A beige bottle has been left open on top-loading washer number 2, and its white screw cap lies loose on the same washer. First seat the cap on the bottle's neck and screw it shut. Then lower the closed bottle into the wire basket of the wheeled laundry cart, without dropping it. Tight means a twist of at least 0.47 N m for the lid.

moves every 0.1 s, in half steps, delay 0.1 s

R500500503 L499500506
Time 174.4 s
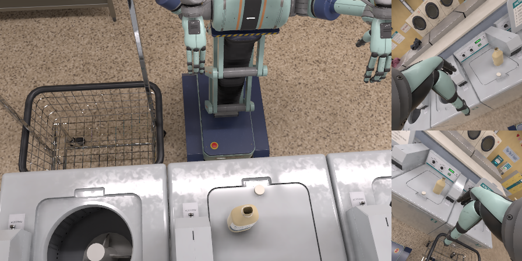C566 R503757427499600501509501400096t515488623i521606624m504606625r487607622e442738505 L621733407500600501493499600096t515512623i521394624m504394625r487393622e651749471

hold
Li501500500r500511501
Li502500500m501500500r500542494
Li502500500m502500500r502563467
Lr503551448
Lr503523456
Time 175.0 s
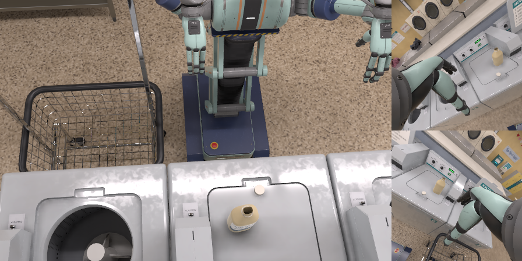C566 R503757427499600501509501400096t515488623i521606624m504606625r487607622e442738505 L621733407500600501493499600096t515512623i523395624m505394625r488450602e651749471

hold
Lr500500492
Lr500499496
Rt500499499i500502499
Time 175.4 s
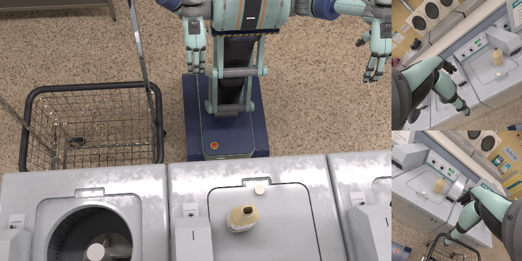C566 R503757427499600501509501400096t515488623i521606624m504606625r487607622e442738505 L621733407500600501493499600096t515512623i523394624m506394625r490460568e651749471

Rt500492497i500509496m500505498r500502499
Rt498485492i500517490m500513493r500510495
Rt500480487i500522484m500520486r500516490
Rt500484487i500517487m500515488r500517488
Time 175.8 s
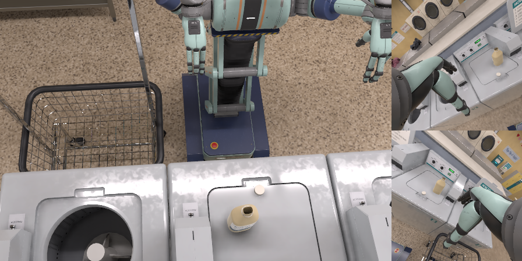C566 R503757427499600501509501400096t514477618i521616620m504615621r487613619e442738505 L621733407500600501493499600096t515512623i523394624m506394625r490460566e651749471

Ri500510490m500510491
Rt500495495i500504495m500506495r500507493
Rt501498498r500505495
Rt501501500i500498501m500501500r500502499 Li501502501
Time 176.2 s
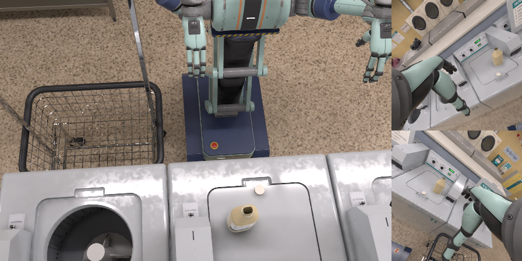C566 R503757427499600501509501400096t515464607i521629607m504629609r487628607e442738505 L621733407500600501493499600096t515512623i523394624m506394625r490460566e651749471

R510496507496492495500t500505505i500495505m500495504r500495505 L496508501t500496501i500507501m500504500
R524492509494480489500t500509507i500492507m500492507r500490508 L490520493t500493501i500510501m500507500e497508490
R538488514492472483500t500511508i500490508m500489508r500488509 L481536484500498500500t500490501i500511500m500510500e502510493
R548486517491468482500t500509506i500494504m500490507r500494504 L474546479500496500500t500490501i500510500m500511500e502510493
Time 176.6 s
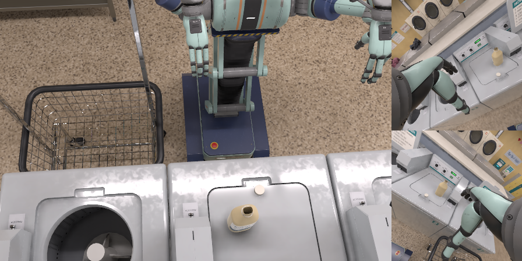C566 R507756428504600498518498402096t515470612i521623613m504624614r487622612e440740504 L620736405500600501493499600090t515507624i523404626m506399625r490460566e652750472

R553486520491468482500t500507505i500495504m500495504r500496503 L469558476500496500500t500490500i500510500m500511500e502516489
R554488525491468482500t500501502i500499500m500501499 L467564472498496501500t500489500i500505500m500511500e499524478
R552488533492468479500t500501500i500493503m500498500 L464570469498496501500t500496500i500504500m500505500e492532466
R546490538492468479500t500493495i500498501m500498501 L464572465500496500500t500496500m500504500e487536460
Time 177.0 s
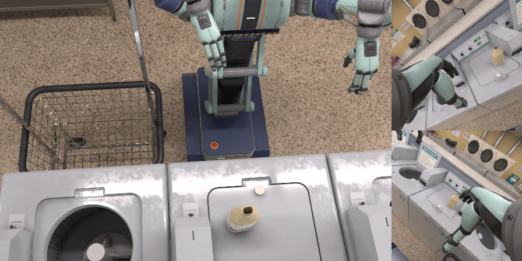C566 R519754432518598494540487409096t515478618i521617617m504618618r487617616e437744502 L613749399501600501489499599065t515494624i523414625m506413625r490460566e655754470

R537494542490468480500t500498498i500499502 L462570466500496500500t500497500i500502500e483534458
R529498546490468480500t500502501 L460570467t500487499i500506499m500506499r500500498e482534459
R519504551493468480500t500512505i500496501m500499500 L463570468500496500500t500499500i501500500m500501500r499500500
R508508554493468480500t500524508i500488504m500493502 L464570469501496502500i500499500
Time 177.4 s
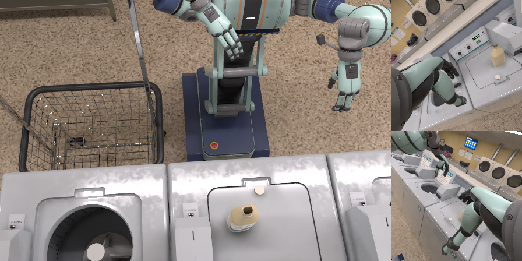C566 R527753440533594493557474422096t515477617i521615619m504616620r487616616e430751501 L605765391501600501487499599053t515486624i523419625m506418625r490459565e653760464

R495516556492470479500t500499500i500501500m500500501 L464570469498496501500t500505500r500500501
R480524560490470480500t500499500i500500501m500501500 L463570468498496501500
R467532565489470478500t500488496i500506498m500504500 L463568468500496500500
R456538568490472477500m500501499 L464568469500496500500
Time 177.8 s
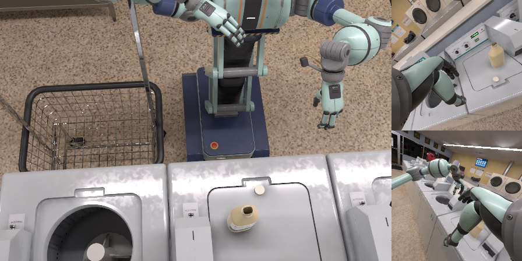C566 R526757452548588496568460439096t515484620i521612621m504614620r487616616e420769502 L598780383500600501483499599059t515491624i523416625m506416625r490459566e650766458

R446548571489472476500m500501500 L464570469500496500500e465532466
R438556567488474474500i500501499 L464570469498496501500e460536463
R433562561491476472500 L469572468498494501500e461548462
R430564550493480470500 L470574470
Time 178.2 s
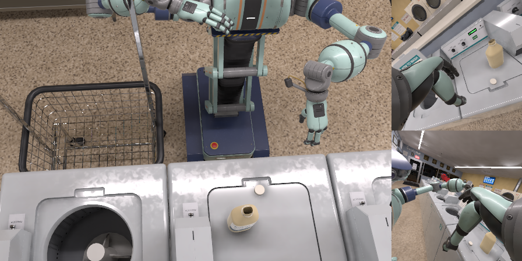C566 R515768465564577499569442456096t515479618i521614619m504616620r487616616e411802509 L591795375500600501480499598060t515491624i523416625m506416625r490459566e645773453

R427568543494482469500 L470574470500496500500
R429572539498484467500 L470574470500496500500
R436580531499488466500e554652565 L471574472498496501500
R444588522502490466500e569636568 L472574473498496501500
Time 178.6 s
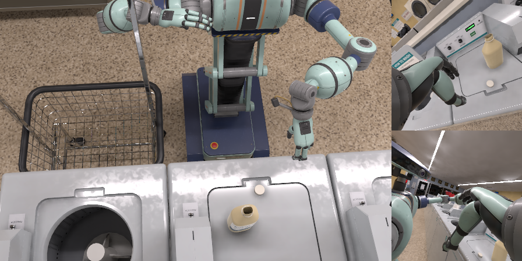C566 R501783473581559504557425466096t515479618i521614619m504616620r487616616e420841523 L584811368500600502477498597060t515491624i523416625m506416625r490459566e639781448

R459590516506492465500e585624556 L472574476500496500500
R475590514508494464500e606624538 L474576475500494500500
R493582510511496464500e614612522 L474576475
R505568506515496466500e603582520 L474576475497496500500
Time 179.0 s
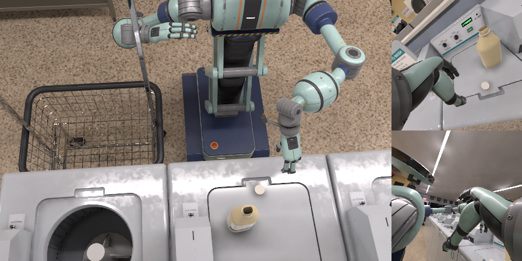C566 R494801476593534510536413465096t515479618i521615619m504616620r487616616e444869535 L578828362500600502474498596060t515491624i523416625m506416625r490459566e632789444

R514554502516496468500e584550525 L475576476497496500500
R520544500516496468500e572534526 L475576476500496500500
R524536495516496468500e562526519 L476572478500496500500
R527528490517496470500 L477572480498496501500
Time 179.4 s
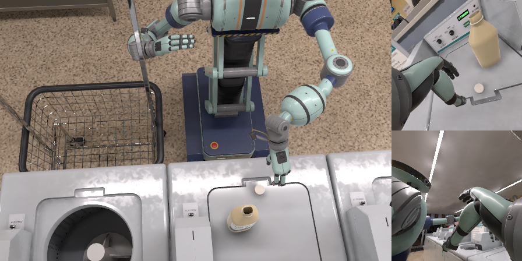C566 R498811476598509515515412456096t515479618i521615619m504616620r487616616e463878544 L573844356500600502471498596060t515491624i523416625m506416625r490459566e623797441

R530518480519496468500 L480564483498496501500
R532510473519498468500 L485554486
R530502467519498468500e528516481 L487542490499498498500
R528496464520496470500e518514474 L491532494
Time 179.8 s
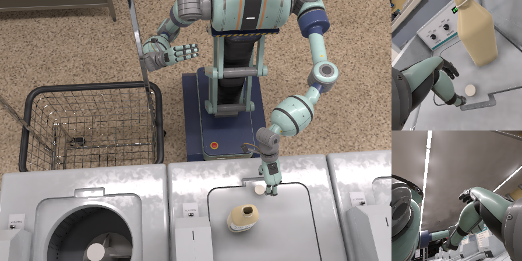C566 R505814471597482517495417444096t515479618i521615619m504616620r487616616e475881547 L569857351500600502469498595060t515491624i523416625m506416625r490459566e615804440

R523492460521496472500e519516466 L492518499498498501500
R519488456523496470500e523520458 L496506505
R516484455520496473500e520520453 L500500507
R511484462518496477500
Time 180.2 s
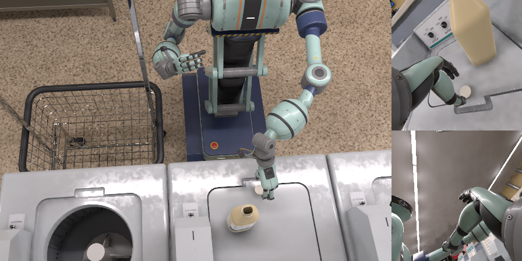C566 R510811461590459516480430431096t515479618i521615619m504616620r487616616e480884543 L567861350500600501468499595060t515491624i523416625m506416625r490459566e612806440

R505488476512498486500
R501494492
R498498501502500499500
hold
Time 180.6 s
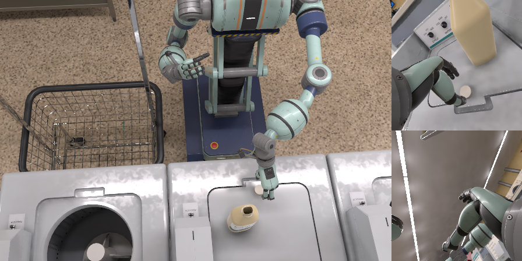C566 R511808456585450514475437426096t515479618i521615619m504616620r487616616e482885541 L567861349500600501468499595060t515491624i523416625m506416625r490459566e612806440

hold
hold
R499498506
R498498507 L502496509
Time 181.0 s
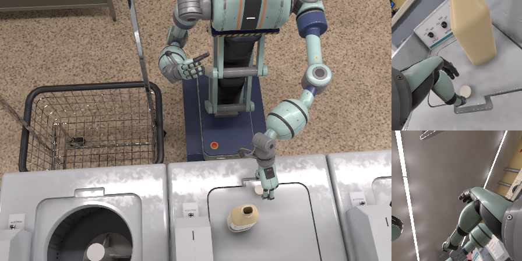C566 R511808456585450514476437426096t515479618i521615619m504616620r487616616e482885541 L567861349500600501468499595060t515491624i523416625m506416625r490459566e612806440

hold
L500496507
hold
hold
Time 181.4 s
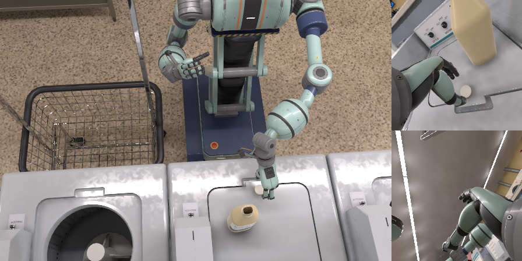C566 R511808457585450514476437426096t515479618i521615619m504616620r487616616e482885541 L567861350500600501468499595060t515491624i523416625m506416625r490459566e613806440

L502516509t500497500i500502500m500502500
L502534509t500495500
L502546509t500488499i500505500m500505499r500500498
L500544507t500499500i500501500m500501500r500501500
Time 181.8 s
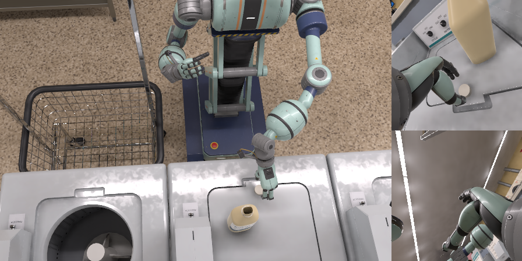C566 R511808457585450514476437426096t515479618i521615619m504616620r487616616e482885541 L567866350500600501468499595054t515487624i523418625m506418625r490459566e612809440

L500538507
L500526507r500500501e463518500
L502512509
L500500507499500498500
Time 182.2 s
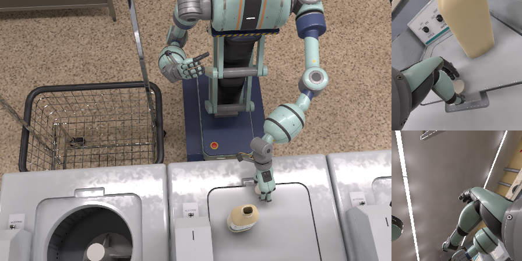C566 R511808457585450514476437426096t515479618i521615619m504616620r487616616e482885541 L567874350500600502468498595053t515487624i523419625m506419625r490460566e611812441

hold
hold
R502496483510500493500 Lt500498500i500502500m500502500
R506492461519500488500 Lt500494500i500505500m500505500
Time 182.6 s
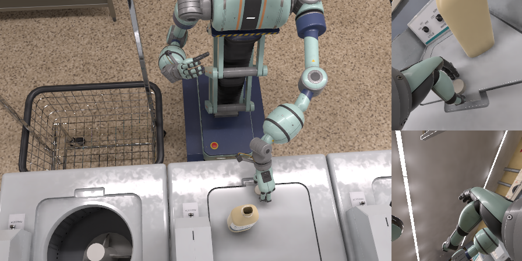C566 R511808456585450514475438426096t515479618i521615619m504616620r487616616e482885541 L567874350501600501468499595054t515487624i523419625m506419625r490460566e611812441

R508488441526500485500
R506484428531498484500 Li500505500m501505500
R503482418534498485500 Lt500496500i500505500m501505500
R502484413536500488500 Li500505500m500505500
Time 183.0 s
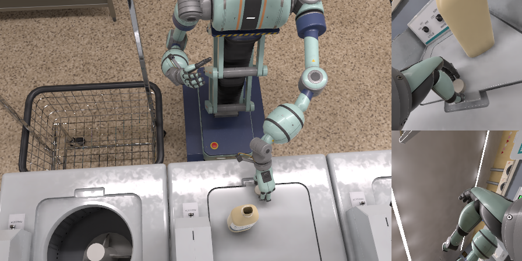C566 R512805442579439504470457415096t515479618i521615619m504616620r487616616e478886531 L567874350501600501468499595042t515482624i523425625m506424625r490460566e611812441

R508488411538502491500 Lt500496500i500505500m500505500
R514494412538504494500 L503494508t500496500i500505500m500505500
R519502416535508496500 L503482508t500501500i500505500m500501500
R527512417533510500500 L503468508501496502500t500499500i500501500m500501500
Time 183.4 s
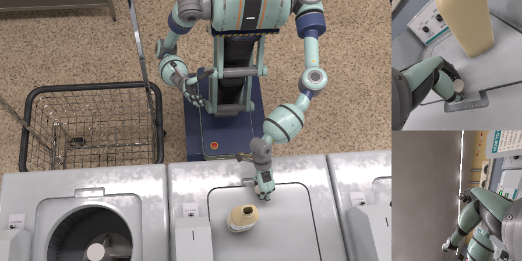C566 R514803422575435486467482407096t515479618i521615619m504616620r487616616e463882516 L567874350501600501468499595035t515480625i523430625m507429626r490460566e611811440

R535520421532514503500 L508452511501492502500t500489498i500503499m500505498r500500499
R541524424530518507500 L519440516501488502500t501479495i499507498m499509497r500500497
R545526426530522510500 L532428523502482503500i499508498
R547528427530524513500e508474394 L543424528504476502500t502481496i499509498m500510497r500500497
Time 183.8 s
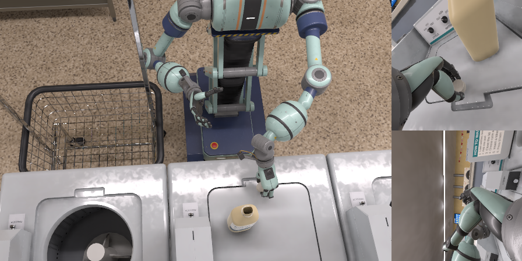C566 R522808404573442465458502409096t515479618i521615619m504616620r487616616e454875498 L570863351499600502461498592032t515478624i524431625m506429625r490460564e616805440

R547530430528524514500 L550424530504474502500t502481495m500511496r500500497
R545532431526524515500 L554428532505474504500t502478494i499511497m500512496r500500497e516466501
R542530433524524519500 L556430531505472504500t502476493i498512497m500513496r500500497e516468505
R542530436524522519500 L557428532505472504500r500499497e512468503
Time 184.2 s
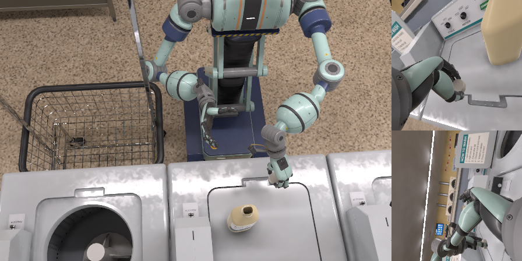C566 R532816385569461439439514422096t515479618i521615619m504616620r487616616e462872481 L582846357496600504442494582031t516477624i524431625m506430625r490460560e625796441

R536530438524522519500 L557430532505472504500
R533530438526522521500e567486437 L558428531505472504500r500499498
R527528440524520522500e568482441 L558430531505472504500
R524526439522520523500 L560432533505470504500m499513495r500499498
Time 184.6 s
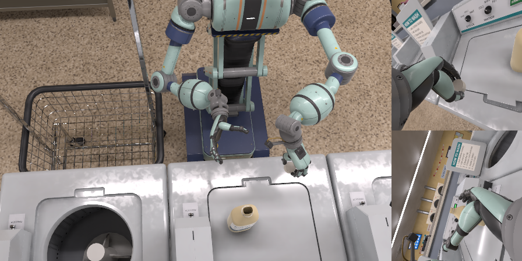C566 R539823372563480425427517434096t515479618i521615619m504616620r487616616e474870469 L593833363493600506429491570031t516477624i524431625m507430625r490459558e633789444

R517524440524520525500 L557436532506470505500
R512520443524518525500 L554438532506470505500
R509520443522518523500 L554442532505470504500
R507520447521518524500 L547452530505474504500e495472506
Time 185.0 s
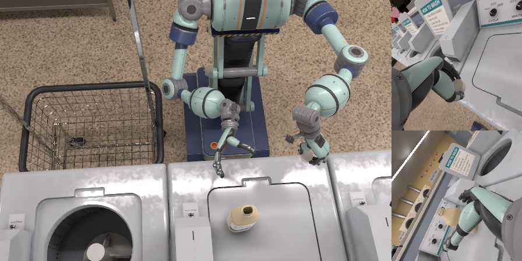C566 R542829358554504416416513447096t515479618i521615619m504616620r487616616e484864458 L605820369487599507416486552031t516477624i523431625m506430625r490458556e639783447

R506518448521516524500 L540460527504476505500e493468508
R504516449518516521500 L532466523502480503500e488472504
R498514451517514520500 L523476518501486502500e484482499
R496512455514512519500 L515482514501490502500e479488496
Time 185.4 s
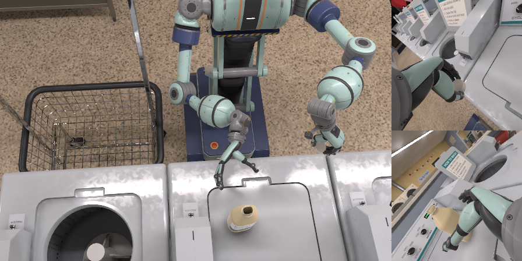C566 R542835345539526412408505460096t515479618i521615619m504616620r487616616e493856450 L613811373483598506409482536031t516477624i523431625m506430625r490458556e642776450

R493512460512510516500 L507492510501494502500
R494508469510508513500
R495502484
hold
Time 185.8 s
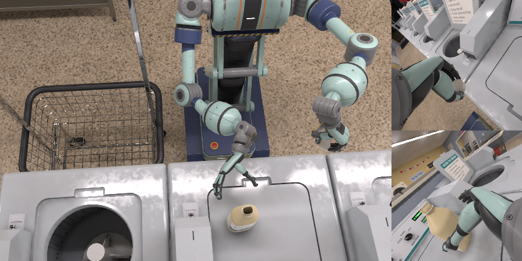C566 R541837338532535412406499466096t515479618i521615619m504616620r487616616e497851446 L614810374483598506408481534031t516477624i523431625m506430625r490458556e642774451

R500498503
hold
hold
hold
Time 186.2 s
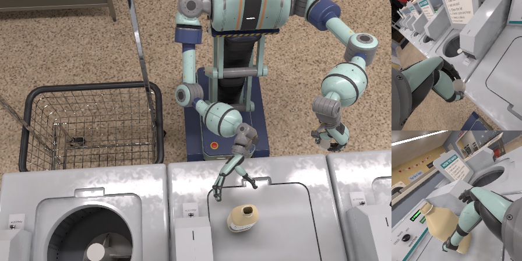C566 R541837337532535412406499466096t515479618i521615619m504616620r487616616e497851446 L614810374483598507408482534031t516477624i523431625m506430625r490458556e642775451

L499500506
R501496504 Lt501476493m500512496r500499500
hold
L500500507
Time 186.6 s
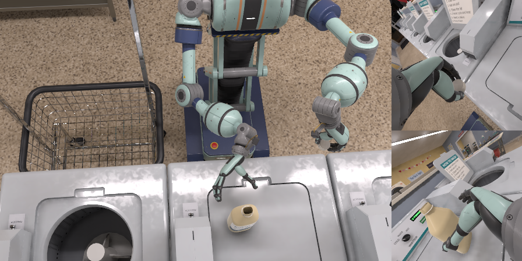C566 R541837337532535412406499466096t515479618i521615619m504616620r487616616e497851446 L614810374483598507408482534031t515477624i523431625m506430625r490457556e642775451

hold
L499500506
R502500493t500502501i500498501m500497501r500497502
R506506478500502500500t500505502
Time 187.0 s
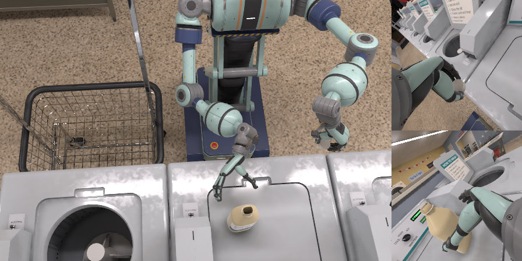C566 R541837337532535412406499466096t515479618i521614619m504616620r487616616e498850446 L614810374483598507408481534031t515477624i523431625m506430625r490457556e642775451

R512514463t500501500i500500501m500498501r500499501
R517520450t500501500i501500500r500499500
R517520447t500509503i500494502m500497501
R517518452t500500501i500499500m500499500e555436473
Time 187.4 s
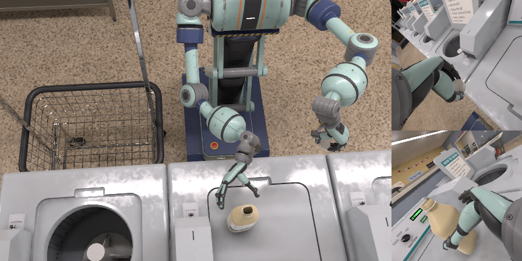C566 R544841327531535412406499467096t515482619i521613620m504613621r487614618e505845443 L614810374483598507408482534031t515477624i523431625m506430625r490457556e642775451

R514514465t500503501i500496502m500498501e549436476
R506508475t500495499i500502500m500501500e544440479
R503504488499502498500t500497499e539452486
hold
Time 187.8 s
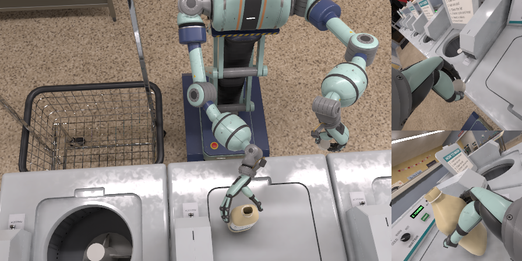C566 R547845319531535412406499467096t515483620i521611621m504612622r487613618e510836439 L614811374483598507408482534031t515477624i523431625m506430625r490457556e642775451

R498498507500500500500
Rm500501500
hold
hold
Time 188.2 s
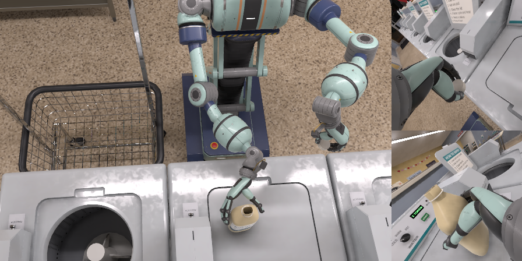C566 R547845319530535411406499467096t515482620i521612621m504613622r487613618e510836439 L614810374483598507408482534031t515477624i523431625m506430625r490457556e642775451

R495496506t500502501i500498501m500498501r500499501
Rt500505503i500494503m500494503r500496503
Rt500505503
R498496507t500505502i500495502m500495502r500495503
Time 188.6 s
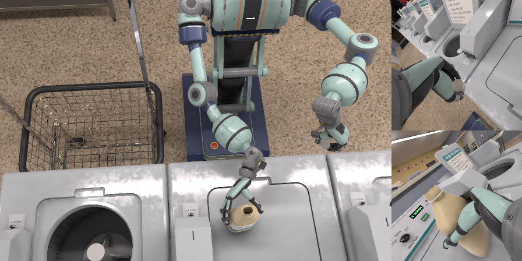C566 R547845318530535411406499467096t515484622i521607623m504608624r488610620e510836439 L614810374483598507408481534031t515477624i523431625m506430625r490457556e642775451

Rt500501500i500496502m500495501r500494501
Ri500501500m500495501r500494501 Lt500476493
Ri500502499m500495500r500495500
R498494507m500495500r500495500e519474496
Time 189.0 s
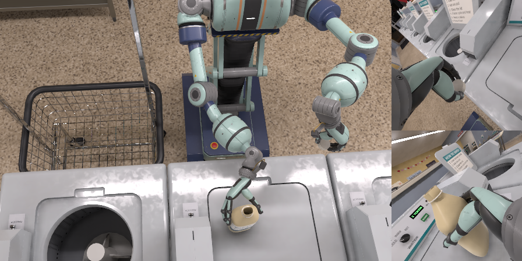C566 R546845318530535411405499467096t515485622i521608623m504602625r488603622e510836439 L614810374483598507408482534031t514477624i523432625m506430625r490457556e642775451

R501484512500498500500m500496500r500495500e511472492
R508474517500496500500m500495500r500495500e508478494
R523474530500494500500m500495500r500495500e514498502
R539482546500490500500m500495500r500495500e519516508
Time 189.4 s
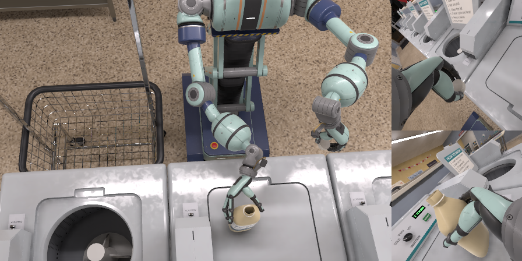C566 R549841321533535412406499465096t515485622i521604625m504597625r488597621e508836439 L614811374483598507408482534031t514477624i523432625m506430625r490457556e642775451

R553488557500488500500t500506502i500497501m500499500r500498500
R561490564500486500500t500516504i500492502m500497500
R563494567498486501500t500525504i500487503m500495500r500501500
R563494570498484501500
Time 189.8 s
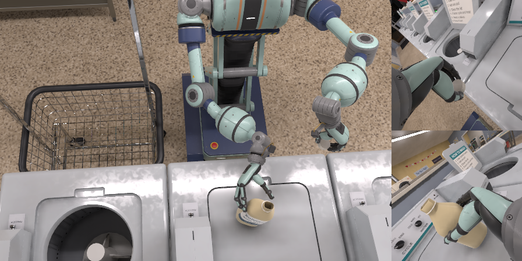C566 R562839334541535416410499456079t515500625i521593628m504593625r488595621e508844443 L614810374483598507408481534031t514477624i523432625m506430625r490457556e642775451

R563494570500484500500t500510502i500497500m500493500r500499500e513514510 Lt503476493
R564496572500484500500t500499501i500500498r500496500e514512509 L498500504
R561498571500486500500t500496500r500492500e516514511 L490500503500498500500
R560500573500486500500t500498500m500498500e517516512 L480498503500496500500e455500484
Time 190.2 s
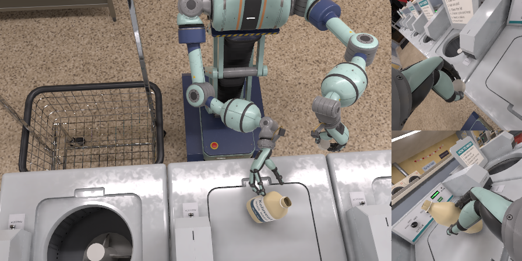C566 R575839348550535421416498446065t515507627i521587627m504587625r488591621e509849446 L613811374483598507408481533031t514477624i523432625m506430625r490457556e642775451

R557498572500486500500t500501500i500500499e518514511 L468498501500494500500e442492483
R557498572500484500500t500504500i500498500m500497500r500498500e513506508 L459494498500494500500e434496479
R552502566500486500500t500506500i500497500e507496500 L452496499500494500500e426506475
R547504559500488500500t500506499i500496499m500497499r500498500e506494498 L450496497500492500500
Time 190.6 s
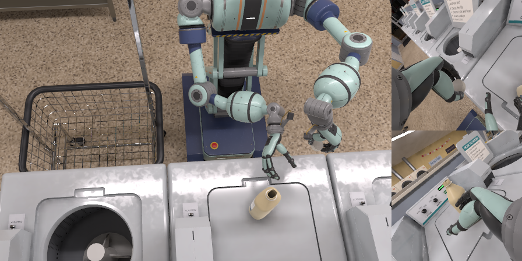C566 R588839363558535426422499438060t515510627i521586627m504584625r488587621e510852448 L605810373482598506406481529031t515477624i523432625m506430625r490457556e633772449

R538514547500490500500t500487498i500504499m500498500r500497500e510502503 L456498498500492500500
R528518537500492500500t500488498i500502499m500495500r500495500 L463496500500494500500
R516522525t500492498i500498499r500495500 L472498503498494501500
R507518512500498500500t500499499i500496500m500495500r500495500 L481498504
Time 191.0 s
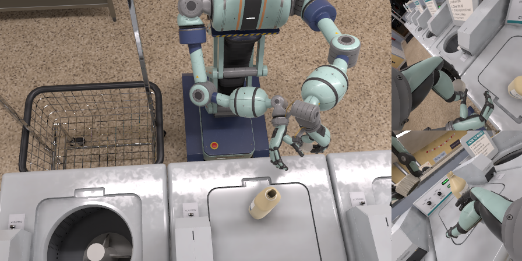C566 R594843371562535430425499434067t515501625i521586625m504579625r488582621e511854450 L597809371482598505405481524031t515477624i523432625m506430625r490457556e625772447

Rt500502499i500495500m500495500r500495500 L490500507
R501502504t500504500i500495500m500495500r500495500 L496500508
Rt500505500i500495500m500495500r500495500
Rt500506500i500495500m500495500r500495500
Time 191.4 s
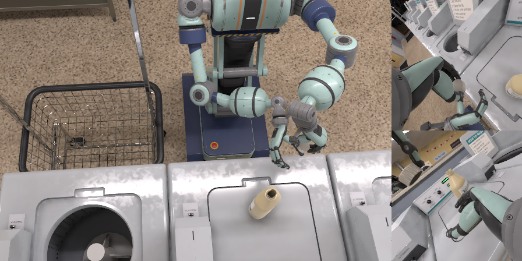C566 R595845371562535430425499433057t515505624i521580625m504573625r488576621e511855451 L596809371482598505405481524031t515477624i523432625m506430625r490457556e624772447

R500498503t500505500i500495500m500495500r500495500
Rt500505500i500495500m500495500r500495500
Rt500506500i500495500m500495500r500495500 L499498506
Rt500506500i500495500m500495500r500495500
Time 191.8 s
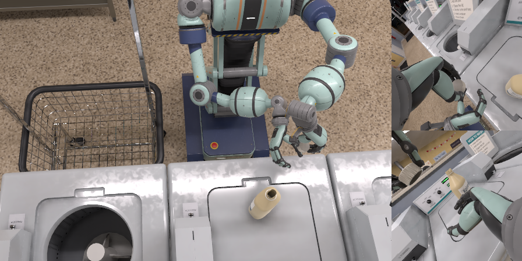C566 R595845371562535430425499433042t515513624i521573625m504566625r488569621e511855451 L596809371482598505405481524031t515477624i523432625m506430625r490457556e623772447

Rt500506500i500495500m500495500r500495500 Lt503476493i498513496m501512496
Rt500506500i500495500m500495500r500495500 L500500507
Rt500506500i500495500m500495500r500495500
Rt500506500i500495500m500495500r500495500
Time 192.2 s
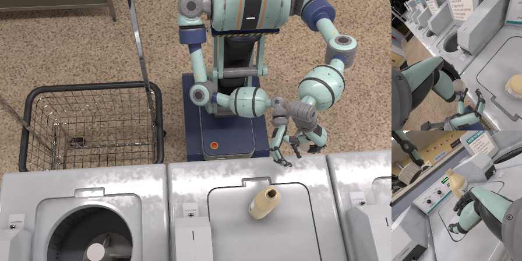C566 R595845371562535430425499433030t515519624i521567625m504561625r488563621e511855451 L596809371482598505405481524031t515477624i523432625m507430625r490457556e623772447

Rt500506500i500495500m500495500r500495500
Rt500506500i500495500m500495500r500495500
Rt500506500i500495500m500495500r500495500
Rt500506500i500495500m500495500r500495500
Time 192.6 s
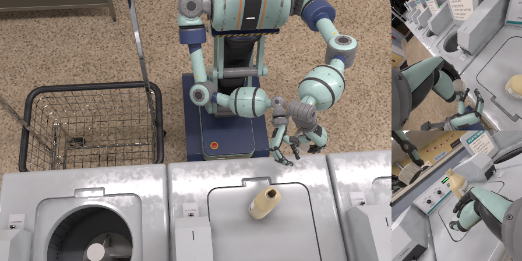C566 R595845371562535430425499433017t515526625i521561625m504555625r488557622e511855451 L596809371482598505405481524031t515477624i523432625m507430625r490457556e623772447

Rt500506500i500495500m500496500r500495500
Rt500506500i500495500r500496500
Rt500506500i500494500
Rt500506500i500494500
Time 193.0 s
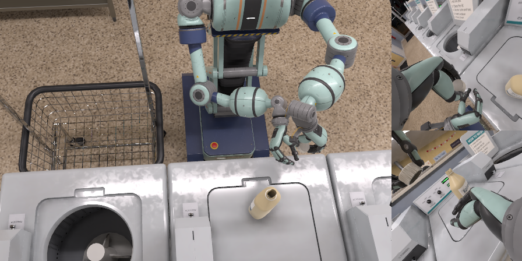C566 R595845371562535430425499433005t515533625i521555626m504551625r488552622e511855451 L596809371482598505405481524031t515477624i523432625m507430625r490457556e623772447

Ri500496500
Rt499495501i500509502m500497497r500498499
Rt499478503i499523504m501488481r502489488
Rt499463501i496544500m502488462r503482467
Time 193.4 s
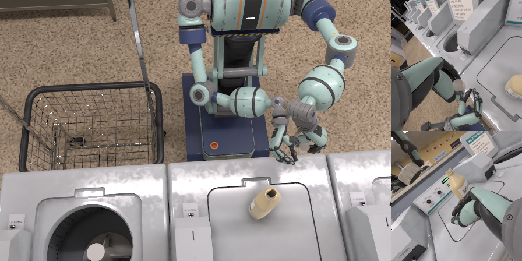C566 R595845371562535430425499433010t515529626i521562628m505545619r489547618e511855451 L596809371482598505405481524031t515477624i523432625m507430625r490457556e623772447

Rt501461498i496542496m502496460r502490453
Rt501472496i496528495m501505471r500500462
Rt500485497i497515496r500505481
Rt500494498
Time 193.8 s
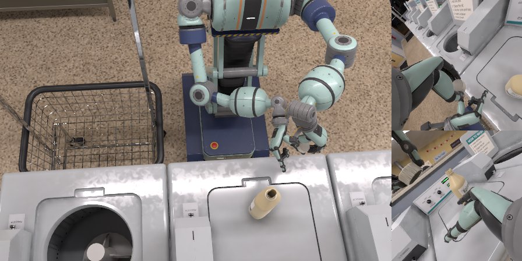C566 R595845371562535430425499433068t515490624i516603625m507543576r490538570e511855451 L596809371482598505405481524031t515477624i523432625m507430625r490457556e623772447

Rm500501498r500502497
R494494502t500501501i500497501r500502497 L506500505
R480482497498500497500t500505501i500494501 L525500504
R462466493495502496500t500509501i500491501 L546500505
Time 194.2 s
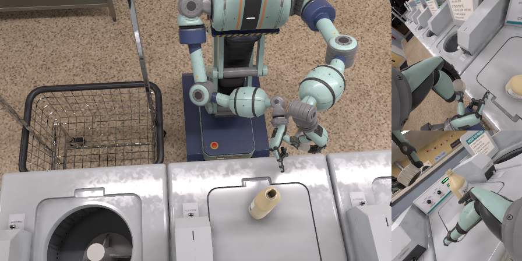C566 R593843371562534430425499433068t515489623i515600625m506544574r490540566e510855450 L598809371482598505405481524031t515477624i523432625m507430625r490457556e625772447

R446452488494504495500t500511501i500490500 L568500504
R440444483494506495500t500511501e461482482 L577498502
R432444476494506495500e456478481 L575498503
R428448471494504495500t500504499e454480482 L561498504
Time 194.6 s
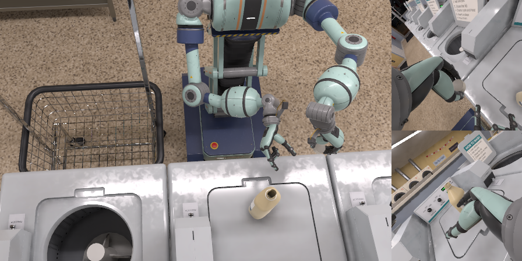C566 R580833366561529426423499436049t515503625i515590626m506544574r490540566e501853448 L613809370482598505405481524031t515477624i523432625m507430625r490457556e635772449

R426454461495502496500t500501499i500497500 L545498504
R429464453496500498500t500502500i500496500e468490494 L529500506
R434468442t500503500e494504505 L515500506
R443476435499498498500t500505500i500496500e519512508
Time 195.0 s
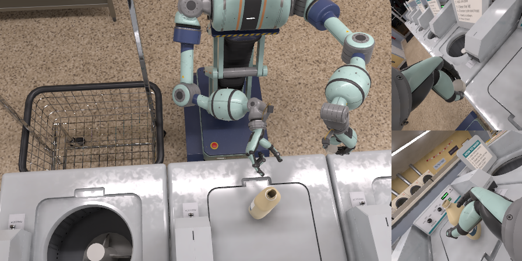C566 R565824356561526425423499437045t515505625i515586626m506544574r490540566e494851447 L620809370482598505405481524031t515477624i523432625m507430625r490457556e639772450

R467484427t500498500i500501500e538498497
R492488423t499500500i500501500e548476484 L499500506
R517494432i500501500
R531500449t500501500
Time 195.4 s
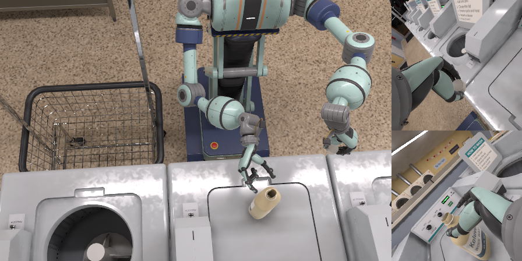C566 R562822339562525426423499436044t515506625i515586626m506544574r490540566e501849445 L620809370482598505405481524031t515477624i523432625m507430625r490457556e639773450

R532502469
R524500482
hold
hold
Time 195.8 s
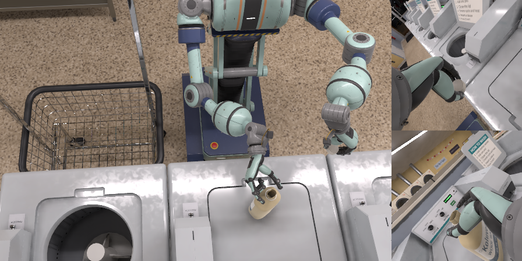C566 R567823334562525426423499436044t515507625i515586626m506544574r490540566e506845443 L620809370482598505405481524031t515477624i523432625m507430625r490457556e639773450

R500498503
R500498503
Ri500498500
R498498507t500503500i500496500
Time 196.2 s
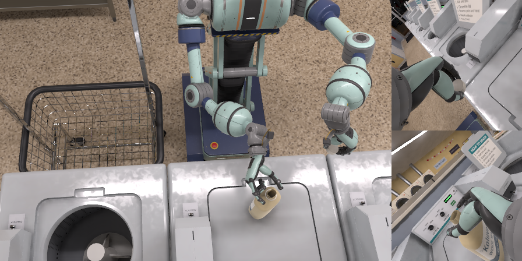C566 R567823334562525426423499436043t515507625i515585626m506544574r490540566e507845443 L620809370482598505405481524031t515477624i523432625m507430625r490457556e639773450

Ri500496500
Ri500496500
Rt500503500i500495500
Ri500495500
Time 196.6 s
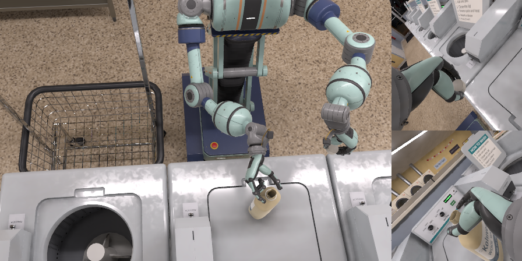C566 R567823334562525426423499436038t515510625i515580626m506544574r490540566e506846444 L620809370482598505405481524031t515477624i523432625m507430625r490457556e639773450

Rt500503500i500495500
Rt500503500i500495500
Rt500504500i500495500
Rt500504500i500494500
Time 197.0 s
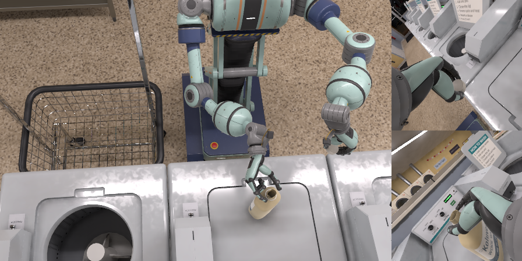C566 R567823334562525426423499436031t515514625i515574626m507544574r490540566e506846444 L620809370482598505405481524031t515477624i523432625m507430625r490457556e639773450

Rt500504500i500494500
Rt500505500i500494500 Lt504476493i499512497m499512496
Rt500505500i500494500
Rt500505500i500496500
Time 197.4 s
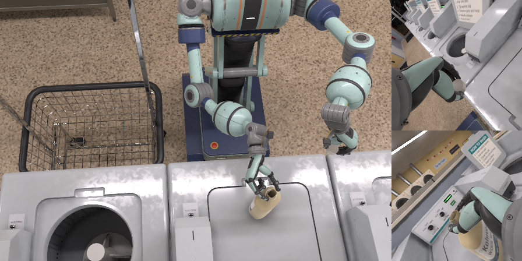C566 R567823334562525426423499436022t515519625i515568626m507544574r490540566e506846444 L620809370482598505405481524031t517477624i524432625m506430625r490457556e639773450

Rt500506500i500500499
Rt500502499i500497499
Rt500507498i501489497m500500499r500500499
Rt501513497i502482495m500500497r500500497 Lt501476493i498513496
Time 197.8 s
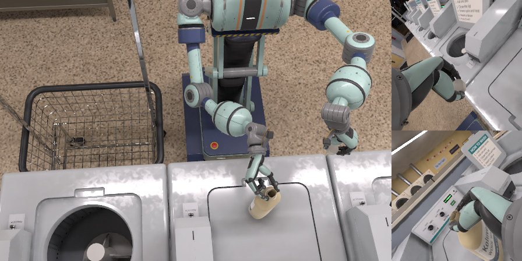C566 R567823334562525426423499436019t515521624i515565625m507544573r490541565e506846444 L620809370482598505405481524031t517477624i524432625m506430625r490457556e639773450

Rt502517496i503481494
Rt502518496m500500497r500500497
R499496506i503483495m500500497r500500497
R502490509m500500497
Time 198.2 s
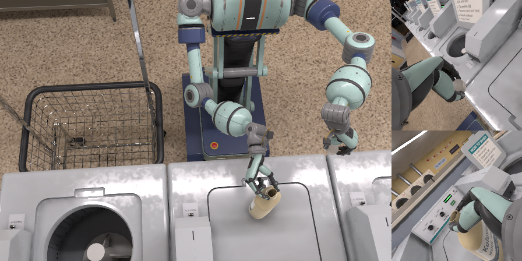C566 R567823334562525426423499436018t515522624i516564625m507544570r490541562e506846444 L620809370482598505405481524031t517477624i524432625m506430625r490457556e639773450

R506484515498502501500m500500497r500500497
R516480528497504500500 Lt500476493
R523484540499508498500m500500497r500501497
R534490552500510500500e520488497
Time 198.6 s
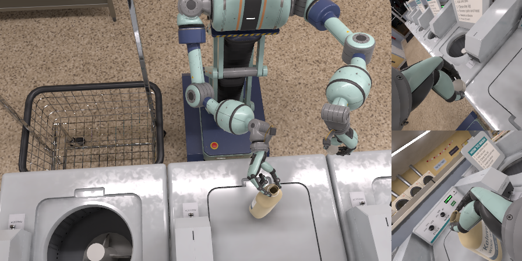C566 R570821339560525424421499438018t514522624i516564625m507544567r490541559e509847445 L620809370482598505405481524031t516477624i524432625m506430625r490457556e639773450

R540492560500512500500m500500497r500501498e512478489
R543490563500512500500e512472486
R545494566500514500500m500501498r500501499e520470487
R545494566500514500500e526466488
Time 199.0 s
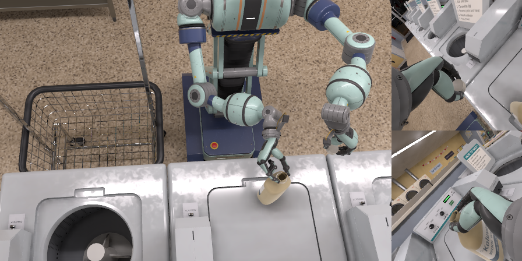C566 R579820351552525418416499446018t514522624i516564625m507544564r490542557e511843443 L620809370482598505405481524031t515477624i524432625m506430625r490457556e639773450

R547496570500514500500e530464490
R547498565500512500500e530462490
R541498562500512500500e533462490
R534498552501510502500e532466493
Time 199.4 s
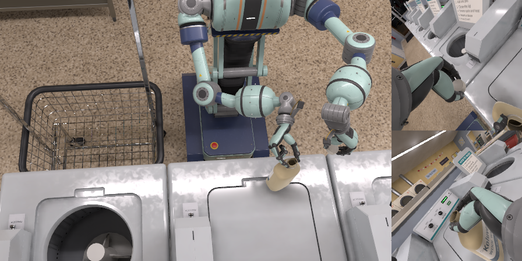C566 R588820364544524414411499454018t515522624i516564625m507545563r490543556e516836441 L620809370482598505405481524031t515477624i524432625m506430625r490457556e639773450

R531500544501508502500e532468496
R523504538500506500500e526476498
R517508530500506500500e520482500
R510510520e513490500
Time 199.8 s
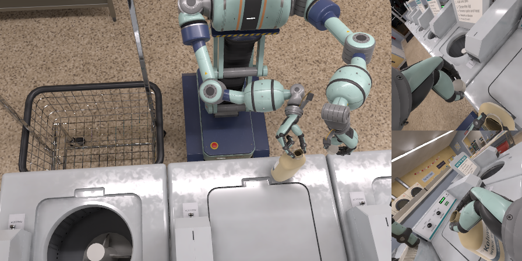C566 R593822371540525412409499459018t514522624i516564625m507545563r490543556e521831440 L620809370482598505405481524031t515477624i524432625m506430625r490457556e639773450

R503508510
R499504506
Rt504518496r500501499
hold
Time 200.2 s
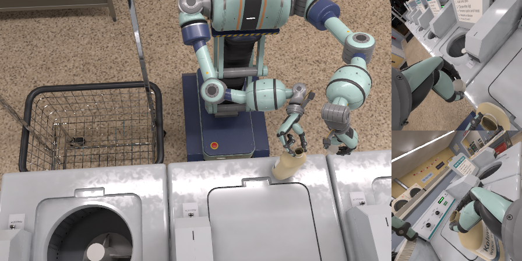C566 R593823372539525411409499459018t515522624i516565625m507545563r490543556e521831440 L620809370482598505405481524031t515477624i524432625m506430625r490457556e639773450

hold
Rt502512498i501488497
Rt500504499i500496499
Rt500499500i500501500
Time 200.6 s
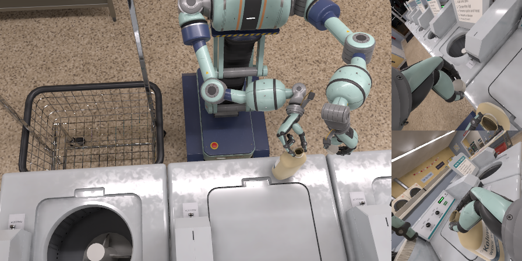C566 R594823372539525411409499459019t516522624i515565626m507545563r490544555e521831440 L620809370482598505405481524031t515477624i524432625m506430625r490457556e639773450

hold
Rt500499500
Rt500499500i500501500
Rt500497500i500503500
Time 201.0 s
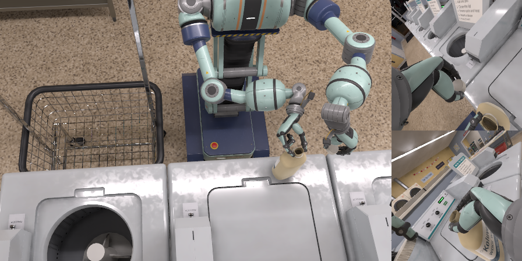C566 R594823372539525411409499459022t515520624i515567626m507545563r490544555e521831440 L620809370482598505405481524031t515477624i524432625m506430625r490457556e639773450

Rt500494500i500510500m500499504r500498504
Rt500491500i500513499m500500506r500497506
Rt500490500i500513500m500500506r500497507
Rt500489500i500511500m499500506r500499506
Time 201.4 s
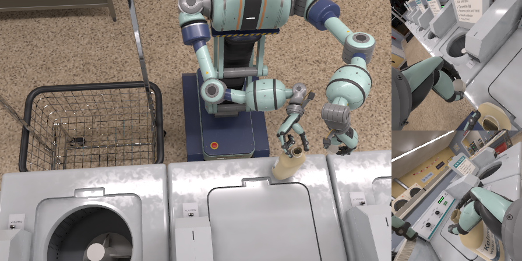C566 R594823372539525411409499459036t515511624i515580625m507544568r490540561e521831440 L620809370482598505405481524031t515477624i524432625m506430625r490457556e639773450

Rt500490500i500509500m499499505r500500504
Rt500495500r500500503
Rt500499500m500500502
Rt500502500
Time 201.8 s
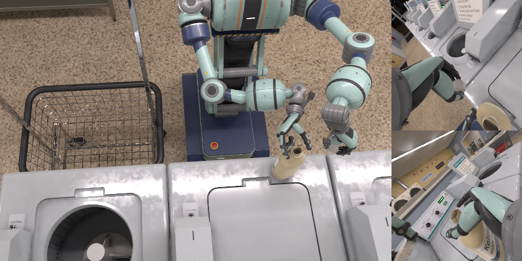C566 R594823372539525411409499459049t515503624i515589625m506543573r490540566e521831440 L620809370482598505405481524031t515477624i524432625m506430625r490457556e639773450

hold
Rt500501500
hold
R499500508
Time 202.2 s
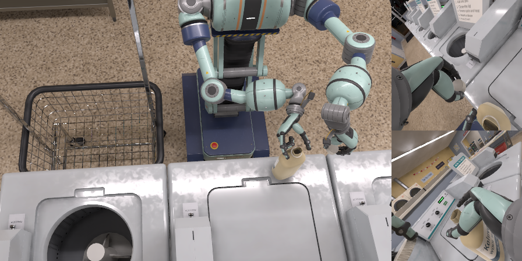C566 R594823372539525411409499459047t515504624i515589625m506544574r490540566e521831440 L620809370482598505405481524031t515477624i524432625m506430625r490457556e639773450

R493500520494500499500
R485500534492498499500 L495500506
R481504542493494498500 L483500508
R478506541498492497500 L466502508
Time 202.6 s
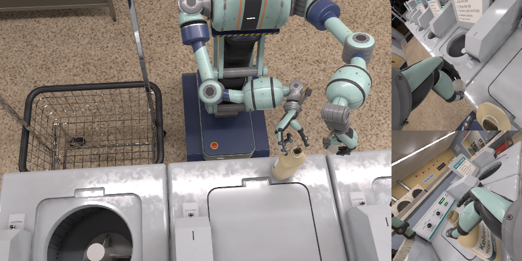C566 R591824378541521411410498457047t515504624i515589625m506544574r490540566e517835440 L619809370482598505405481524031t515477624i524432625m506430625r490457556e638773450

R481512534500490497500e468532507 L452506509
R480518527500488497500e465544514 L442508509
R478528521499486498500e460554520 L434508509502500499500
R475530516500484500500e455556524 L436510511
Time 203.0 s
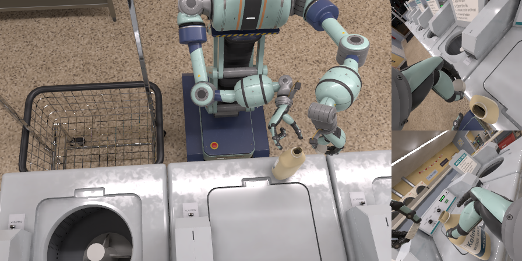C566 R587828383549520415414500450047t515504624i515589625m506544574r490540566e509843443 L607810370482598505405482524031t515477624i524432625m506430625r490457556e631773448

R474532515500484500500e452556526 L443512511
R474534515500482500500e448552527 L453514508
R475536516500482500500 L466514508
R475532516497484500500 L478512507
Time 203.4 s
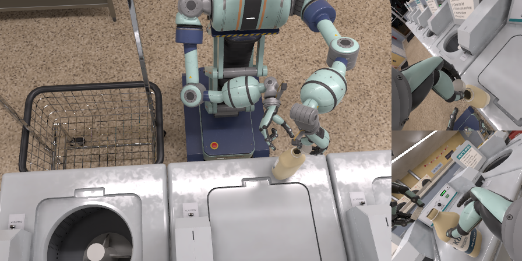C566 R582836386560521423421500439047t515504624i515589625m506544574r490540566e498854448 L597813371483598506405482524031t515477624i524432625m506430625r490457556e625775446

R478528514497486500500 L490506507
R484522512498490501500
R493512510498494501500
R499502506
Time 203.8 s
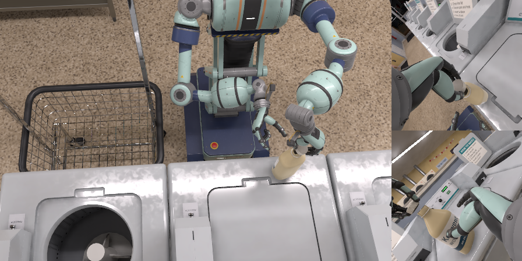C566 R579840389565520427426499433047t515504624i515589625m506544574r490540566e490857451 L596814371483598506405482524031t515477624i524432625m506430625r490457556e624775446

hold
hold
L499500506
L498504507498500501500
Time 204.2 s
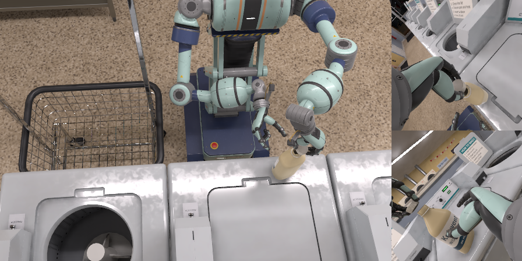C566 R579841389566520427426499433047t515504624i515589625m506544574r490540566e490857451 L596814371483598505405482524031t515477624i524432625m506430625r490457556e624775446

L496508508
L498510507e474510492
L498510507
L498508507
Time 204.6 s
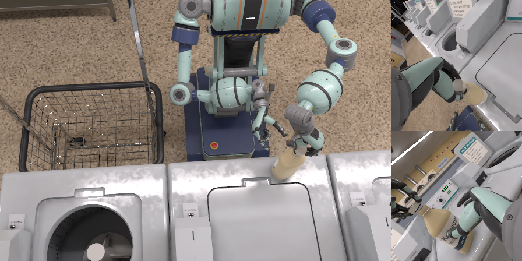C566 R579840389566520427426499433047t515504624i515589625m506544574r490540566e490856451 L595816371482598505405482524031t515477624i524432625m506430625r490457556e625775446

L499510508
L498506507
L495502506
L493500508
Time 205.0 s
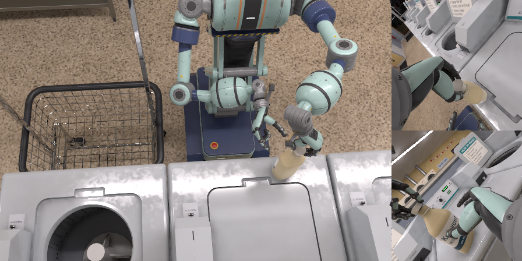C566 R579841389566520427426499433047t515504624i515589625m506544574r490540566e490857451 L595817371482598505405481524031t515477624i524432625m506430625r490457556e625775446

L493500508
L496502508
L498504507
L499506506
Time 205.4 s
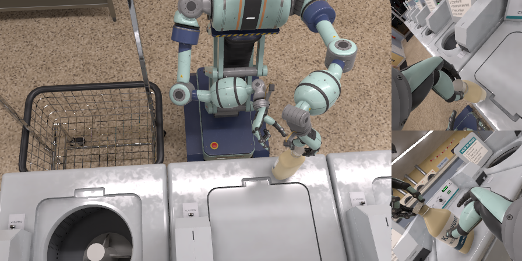C566 R579840389566520427426499433047t515504624i515589625m506544574r490540566e490857451 L594818371482598505405481524031t515477624i524432625m506430625r490457556e625776445

L499506506499500498500
L499506506496500491500
L498504507494500482500
L496502508495500476500
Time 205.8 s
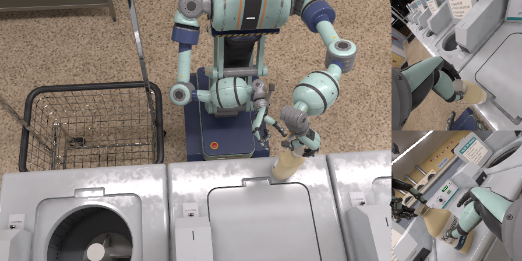C566 R579840389566520427426499433047t515504624i515589625m506544574r490540566e490857451 L594819371489599502404488524031t515477624i524432625m506430625r490457556e623776445

L493502508496500478500
L496504505496500488500
L499508506
L504510505500500500500
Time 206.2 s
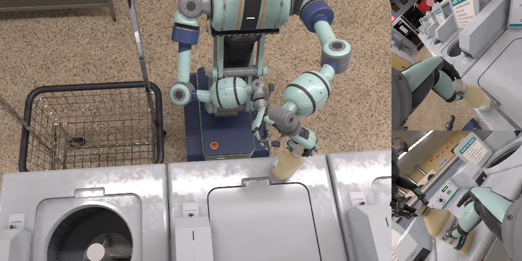C566 R579840389566520427426499433047t515504624i515589625m506544574r490540566e490857451 L593820371499600500403499524031t515477624i524432625m506430625r490457556e621776445

L502512506
hold
L499500506500500500500
hold
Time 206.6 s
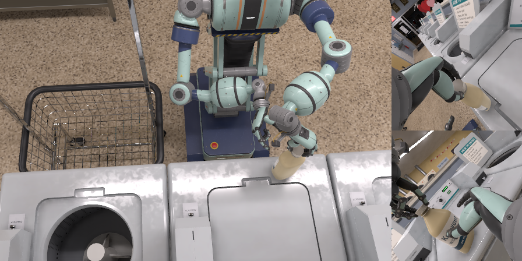C566 R579840389566520427426499433047t515504624i515589625m506544574r490540566e490857451 L594820371499600499403499524031t515478624i524432625m506430625r490457556e621776445

hold
hold
L499500506
hold
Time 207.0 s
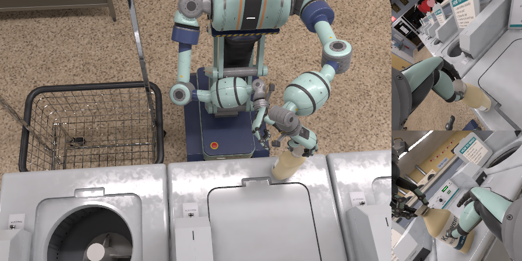C566 R579840389566520427426499433047t515504624i515589625m506544574r490540566e490857451 L594820371499600499403499524031t515478624i524432625m506430625r490457556e621776445

R500498503 L499506506t501472491i497514496m500512496
L499512506m500513496
L501516504501510502500t502471491i498514496
L501516504503530500500
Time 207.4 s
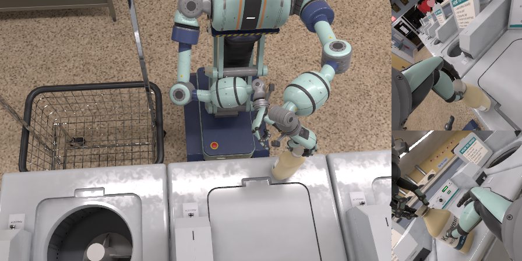C566 R579840389566520427426499433047t515504624i515589625m506544574r490540566e490856451 L593820371499600499404499527031t514477624i523432625m506430625r490457556e622776445

L502514503502550499500
L501514502502568499500
L502514503503580500500
L502514503503584500500
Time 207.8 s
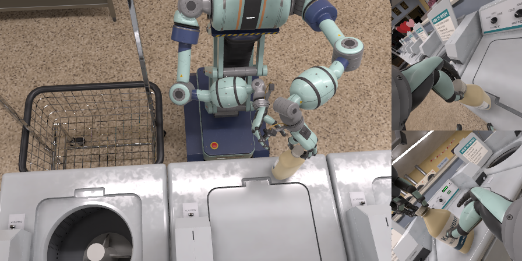C566 R579840389566520427426499433047t515504624i515589625m506544574r490540566e490857451 L593820371500600500425500567031t515477624i523432625m506431625r490457556e635776448

L501514502502584499500
L501512502502584499500
L502514503503584500500
L502514503503582500500
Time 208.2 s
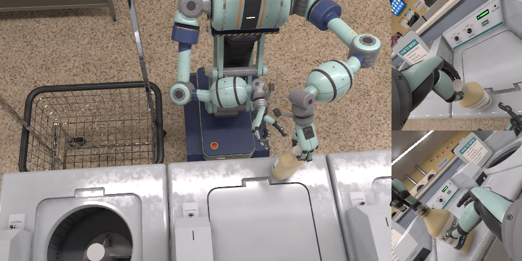C566 R579840389566520427426499433047t515504624i515589625m506544574r490540566e490857451 L593820371501600500477500597031t515477624i523432625m506431625r490457556e650779453

L504514502500582500500
R500500500 L503514500500584500500
L503514500502584499500
L503516500502584499500
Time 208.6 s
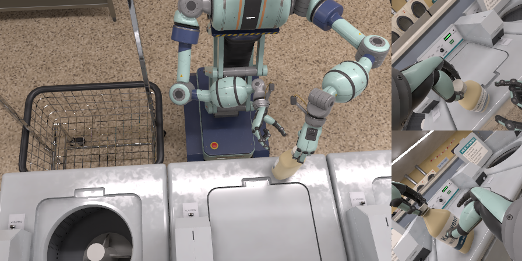C566 R579840389566520427426499433047t515504624i515589625m506544574r490540566e490857451 L593820371502600499536500593031t515477624i523432625m506431625r490457556e658786455

L503516500502584499500
L504516502502584499500
L501516502502584499500
L501516502502584499500
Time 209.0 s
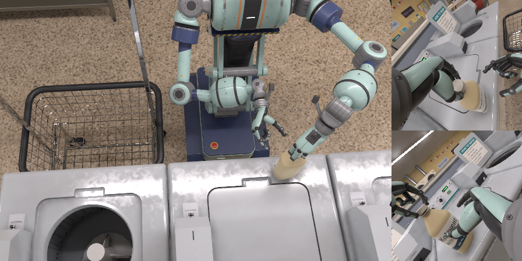C566 R579840389566520427426499433047t515504624i515589625m506544574r490540566e490857451 L593820371502600498583499556031t515477624i523432625m506431625r490457556e655793453

L500516503502580499500
L499516506502570499500
L499516506502552499500
L499516506502526499500
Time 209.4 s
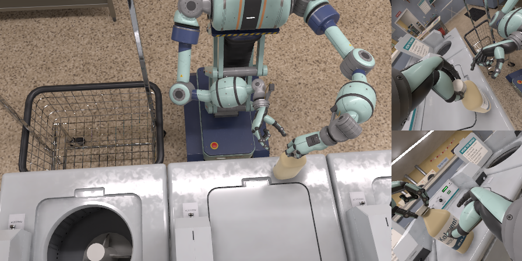C566 R579840389566520427426499433047t515504624i515589625m506544574r490540566e490857451 L592820371501600497599499510031t515478624i523432625m506431625r490457556e644794447

hold
hold
hold
L498502504t501482496i499508498m500508498
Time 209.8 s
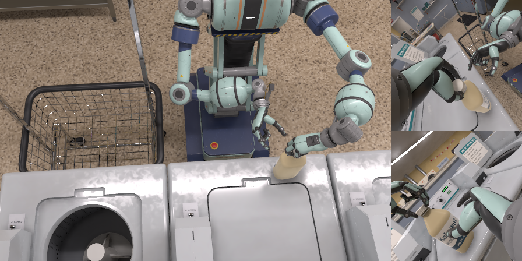C566 R579840389566520427426499433047t515504624i515589625m506544574r490540566e490857451 L593821371501600497600499507031t515478624i523432625m506431625r490457556e643794446

Lt500497500i500501500m500501500
L499504506t500501500i500499500m500499500
hold
L502502509t500500499i500499500m500499500
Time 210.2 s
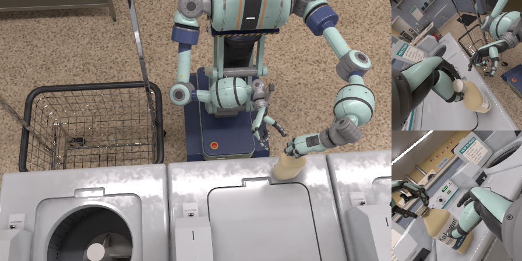C566 R579840389566520427426499433047t515504624i515589625m506544574r490540566e490857451 L592821371502600498600499507035t515480624i523431625m506429625r490457556e642793446

L500498507500496500500i500499500m500499500
L499496506500478500500t500503500i500496500m500496500
L498496504500456500500t500507500i500491500m500492500r500502504
L501496504500434503500t501510500i500489500m500491500r500503506
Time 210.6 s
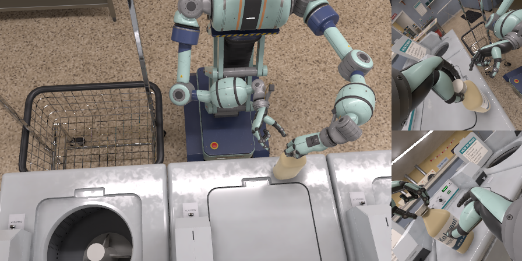C566 R579841388566520427426499433047t515504624i515589625m506544574r490540566e490857451 L592821370502600499597498523043t514483624i523426625m506425625r490457557e647794448

L501496504500420503500i500493500r500503507e537500520
L501498504500416503500t500502500r500501506
L498496504500418503500
L496498505500418503500t500498500
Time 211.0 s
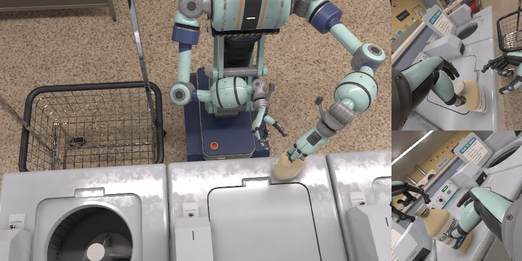C566 R579840389566520427426499433047t515504624i515589625m506544574r490540566e490857451 L593820370501600500568499574055t515489624i523419625m506419625r490460565e658792454

L498498504500416503500r500500501
L501498504500416503500
L499498506500414503500i500499500
L496498505500408503500
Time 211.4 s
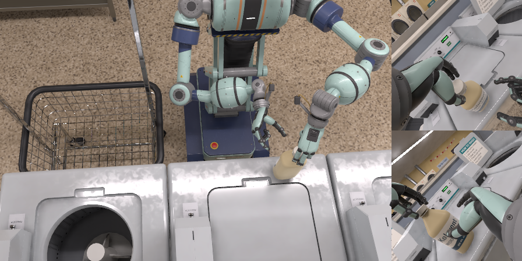C566 R579840389566520427426499433047t515504624i515589625m506544574r490540566e490857451 L594820370500600500512500599054t515488624i523419625m506419625r490460566e657787455

L495498504500404503500
L497498502501402502500e413480461
L498500504501400502500
L499500506501400502500
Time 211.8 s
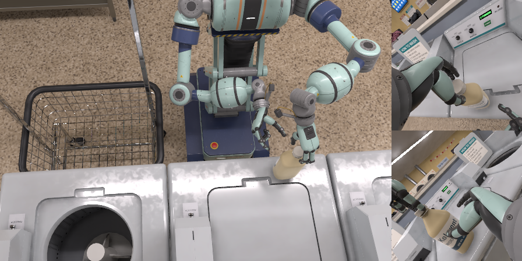C566 R579840389566520427426499433047t515504624i515589625m506544574r490540566e490856451 L594820370498600499444500583054t515488624i523419625m506419625r490460566e643781449

L499502506501400502500
L498504507503402500500e375490474
L497504510503414500500e378478484
L500496510500434500500e398488491
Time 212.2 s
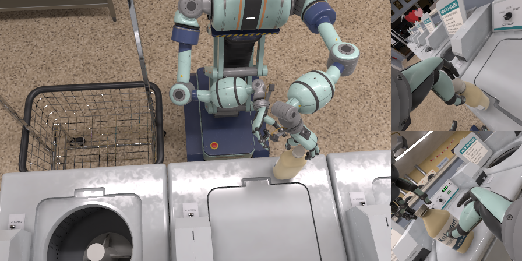C566 R579841389566520427426499433047t515504624i515589625m506544574r490540566e490857451 L594821371499600498404499528054t515488624i523419625m506419625r490460566e623777445

L500496510498460501500e431512492
Le456518491
hold
L500502507
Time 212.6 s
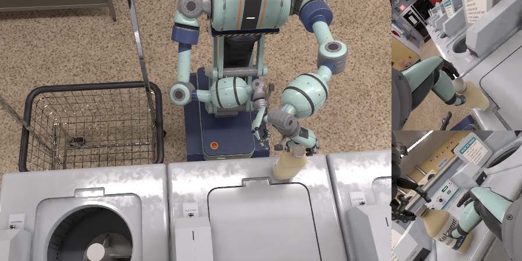C566 R579841389566520427426499433047t515504624i515589625m506544574r490540566e490857451 L594820372499600497401499510054t515488624i523419625m506419625r490460566e617777444

hold
hold
L505500504504500499500t500498500i500501500m500501500
L510500503507500500500t500495500i500505500m500504500
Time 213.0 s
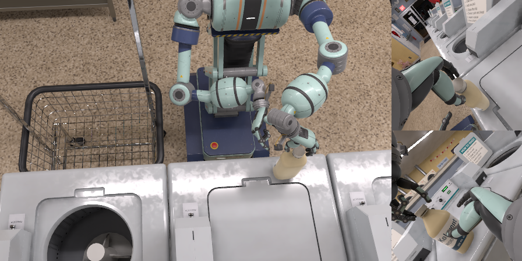C566 R579840389566520427426499433047t515504624i515589625m506544574r490540566e490857451 L594820371499600499401499511054t515488624i523419625m506419625r490460566e617777444

L506500505506500501500t500494500m500505500
L502500506503500500500i500505500m500505500
Lt500496500i500504500m500505500
Li500504500m500505500
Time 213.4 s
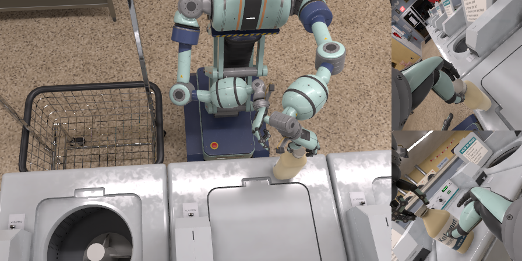C566 R579840389566520427426499433047t515504624i515589625m506544574r490540566e490857451 L595820371499600501401499510042t515482624i523425625m506425625r490460566e616777444

Lt500497500i500504500m500505500
Lt500497500i500504500m500505500
L500504507t500497500i500504500m500505500
L500510507t500502501i500504501m501500500
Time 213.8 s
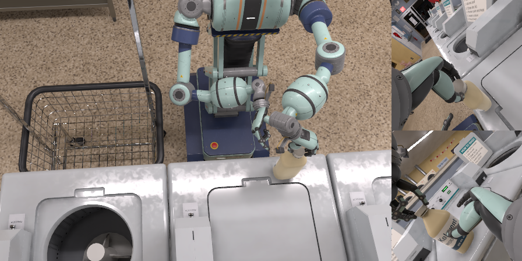C566 R579840389566520427426499433047t515504624i515589625m506544574r490540566e490857451 L595820371499600501401499510035t515480624i523430625m506430626r490460566e616777444

L500512507i500504500
L500512507500504500500t500494499i500501499m500503499
L499506506500522500500t501482496i499506498m499509497r500499498
L500502503500546500500t501482496m499509497r500500497
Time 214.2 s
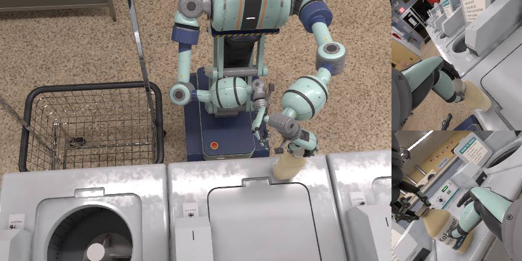C566 R579841389566520427426499433047t515504624i515589625m506544574r490540566e490857451 L595822371499600501401499517033t516479624i524431625m506431625r490460565e618778444

L501500504498572501500t501482496i499509498m500510497r500500497
L501500504498590501500t500481496i499510498m500511497r500500497e576496515
L501500504501598502500t500479495i499511497m500511496r500500497
L501500504501602502500t500476494i499511497m499512496r500500497
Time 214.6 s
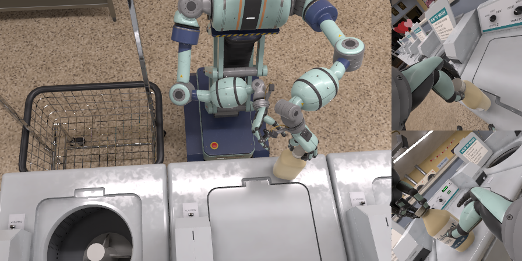C566 R579840389566520427426499433047t515504624i515589625m506544574r490540566e490857451 L595822370500600501429499571032t516479624i523432625m506432625r490460561e636775448

L500500503501600502500t501473492i499512496m499513495r500500497e574522522
L501500502500600500500t501471491i498513496m500514495r500499497
L501500504498596501500
L501500504500592503500r500499498
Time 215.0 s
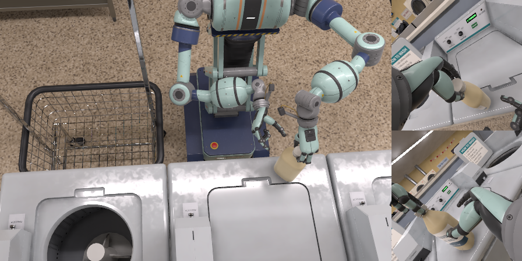C566 R579840389566520427426499433047t515504624i515589625m506544574r490540566e490857451 L594822370502600501494499600031t516479624i523432625m506432625r490459558e653779455

L501500504501588502500
L501500502501582502500
L501500502501582502500r500499499e491542484
L502500503501582502500
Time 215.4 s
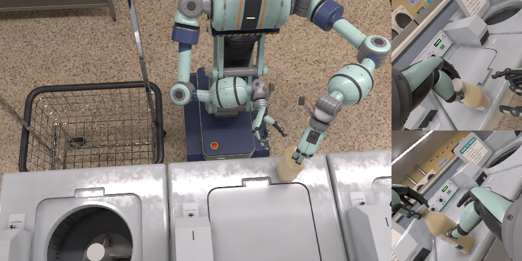C566 R579840389566520427426499433047t515504624i515589625m506544574r490540566e490856451 L594822370502600501555498584031t515479624i523432625m507432625r490458556e659787456

L500498503498580501500e459548466
L498500504498572501500
L499500506500562500500
L498500507500540500500
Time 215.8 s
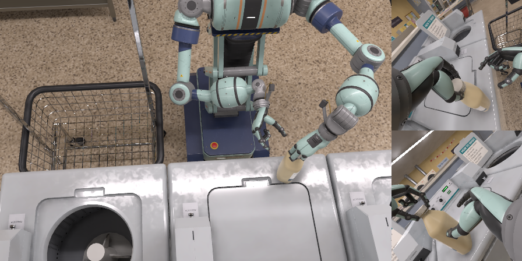C566 R579840389566520427426499433047t515504624i515589625m506544574r490540566e490856451 L594822370501600500589499545031t515478624i523432625m507431625r490457556e653793451

hold
hold
hold
L501498504
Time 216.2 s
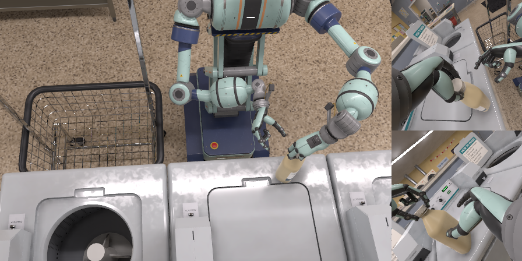C566 R579840389566520427426499433047t515504624i515589625m506544574r490540566e490856451 L594822370501600500592499539031t515478624i523432625m507431625r490457556e652794451

L501496504500496500500
L501496504500482500500
L500496503500466500500
L500496503500448500500
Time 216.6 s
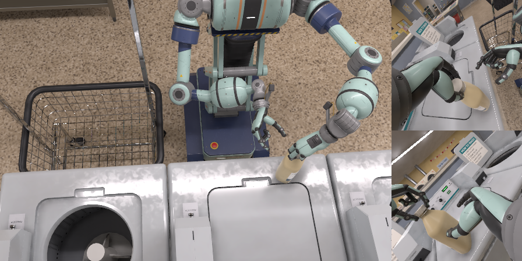C566 R579841389566520427426499433047t515504624i515589625m506544574r490540566e490856451 L594822370501600500587499550031t514478624i523432625m507431625r490457556e654793452

L500496503500432500500
L500496503500426500500
L500496503500426500500
L500496503498426501500e480472493
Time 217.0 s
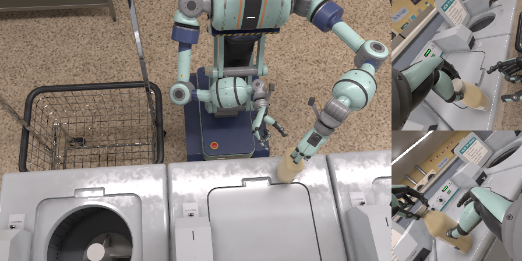C566 R579840389566520427426499433047t515504624i515589625m506544574r490540566e490856451 L594822369501600501551498586031t514478624i523432625m507431625r490457556e658789455

L500498503500424500500
L500498503500426500500
L500496503500428500500
L500498503500440500500
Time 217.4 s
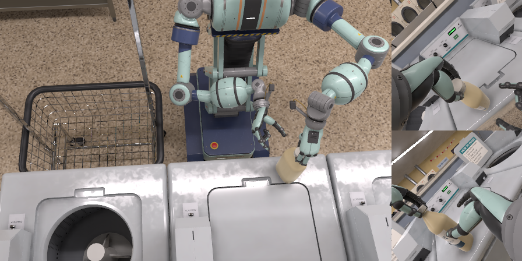C566 R579840389566520427426499433047t515504624i515589625m506544574r490540566e490857451 L595822369501600501499499600031t514478624i523433625m507431625r490457556e654783454

L498498504500454500500i499512497m499515494
L501498504500474500500
hold
hold
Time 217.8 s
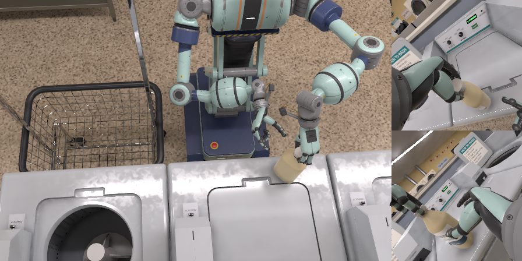C566 R579840389566520427426499433047t515504624i515589625m506544574r490540566e490857451 L595822369500600501477499597031t514478624i524433625m506431625r490457556e651781453

hold
L498498504
hold
Lt504472492
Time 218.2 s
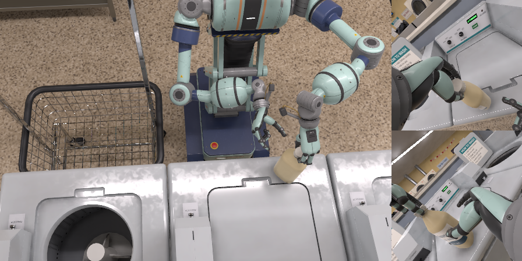C566 R579840389566520427426499433047t515504624i515589625m506544574r490540566e490857451 L595822369500600501478499597031t514478624i524433625m506431625r490457556e651781453

L498498507
hold
hold
hold
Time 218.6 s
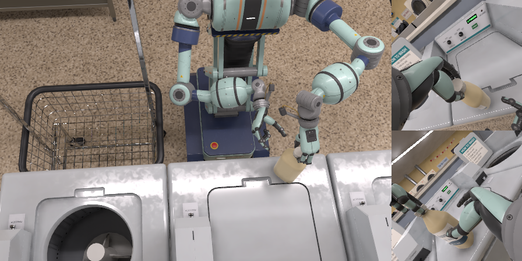C566 R579840389566520427426499433047t515504624i515589625m506544574r490540566e490857451 L595822369500600501478499597031t516478624i524432625m506432625r490457556e651781453

Ri500501500m500500501
Rt500496501i501505501m500501512r500499505
Rt500490500i503509501m498514535r499502526
Rt500486499i505510500m498537546r498529551
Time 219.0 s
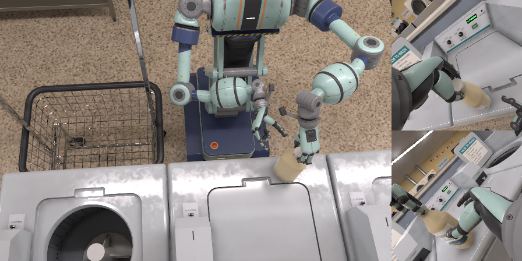C566 R579840389566520427426499433056t515500625i516595626m506545590r490538575e490857451 L595822369500600501478499597031t516478624i524432625m506432625r490457556e651781453

Rt500488498i505511498m498557536r497557549
Rm500542516r499558527
Rm500524502r500540504
Rm500511500r500518498 Lt501472491
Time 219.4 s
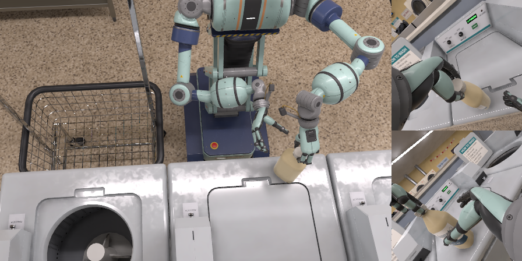C566 R579840389566520427426499433096t515488623i521605624m504599626r488599623e490857451 L595822369500600501478499597031t516478624i524432625m506432625r490457556e651781453

Rm500508500
Rt500505501i500495501m500499500r500501499 Lt501476493i499510497m499513495
R505498494500496500500t500507501i500493501r500496500 Lt501490498i499504499m500506498
R511500482500492500500 Lt501500500i500499500m501500500
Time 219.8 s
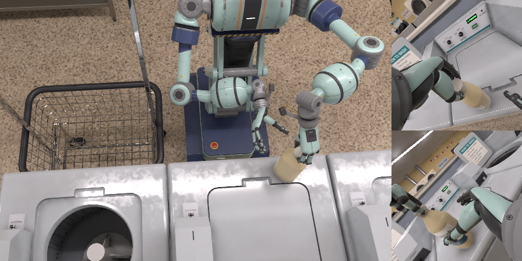C566 R579841388566520428427499432094t515492624i521601625m504602626r488604622e490856451 L595822369500600501478499597032t515479624i524432625m506431625r490457556e651781453

R517502470500490500500i500499501m500501500r500495500 Lt500501500m500499500
R522504463500488500500t500507501i500497501m500498500r500496500 Li500499500m500499500
R530506463500490500500t500501500i500499500m500497500 Lt500501500i500499500
R534508465500492500500t500499500 L500498503500498500500t500502500i500498500m500498500
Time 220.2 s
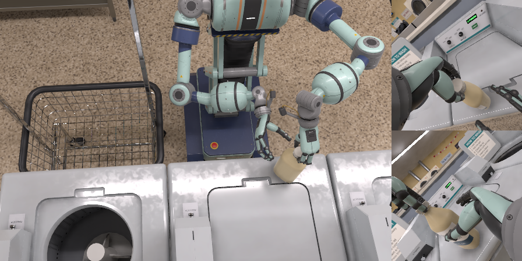C566 R584842380571520433432499427086t515498625i521597626m504600625r488599622e491854449 L595822369500600501478499597036t516481624i524430625m506429625r490457556e651781453

R536506468e530482487 L501496504500486500500t500505500i500494500m500494500r500501502
R536506468e535480486 L501494504500468500500t500507500i500491500m500490500r500501505
R534506472500498500500 L498494504500448500500t500505500i500492500m500492500r500501506
R529508476 L498496504502432499500t500502500r500501506e423494471
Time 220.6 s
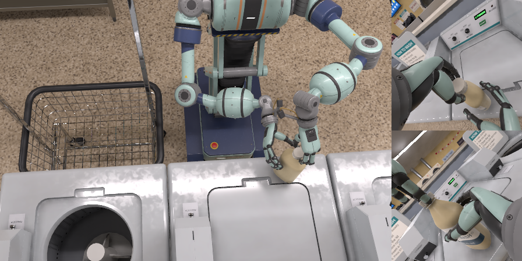C566 R592844373573520435434499425089t515495624i521598626m504599625r488599622e497852447 L595821369500600501457499590051t515487624i524422625m507420625r490459560e646779451

R523504480 L500494503502424499500m500499500r500501505
R518502487 L500492503499424498500
R511500494 L499496506499434498500r500500502
L499496506500448500500r500500501
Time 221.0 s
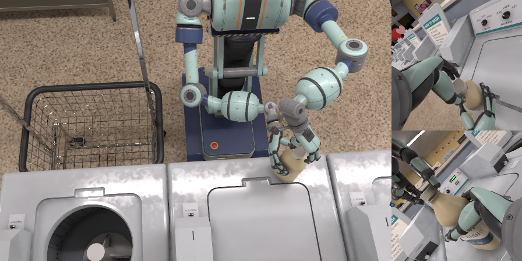C566 R596845369573520435434499425089t515495624i521598626m504599625r488599622e502851446 L595820370499600501414499551052t515487624i524420625m507419625r490459565e631778446

L499496506500470500500
hold
L502498506500498500500
hold
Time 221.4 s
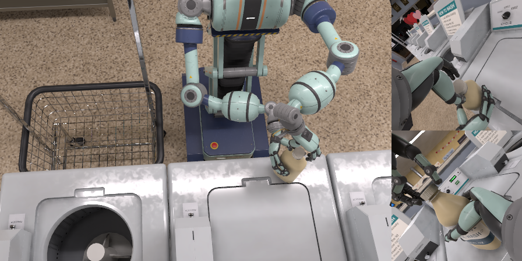C566 R596845369573520435434499425089t515495624i521598626m504599625r488599622e502850446 L595820370499600501410499544052t515487624i524420625m507419625r490460566e627778445

Rt500502500 Lt500499500i500501500m500501500
R498498501t500505500i500496500m500496500r500496500 L497500502t500495500i500504500m500505500
R496498498t500505500 L497502500i500505500
Rt500505500i500496500m500495500r500496500 Lt500495500i500505500m500505500
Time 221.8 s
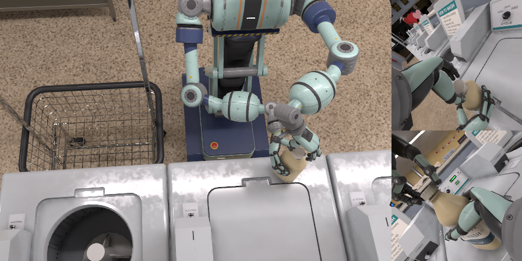C566 R596845369573520435434499425081t515499624i521595626m504596625r488596622e502850446 L595820369499600501410499544045t516484624i524423625m506423625r490460566e626778445

Rt500505500i500496500m500495500r500496500 Lt499496500i500504500m500505500
Rt500505500i500496500m500495500r500496500 Lt500496500i500504500m500505500
Rt500505500i500496500m500495500r500496500 Lt500496500i500504500m500505500
Rt500505500i500496500m500495500r500496500 Lt500501500i500504500m500505500
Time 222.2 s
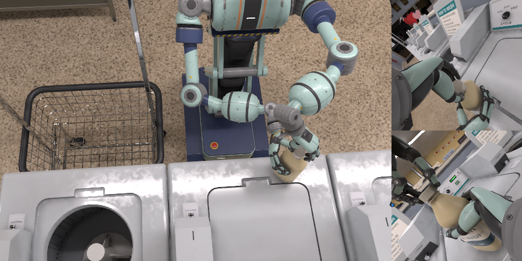C566 R596845368573520435434499425071t515504624i521590626m504590625r488591622e501850446 L595820369499600501410499544037t515480625i524429625m506429625r490460566e626778445

Rt499500500i500496500m500495500r500495500 Lt500501500i500504500m500505500
Rt500499500i500496500m500495500r500495500 Li500504501m500500499
Ri500496500m500495500r500495500 Li500504501m500499500
Ri500496500m500499500r500495500 L499500506i500505500
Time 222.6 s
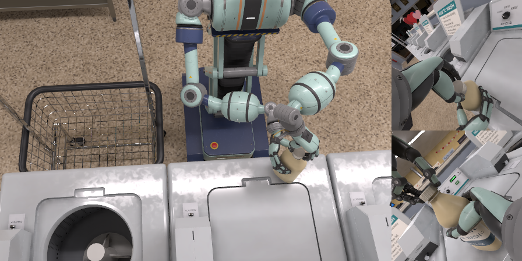C566 R596845368573520435434499425066t515504624i521585626m504585626r488586622e501850446 L595820369499600501410499544036t515482625i524433626m507430625r490460566e626778445

Ri500496500m500501500r500495500 Lt500495499i500503499m500501500
Ri500496500r500501500 Lt501485498i499507498m500506498r500500498
Rt500505501i500499500m500498500r499500500 Lt501481496i498509497m499508497r500500497
Rt501520499i500492499m500494499r500498500 Lt502479496i498510497m499509497
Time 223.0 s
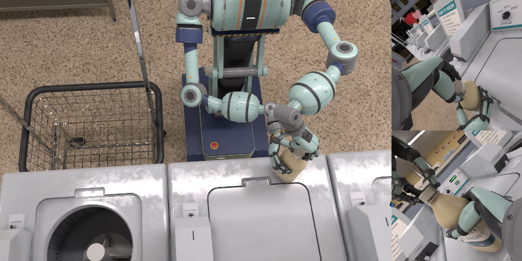C566 R595845368573520435434499425066t515504624i521583626m504585626r488585622e501850446 L595820369499600501410499544032t515480624i524434626m506431625r490460564e626778445

Rt502533496i499484498m500490498r500496500 Lt503476494i498512496m499511496r500500497
Rt502538493i499480497m500489498r500494499 Lt503475493i498513496r500500497
Lm500511496
R497498502t502538493i500478497m500488498 Lr500500497
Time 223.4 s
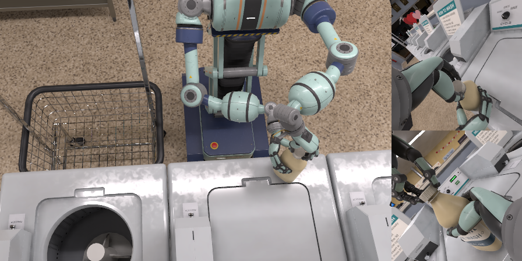C566 R596845368573520435434499425061t515507625i521582625m504583625r487584622e502850446 L595821369499600501410499544031t515479624i524435625m506432625r490459560e626778445

L504498505
hold
R497498502 Lr500499498
R497498502500500500500 Lt503472492i498514495m500513495
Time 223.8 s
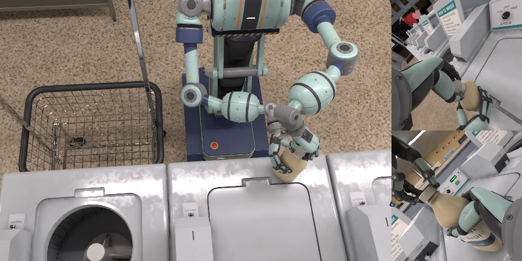C566 R596845368573520435434499425061t515507625i521582626m504583625r487584621e501850446 L595820369499600501410498544031t515479624i524435625m506432625r490459557e626778445

Lt503469490i498516494m500514494
L499498506500506500500t503466488i498518494m499516494r500499499e482504496
L499498506500522500500t503465488e499502498
L499498506500540500500i497517494r499499499
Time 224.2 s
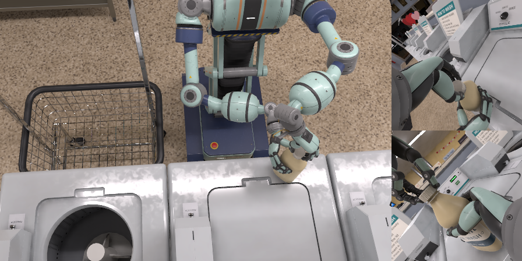C566 R595845368573520435434499425061t515507625i521582626m504583625r487584621e501850446 L595821369499600501413498550029t516479624i525436625m505432625r490458556e628777446

L499498506500554500500t502466488
L499498506500564500500
L498498504500568500500
L499498506500568500500e544514512
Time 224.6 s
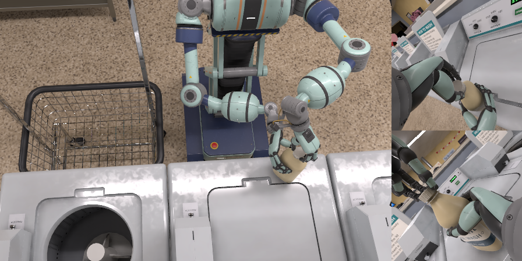C566 R596845368573520435434499425061t515507625i521582626m504583625r487584621e501850446 L595821369500600502442499582029t516478624i524436625m505432625r489457556e640778449

L499498506500568500500
L499498506498566501500
L499498506498560501500
L501498504500552500500
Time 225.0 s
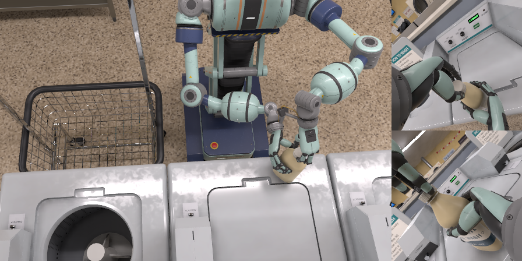C566 R596845368573520435434499425061t515506625i522582626m504583625r487584621e501850446 L594821369501600501485499599029t516478624i524435625m505432625r489457556e651781453

L501500504500546500500
L498498504500542500500t500466488e504516499
L499500506500540500500
L501500504500538500500
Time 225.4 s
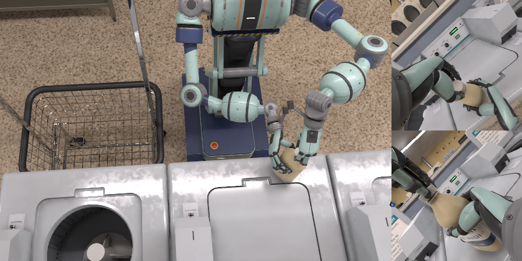C566 R595845368573520435434499425061t515506625i522582626m504583625r487584621e501850446 L594821369502600501519499598029t516478624i524435625m505432625r489457556e655783455

L502500503501538502500
R498498504 L502500503501538502500
L501500504498538501500
L499500506498536501500
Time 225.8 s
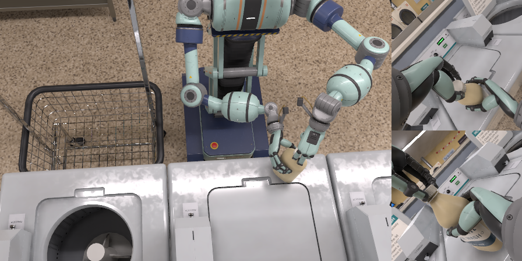C566 R595845368573520435434499425061t515507625i522582626m504583625r487584621e501850446 L594821369501600501542499591029t518478624i524435625m505433625r489457556e657786455

L501500504500534500500t497466488m501515494
L500500503500534500500
L500500503500532500500t493467488
L499498506500528500500
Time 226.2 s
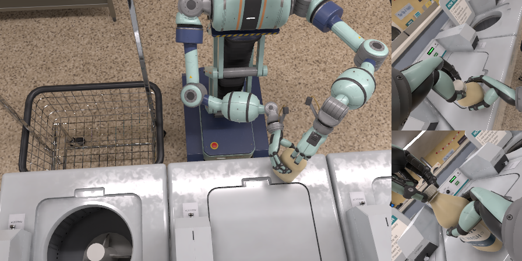C566 R595845368573520434433499426061t516507625i521582626m504583625r487583621e502850446 L593821369501600501561499579029t521478624i524435625m505433625r489457556e657789454

L499498506500522500500
L499500506500516500500t490467488m501514494
L499500506500514500500
L499498506500514500500
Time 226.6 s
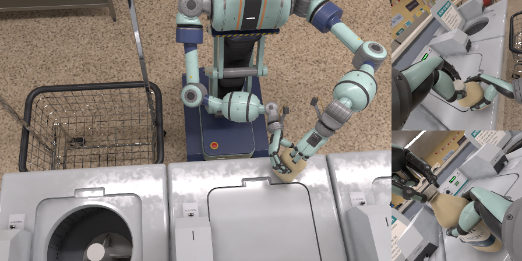C566 R595845368572520434433499426061t516507625i521582626m504583625r487583621e502851446 L593821369501600500569499572029t522478624i524434625m506433625r489457556e656791454

L501498504500512500500t488467488
L499498506500512500500
L499498506499514498500t486466487m500513494
R498498504500500500500 L499498506500498500500
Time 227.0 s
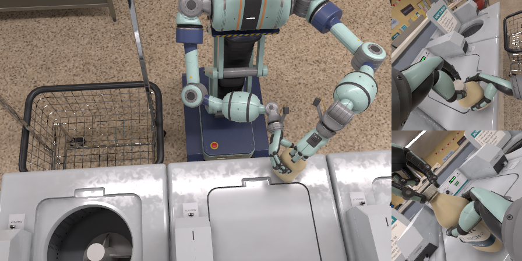C566 R595845368572520434433499426061t516507625i521582626m504583625r487583621e502851446 L593821369501600500574499567029t521478624i524434625m506433625r489457556e656791453

Rt500538492i499479496m501489498r501494500
Lt486467487m501514494
hold
hold
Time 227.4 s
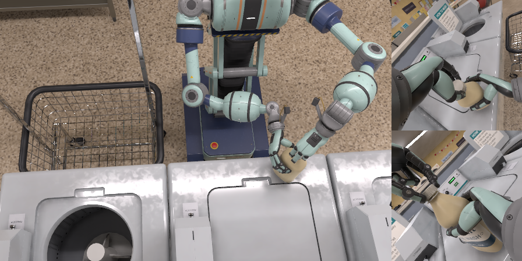C566 R595845368571520433431499427061t516506625i521582625m504582625r488583621e503851446 L593821369501600501571499570029t519478624i524435625m506432625r489457556e656791453

Lt493477494i499512497m500510497
Lt497495499i500503499m500502499
Lt499500500i499500500m499500500
Lt499500500i499499500m500499500
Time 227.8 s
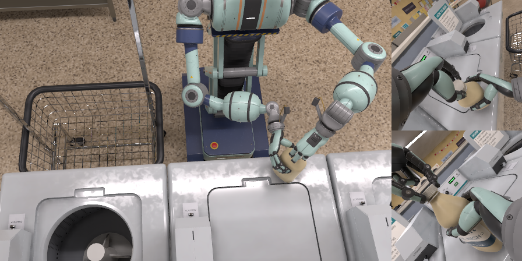C566 R595845368571520433432499427061t515506624i521581625m504582625r488583621e503851446 L593821369501600501571499570032t521479624i524433626m506432625r489457556e656791453

Lt498500500m500499500
Lt498500500i500499500m500499500
Lt497503500i500497500m500496500
Lt495506500i500491500m500492500r500501504
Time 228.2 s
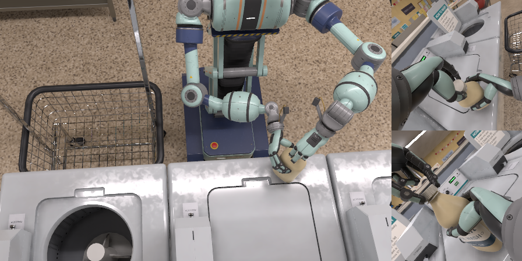C566 R595845368572520434432499426061t515506624i521581625m504582625r488583621e502851446 L593821369501600501572499569036t521481624i524431626m506430625r489457556e656791453

Lt494509500i500486499m501489500r501502506
Lt497509500i500487499m501489500r501503507
Lt498505500r500501505
Li500497500r500500504
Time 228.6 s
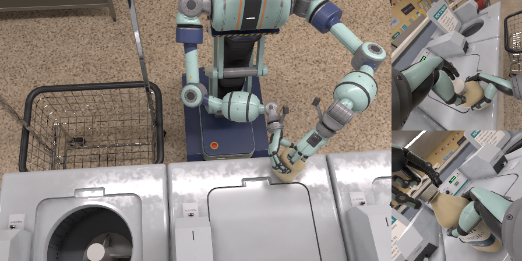C566 R595845368572520434433499426061t515506624i521581625m504582625r488583622e502851446 L593821369501600501572499569059t515491624i523416625m507417625r490460563e656791453

hold
Lr500500502
hold
hold
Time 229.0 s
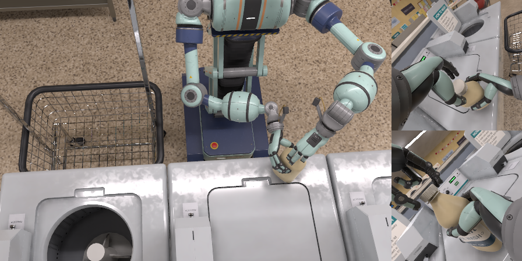C566 R595845368572520434433499426061t515506624i521581625m504582625r488583622e502851446 L593821369501600501572499569060t515491624i524415625m507416625r490460566e656791453

hold
hold
L501494504
L501476504
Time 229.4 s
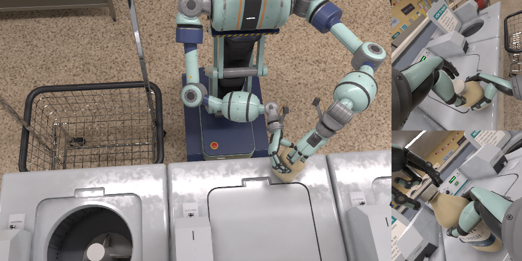C566 R595845368572520434433499426061t515506624i521581625m504582625r488583622e502851446 L593820369501600501572499569060t515491624i524415625m507416625r490460566e656791453

L505456506
L516438515500496500500
L529430526498490501500
L542432536500486500500
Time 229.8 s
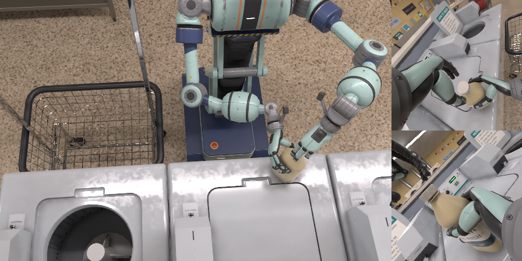C566 R595845368572520434433499426061t515506624i521581625m504582625r488583622e502851446 L597809371501600500570499572060t515491624i524415625m507416625r490460566e657786455

L554440542500484500500e520474520
L559446545500484500500e528478527
L560454547500482500500e528484527
L555458543500484500500
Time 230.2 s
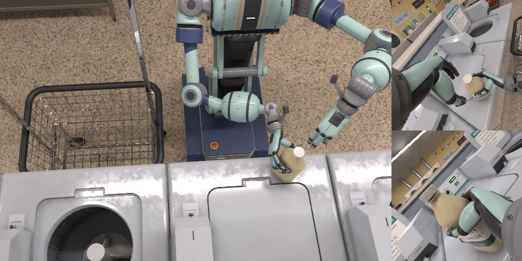C566 R595845368572520434433499426061t515506624i521581625m504582625r488583622e502851446 L609798380501600500560500580060t515491624i524415625m507416625r490460566e667781464

L548466537500486500500
L537472530500490500500
L526482521502492499500
L511488512
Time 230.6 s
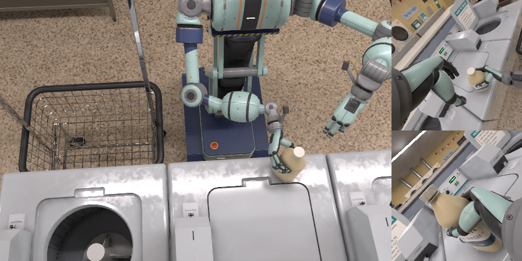C566 R595845368572520434433499426061t515506624i521581625m504582625r488583622e502851446 L617792385501600500554499584060t515491624i524415625m507416625r490460566e672779469

L502494506
hold
L500500503
hold
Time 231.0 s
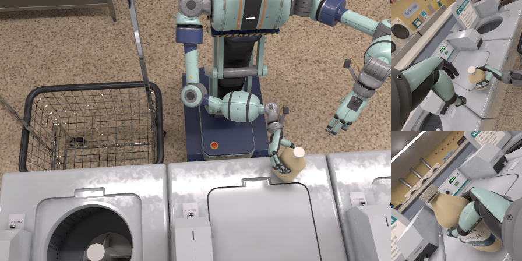C566 R595845368572520434433499426061t515506624i521581625m504582625r488583622e502851446 L618791386501600501553499585060t515491624i524415625m507416625r490460566e672779470

hold
hold
hold
hold
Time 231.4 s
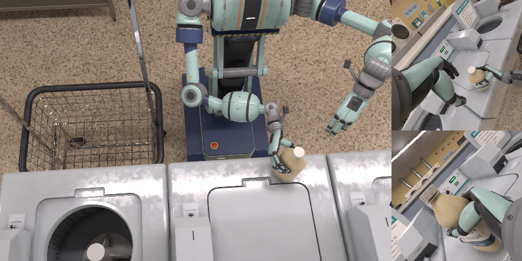C566 R595845368572520434433499426061t515506624i521581625m504582625r488583622e502851446 L618792386501600501553499585060t515491624i524415625m507416625r490460566e672779470

Re517518512
Re526536528
R501498504e531540534
Re532534533
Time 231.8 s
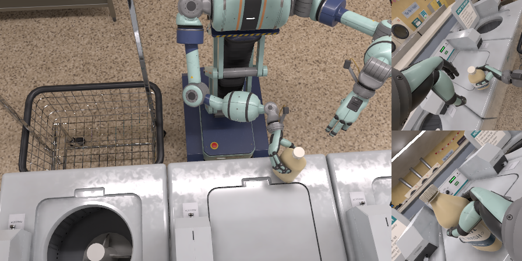C566 R595845368572520434433499426061t515506624i521581625m504583625r488583622e505857451 L618792386501600501553499585060t515491624i524415625m507416625r490460566e672779470

Re534530532
Re527518522
hold
hold
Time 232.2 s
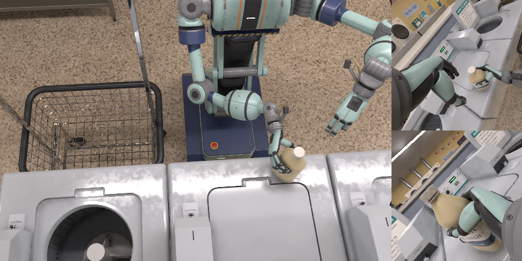C566 R595845368572520434433499426061t514506624i521581625m504583625r488583622e509862457 L618792386501600501553499585060t515491624i524415625m507416625r490460566e672779470

L498500504
hold
Rt503538493m500489499r500495500
R494490509
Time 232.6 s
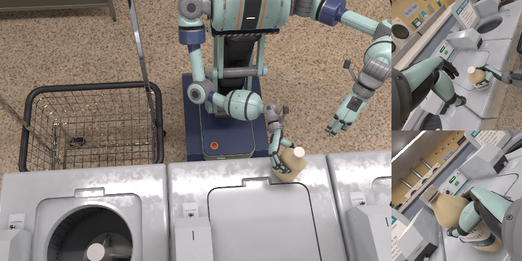C566 R595845368572520434433499426061t515506624i521582625m504583625r488583622e509862457 L618792386501600501553499585060t515491624i524415625m507416625r490460566e672779470

R486478518500498500500
R467472542500496500500
R445474569500494500500
R431480585500492500500
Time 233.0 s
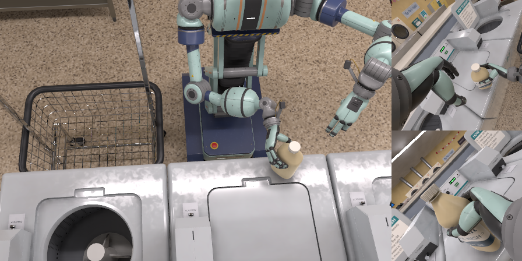C566 R588841376574521436435499424061t515506624i521582625m504583626r487583622e502866459 L618792385501600501553499585060t515491624i524415625m507416625r490460566e672779470

R428482587497492500500
R429488589497492500500e418520527
R432496589500492500500e418516531
R434510585e421516542
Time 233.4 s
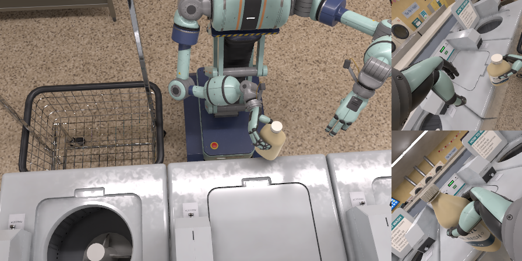C566 R573839395577520440439499421061t515506624i521582625m504583626r487583622e484871467 L618792386501600501553499585060t515491624i524415625m507416625r490460566e672779470

R431524582
R431542575
R430552563
R428562554
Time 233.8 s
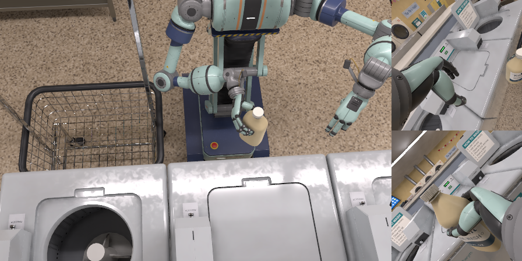C566 R559847410578520441439499420061t515506624i521582625m504583626r487583622e467875481 L618792386501600501553499585060t515491624i524415625m507416625r490460566e672779470

R426568548500502500500
R428566547500504500500
R426566548498506501500
R424564552498506501500
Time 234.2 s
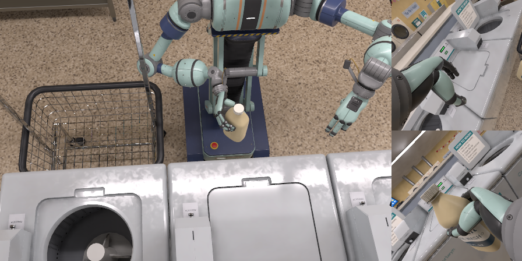C566 R543862419576520439438499422061t515506624i521582625m504583626r487583622e448872500 L618792386501600501553499585060t515491624i524415625m507416625r490460566e672779470

R423558553500506500500
R421552555500506500500
R419550559500506500500
R417544563500508500500
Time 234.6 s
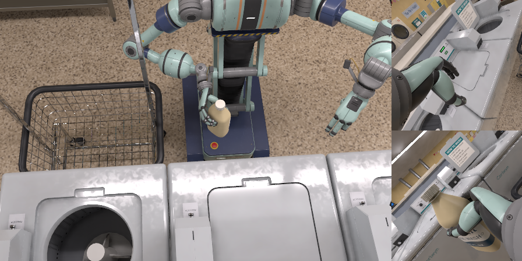C566 R526874431574520436435498424061t515506624i521582625m504583626r487583622e433861516 L618792386501600501553499585060t515491624i524415625m507416625r490460566e672779470

R418536567500510500500
R419530571500510500500e454436525
R418524574500512500500e458434517
R418516574500512500500
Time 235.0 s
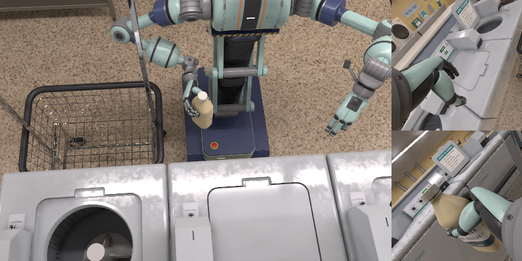C566 R508881445569520431430499429061t515506624i521582625m504583626r487583622e422845524 L618792386501600501553499585060t515491624i524415625m507416625r490460566e672779470

R415510574500512500500
R414506572500512500500
R416504571500514500500
R413502571498514501500
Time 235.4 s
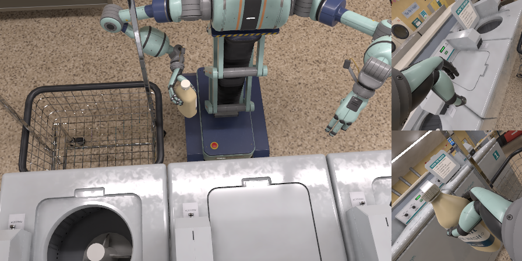C566 R491882460564521426425499434061t515506624i521582625m504583626r487583622e415828524 L618792386501600501553499585060t515491624i524415625m507416625r490460566e672779470

R412500569498514501500
R407500565500514500500
R403500561499516498500
R400502547498516501500
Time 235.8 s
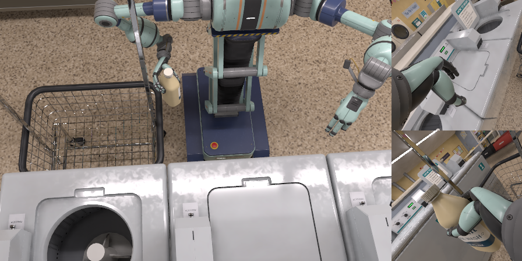C566 R471882473557520421419500441061t515506624i521582625m504582626r487583622e412817520 L618792386501600501553499585060t515491624i524415625m507416625r490460566e672779470

R395506537498518501500
R392510519498520501500
R391514502498520501500
R390518487498522501500
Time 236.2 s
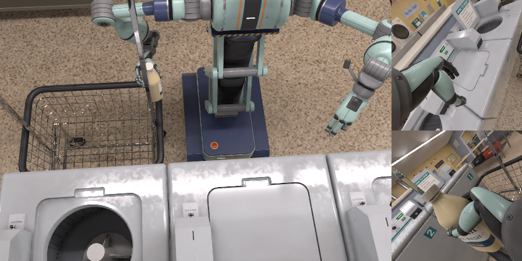C566 R449884477548520415413499451061t515506624i521582625m504582626r487583622e411811514 L618792386501600501553499585060t515491624i524415625m507416625r490460566e672779470

R394522475498524501500
R398524467501524502500
R398526461501524502500
R400526460500526503500
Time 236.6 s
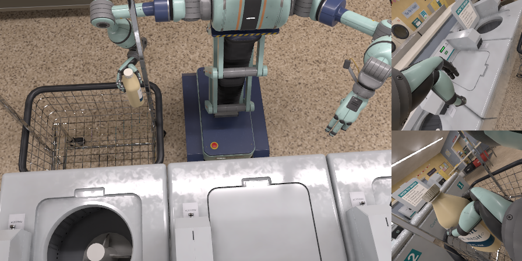C566 R427890471535520409407500464061t515506624i521582625m504582626r487583622e411809512 L618792386501600501553499585060t515491624i524415625m507416625r490460566e672779470

R403528458498528501500
R406526455500528500500
R407524450501528502500
R408522444501530502500
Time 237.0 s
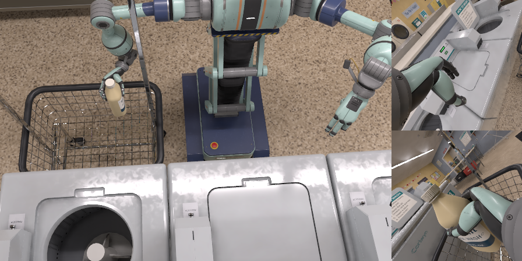C566 R407896460518520404402499481061t515506624i521582625m504582626r487583622e411811512 L618792386501600501553499585060t515491624i524415625m507416625r490460566e672779470

R409522443501530502500
R412518443500530500500
R415514444500532500500
R418510444501532502500
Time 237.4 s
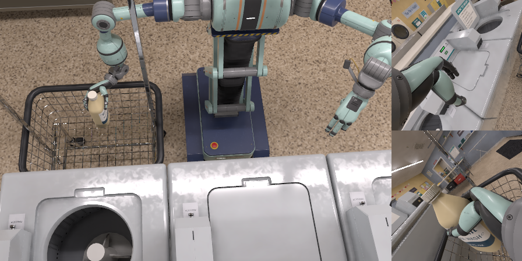C566 R388900447498520402400499501061t515506624i521582625m504582626r487583622e412816514 L618792386501600501553499585060t515491624i524415625m507416625r490460566e672779470

R422508446501530502500 L501498504
R430504450500528500500
R437502453500526500500
R447502460502524499500
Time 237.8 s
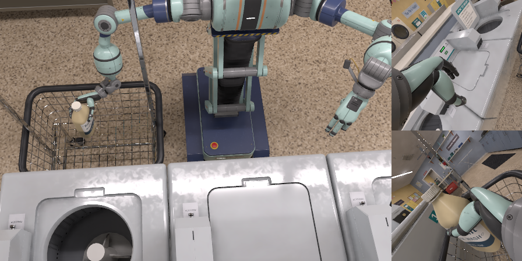C566 R372902436480520404402499520061t515506624i521582625m504582626r487583622e414824515 L618792386501600501553499585060t515491624i524415625m507416625r490460566e672779470

R458500467503520498500
R474498482502514499500
R488496494
hold
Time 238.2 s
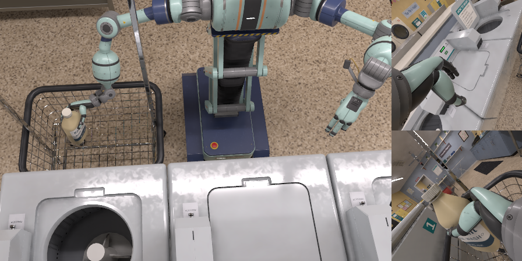C566 R365903431471521407405500530061t515506624i521582625m504582626r487583622e415829515 L618792386501600501553499585060t515491624i524415625m507416625r490460566e672779470

R501496504
hold
hold
hold
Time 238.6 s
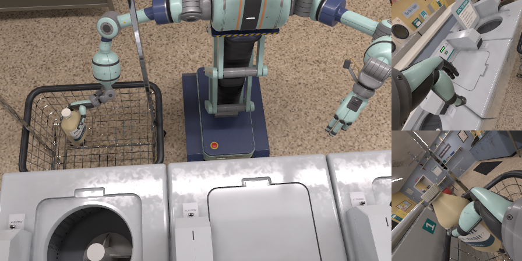C566 R365902431470521407405499530061t515506624i521582625m504582626r487583622e415829514 L618792386501600501553499585060t515491624i524415625m507416625r490460566e672779470

hold
hold
R501498504 L501500504
R501504504e505520496 L501508504e485510484
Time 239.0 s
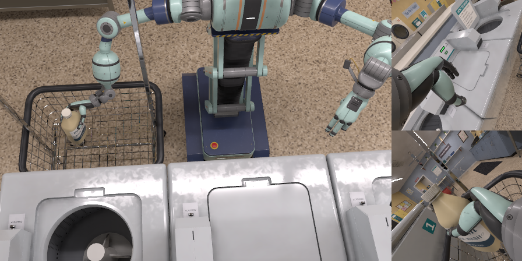C566 R365903431470521407405499530061t515506624i521582625m504582626r487583622e415829515 L618792386501600501553499585060t515491624i524415625m507416625r490460566e672779470

R502518503e504532495 L501520504e485524484
R502532503e505548496 L501534504e484540482
R501544504e506560498 L500544503e485548484
R500550503e509568498 L500552503e488552484
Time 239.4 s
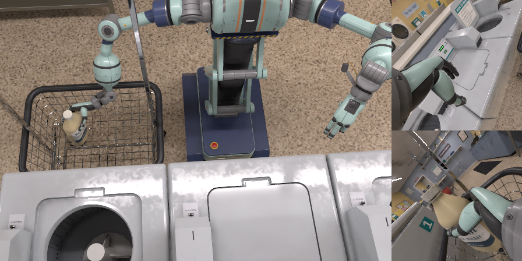C566 R365910431470521407405499530061t515506624i521582625m504582626r487583622e415836514 L618799385501600501553499585060t515491624i524415625m507416625r490460566e672786470

R501548504e508564497 L499548506e488550484
R501538504e505556496 L499540506e485546484
R500534503e503552498 L501536504e485546484
R500536503e503554498 L501540504e484546482
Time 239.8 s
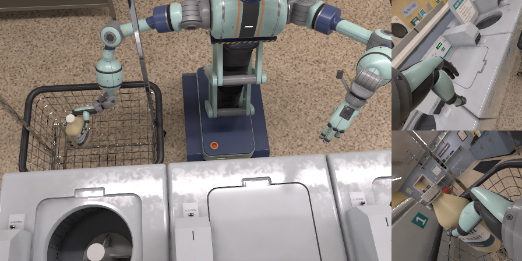C566 R365920431470521407405499530061t515506624i521582625m504582626r487583622e416847515 L618809386501600500553499585060t515491624i524415625m507416625r490460566e672795470

R500540503e505556496 L501542504e485548484
R501540504e505554496 L500542503e485548484
R501538504e504552495 L501538504e485546484
R501538504e505554496 L501540504e485546484
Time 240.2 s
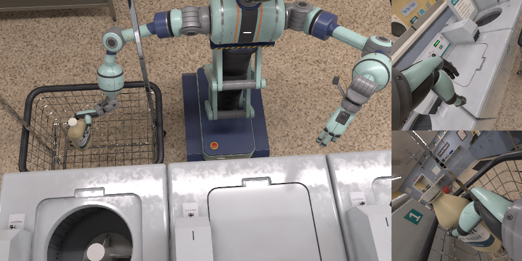C566 R365929431470521407405499530061t515506624i521582625m504582626r487583622e416856515 L618818386501600501553499585060t515491624i524415625m507416625r490460566e672805470

R500538503e505554496 L501540504e485546484
R500538503e505554496 L500542503e485546484
R500534503e502548496 L500536503e485544484
R502526503e499540496 L499528506e482540483
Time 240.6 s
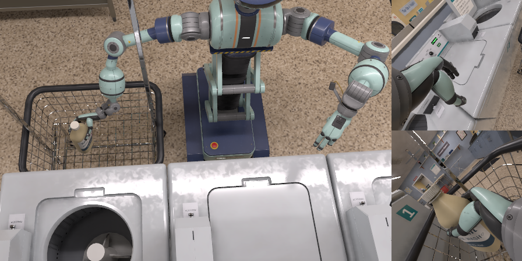C566 R365938431470521407405499530061t515506624i521582625m504582626r487583622e416865515 L618827385501600501553499585060t515491624i524415625m507416625r490460566e672814470

R501512504 L499514506
hold
hold
hold
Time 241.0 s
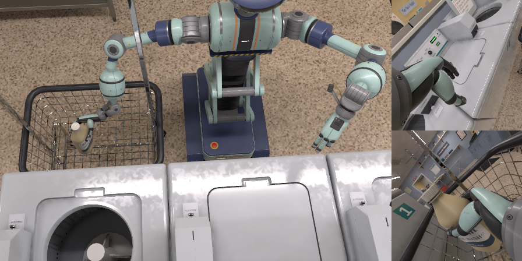C566 R365940431470521407405499530061t515506624i521582625m504582626r487583622e415866514 L618829386501600500553499585060t515491624i524415625m507416625r490460566e672816469

hold
hold
R492500489500514500500
R481506474500530500500
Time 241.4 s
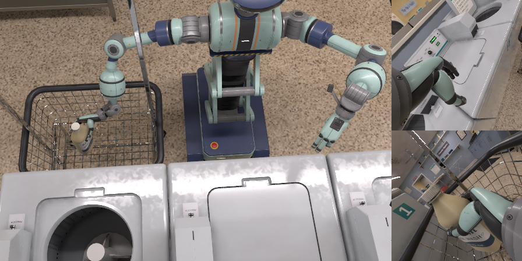C566 R364940430467521408406499534061t515506624i521582625m504582626r487583622e416868514 L618829386501600501553499585060t515491624i524415625m507416625r490460566e672816469

R478530471500536500500
R483556478500534500500
R493576488500528500500
R500584497500520500500
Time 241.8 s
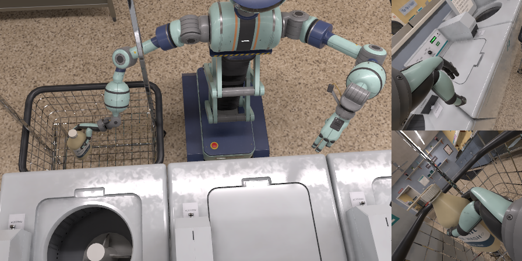C566 R359951425446521418416499555061t515506624i521582625m504582626r487583622e426888507 L618829386501600501553499585060t515491624i524415625m507416625r490460566e672816470

R505580504502512499500 L501498504
R505564506
R503534508500500500500
Rt502538493i501480497m500489497r500495499
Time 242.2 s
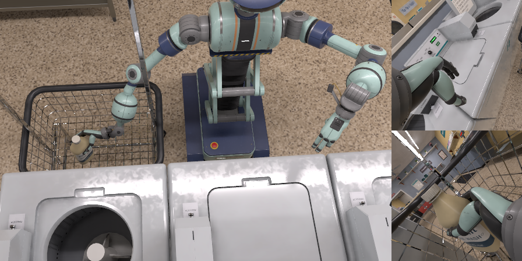C566 R360965425442521421419499559061t515506624i521582625m504582626r487583622e438900497 L618829386501600501553499585060t515491624i524415625m507416625r490460566e672816470

hold
hold
hold
R502498503
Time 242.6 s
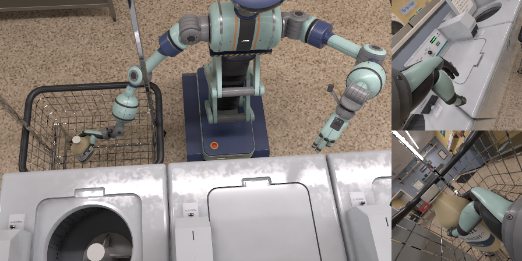C566 R360965425442521421419499559061t515506624i522582625m504582625r487583622e438900497 L618829386501600501553499585060t515491624i524415625m507416625r490460566e672816470

R502502503
R505504504
R505504504
R504504505
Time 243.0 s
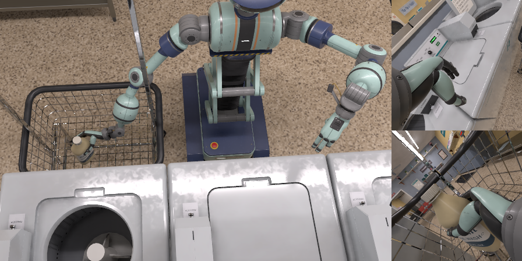C566 R360966425442521421419499559061t515506624i522582625m504582625r487583622e440901496 L618829386501600501553499585060t515491624i524415625m507416625r490460566e672816470

R504504505
R504494505
hold
hold
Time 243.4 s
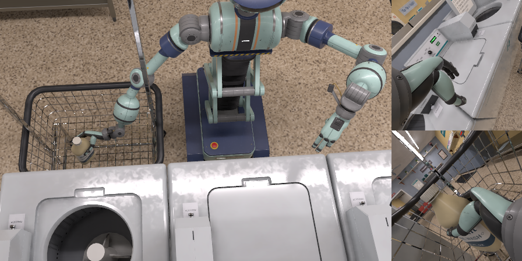C566 R360967425442521421419499559061t515506624i522581625m504582625r487583621e440901496 L618829386501600501553499585060t515491624i524415625m507416625r490460566e672816470

hold
hold
hold
Rt502532495i499483498m500491498
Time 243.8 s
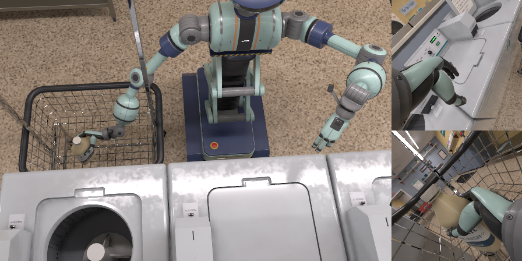C566 R360967425442521421419499559061t515506624i522581625m504582625r487583621e440901496 L618829386501600501553499585060t515491624i524415625m507416625r490460566e672816470

Rt501514500i500493500m500496500r500498500
Rt500499500i501500500m500501500r500501500
Ri501500500
Ri500501500m500501500r500501500
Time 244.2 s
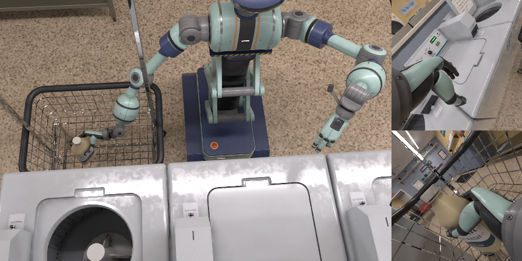C566 R360967425442521421419499559065t515504624i522583625m504584626r487584621e440901496 L618829386501600501553499585060t515491624i524415625m507416625r490460566e672816470

Rt500501500i500501500m500501500r500501500
Rt500499500i500502500m500502500r500503500
Rt500496500i500506500m500505500r500506500
Rt500494500i499509500m500508500r500509500
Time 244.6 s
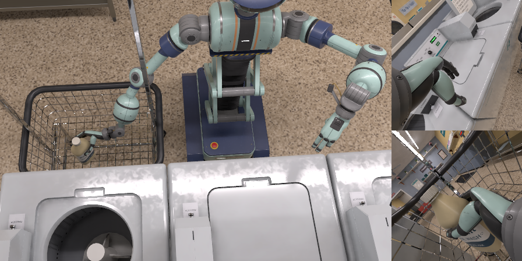C566 R360967425442521421419499559069t515502624i522586626m504586626r487588622e440901496 L618829386501600501553499585060t515491624i524415625m507416625r490460566e672816470

Rt500493500i499511500m500510500r500510500
Rt500493500i499510500m500511500r500510500
Rt500492500i500510500m500511500r500510500
Ri500505500m500508500r500507500
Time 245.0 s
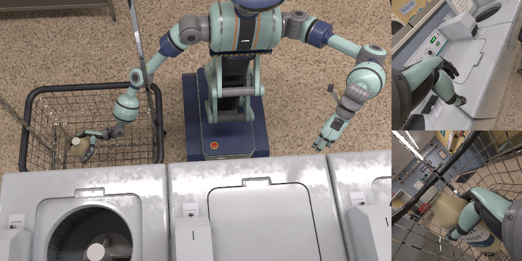C566 R360967425442521421419499559096t515491624i521602625m504601626r487602622e440901496 L618829386501600501553499585060t515491624i524415625m507416625r490460566e672816470

Ri500504499r500504500
hold
hold
Ri500503499
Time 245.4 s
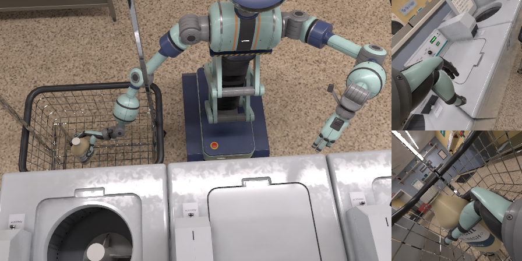C566 R360967425442521421419499559096t515490624i521600626m504604626r487605622e440901496 L618829386501600501553499585060t515491624i524415625m507416625r490460566e672816470

Rt500499500
R501496502
hold
R504496502
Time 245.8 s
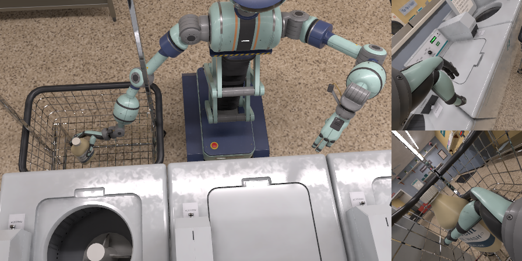C566 R360967425442521421419499559096t515489623i521602626m504604626r487605622e441901495 L618829386501600501553499585060t515491624i524415625m507416625r490460566e672816470

hold
hold
R504476505500504500500
R505456506502506499500
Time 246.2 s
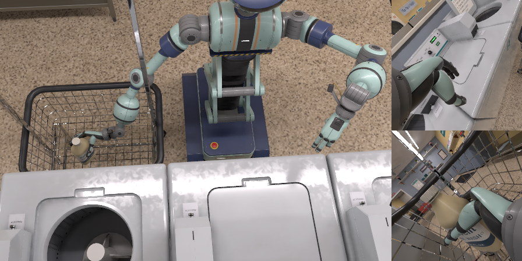C566 R360965425441521422420499560096t515489624i521602626m504604626r487605622e439901497 L618829386501600501553499585060t515491624i524415625m507416625r490460566e672816470

R507440512502506499500e464478545
R511426514e468478557
R509412516498498501500e461466557
R504402512496490505500e457454552
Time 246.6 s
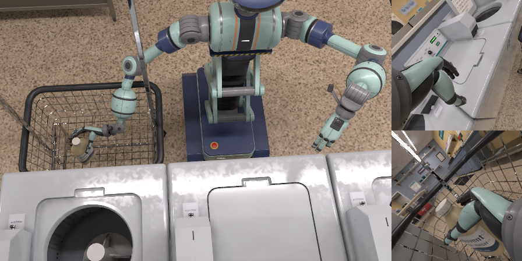C566 R362950427440522423421499562096t515489624i521602626m504604626r487605622e429893511 L618829386501600501553499585060t515491624i524415625m507416625r490460566e672816469

R500402510495484506500e462450546
R496400508495480506500e459434538
R492402506493478508500e459424526
R492406503493478508500e461416512
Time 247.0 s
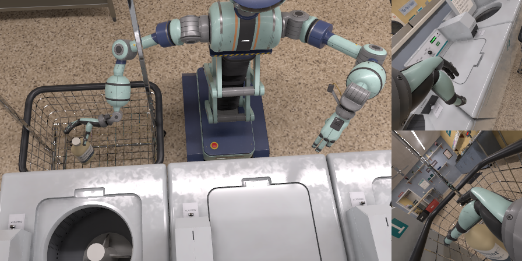C566 R362930428450517415414497550096t515489624i521602626m504604626r487605622e419877521 L618829386501600501553499585060t515491624i524415625m507416625r490460566e672816469

R491412502494478509500
R491422502496480508500e480438507
R494438502498482504500e493472520
R494452502498486504500e502500526
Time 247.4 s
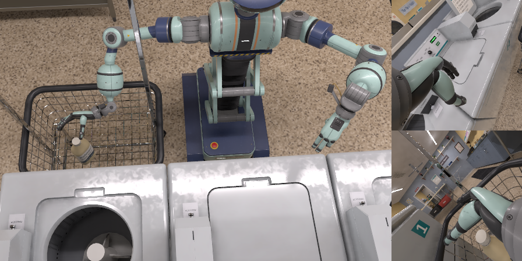C566 R361913426464513408407494535096t515489624i521602626m504604626r487605622e414861525 L618829386501600501553499585060t515491624i524415625m507416625r490460566e672816469

R495466504498490504500e505510516
R498482501
L500500503
hold
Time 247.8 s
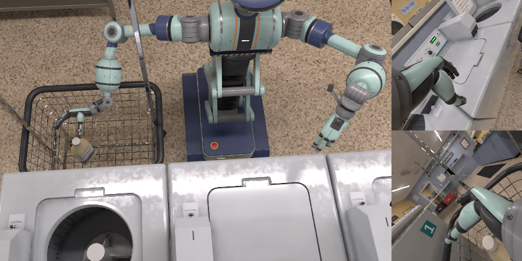C566 R360910426467512406406493533096t515489624i521602626m504604626r487605622e415863529 L618829386501600501553499585060t515491624i524415625m507416625r490460566e672816470

hold
hold
hold
R500496507
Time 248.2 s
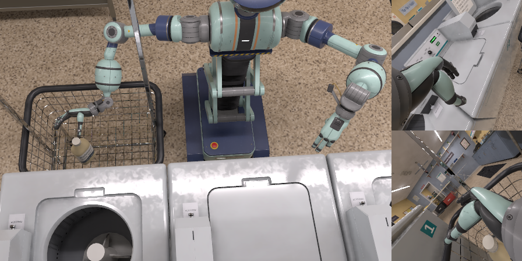C566 R360910426467512406406493533096t515489624i521602626m504604626r487605622e415863529 L618829386501600501553499585060t515491624i524415625m507416625r490460566e672816470

hold
R500498507
R501498504
hold
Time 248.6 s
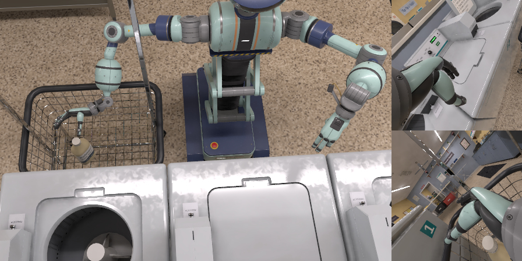C566 R360909427467512406406493533096t515489624i521602626m504604626r487605622e415863530 L618829386501600501553499585060t515491624i524415625m507416625r490460566e672816470

hold
hold
hold
hold
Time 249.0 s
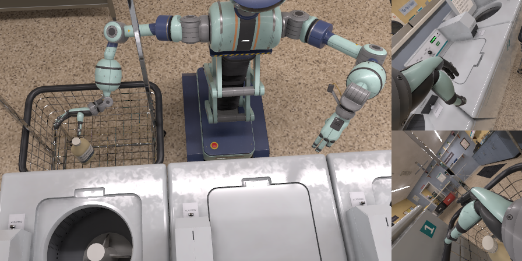C566 R360909426467512406406493533096t515489624i521602626m504604626r487605622e415863530 L618829386501600501553499585060t515491624i524415625m507416625r490460566e672816470

hold
hold
hold
hold
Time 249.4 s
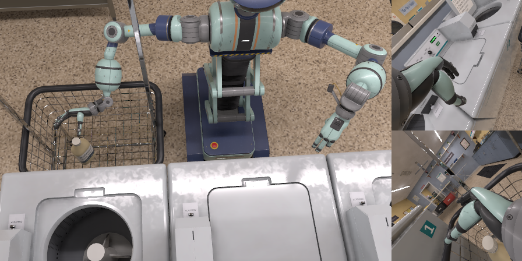C566 R360909426467512406406493533096t515489624i521602626m504604626r487605622e415863530 L618829386501600501553499585060t515491624i524415625m507416625r490460566e672816470

hold
hold
hold
hold
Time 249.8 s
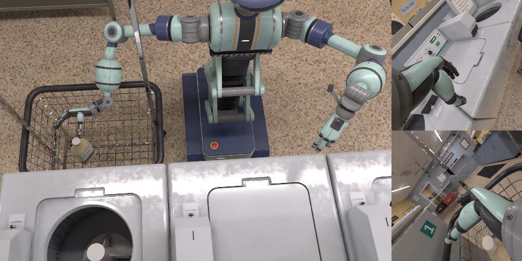C566 R360909426467512406406493533096t515489624i521602626m504604626r487605622e415863530 L618829386501600501553499585060t515491624i524415625m507416625r490460566e672816470

done
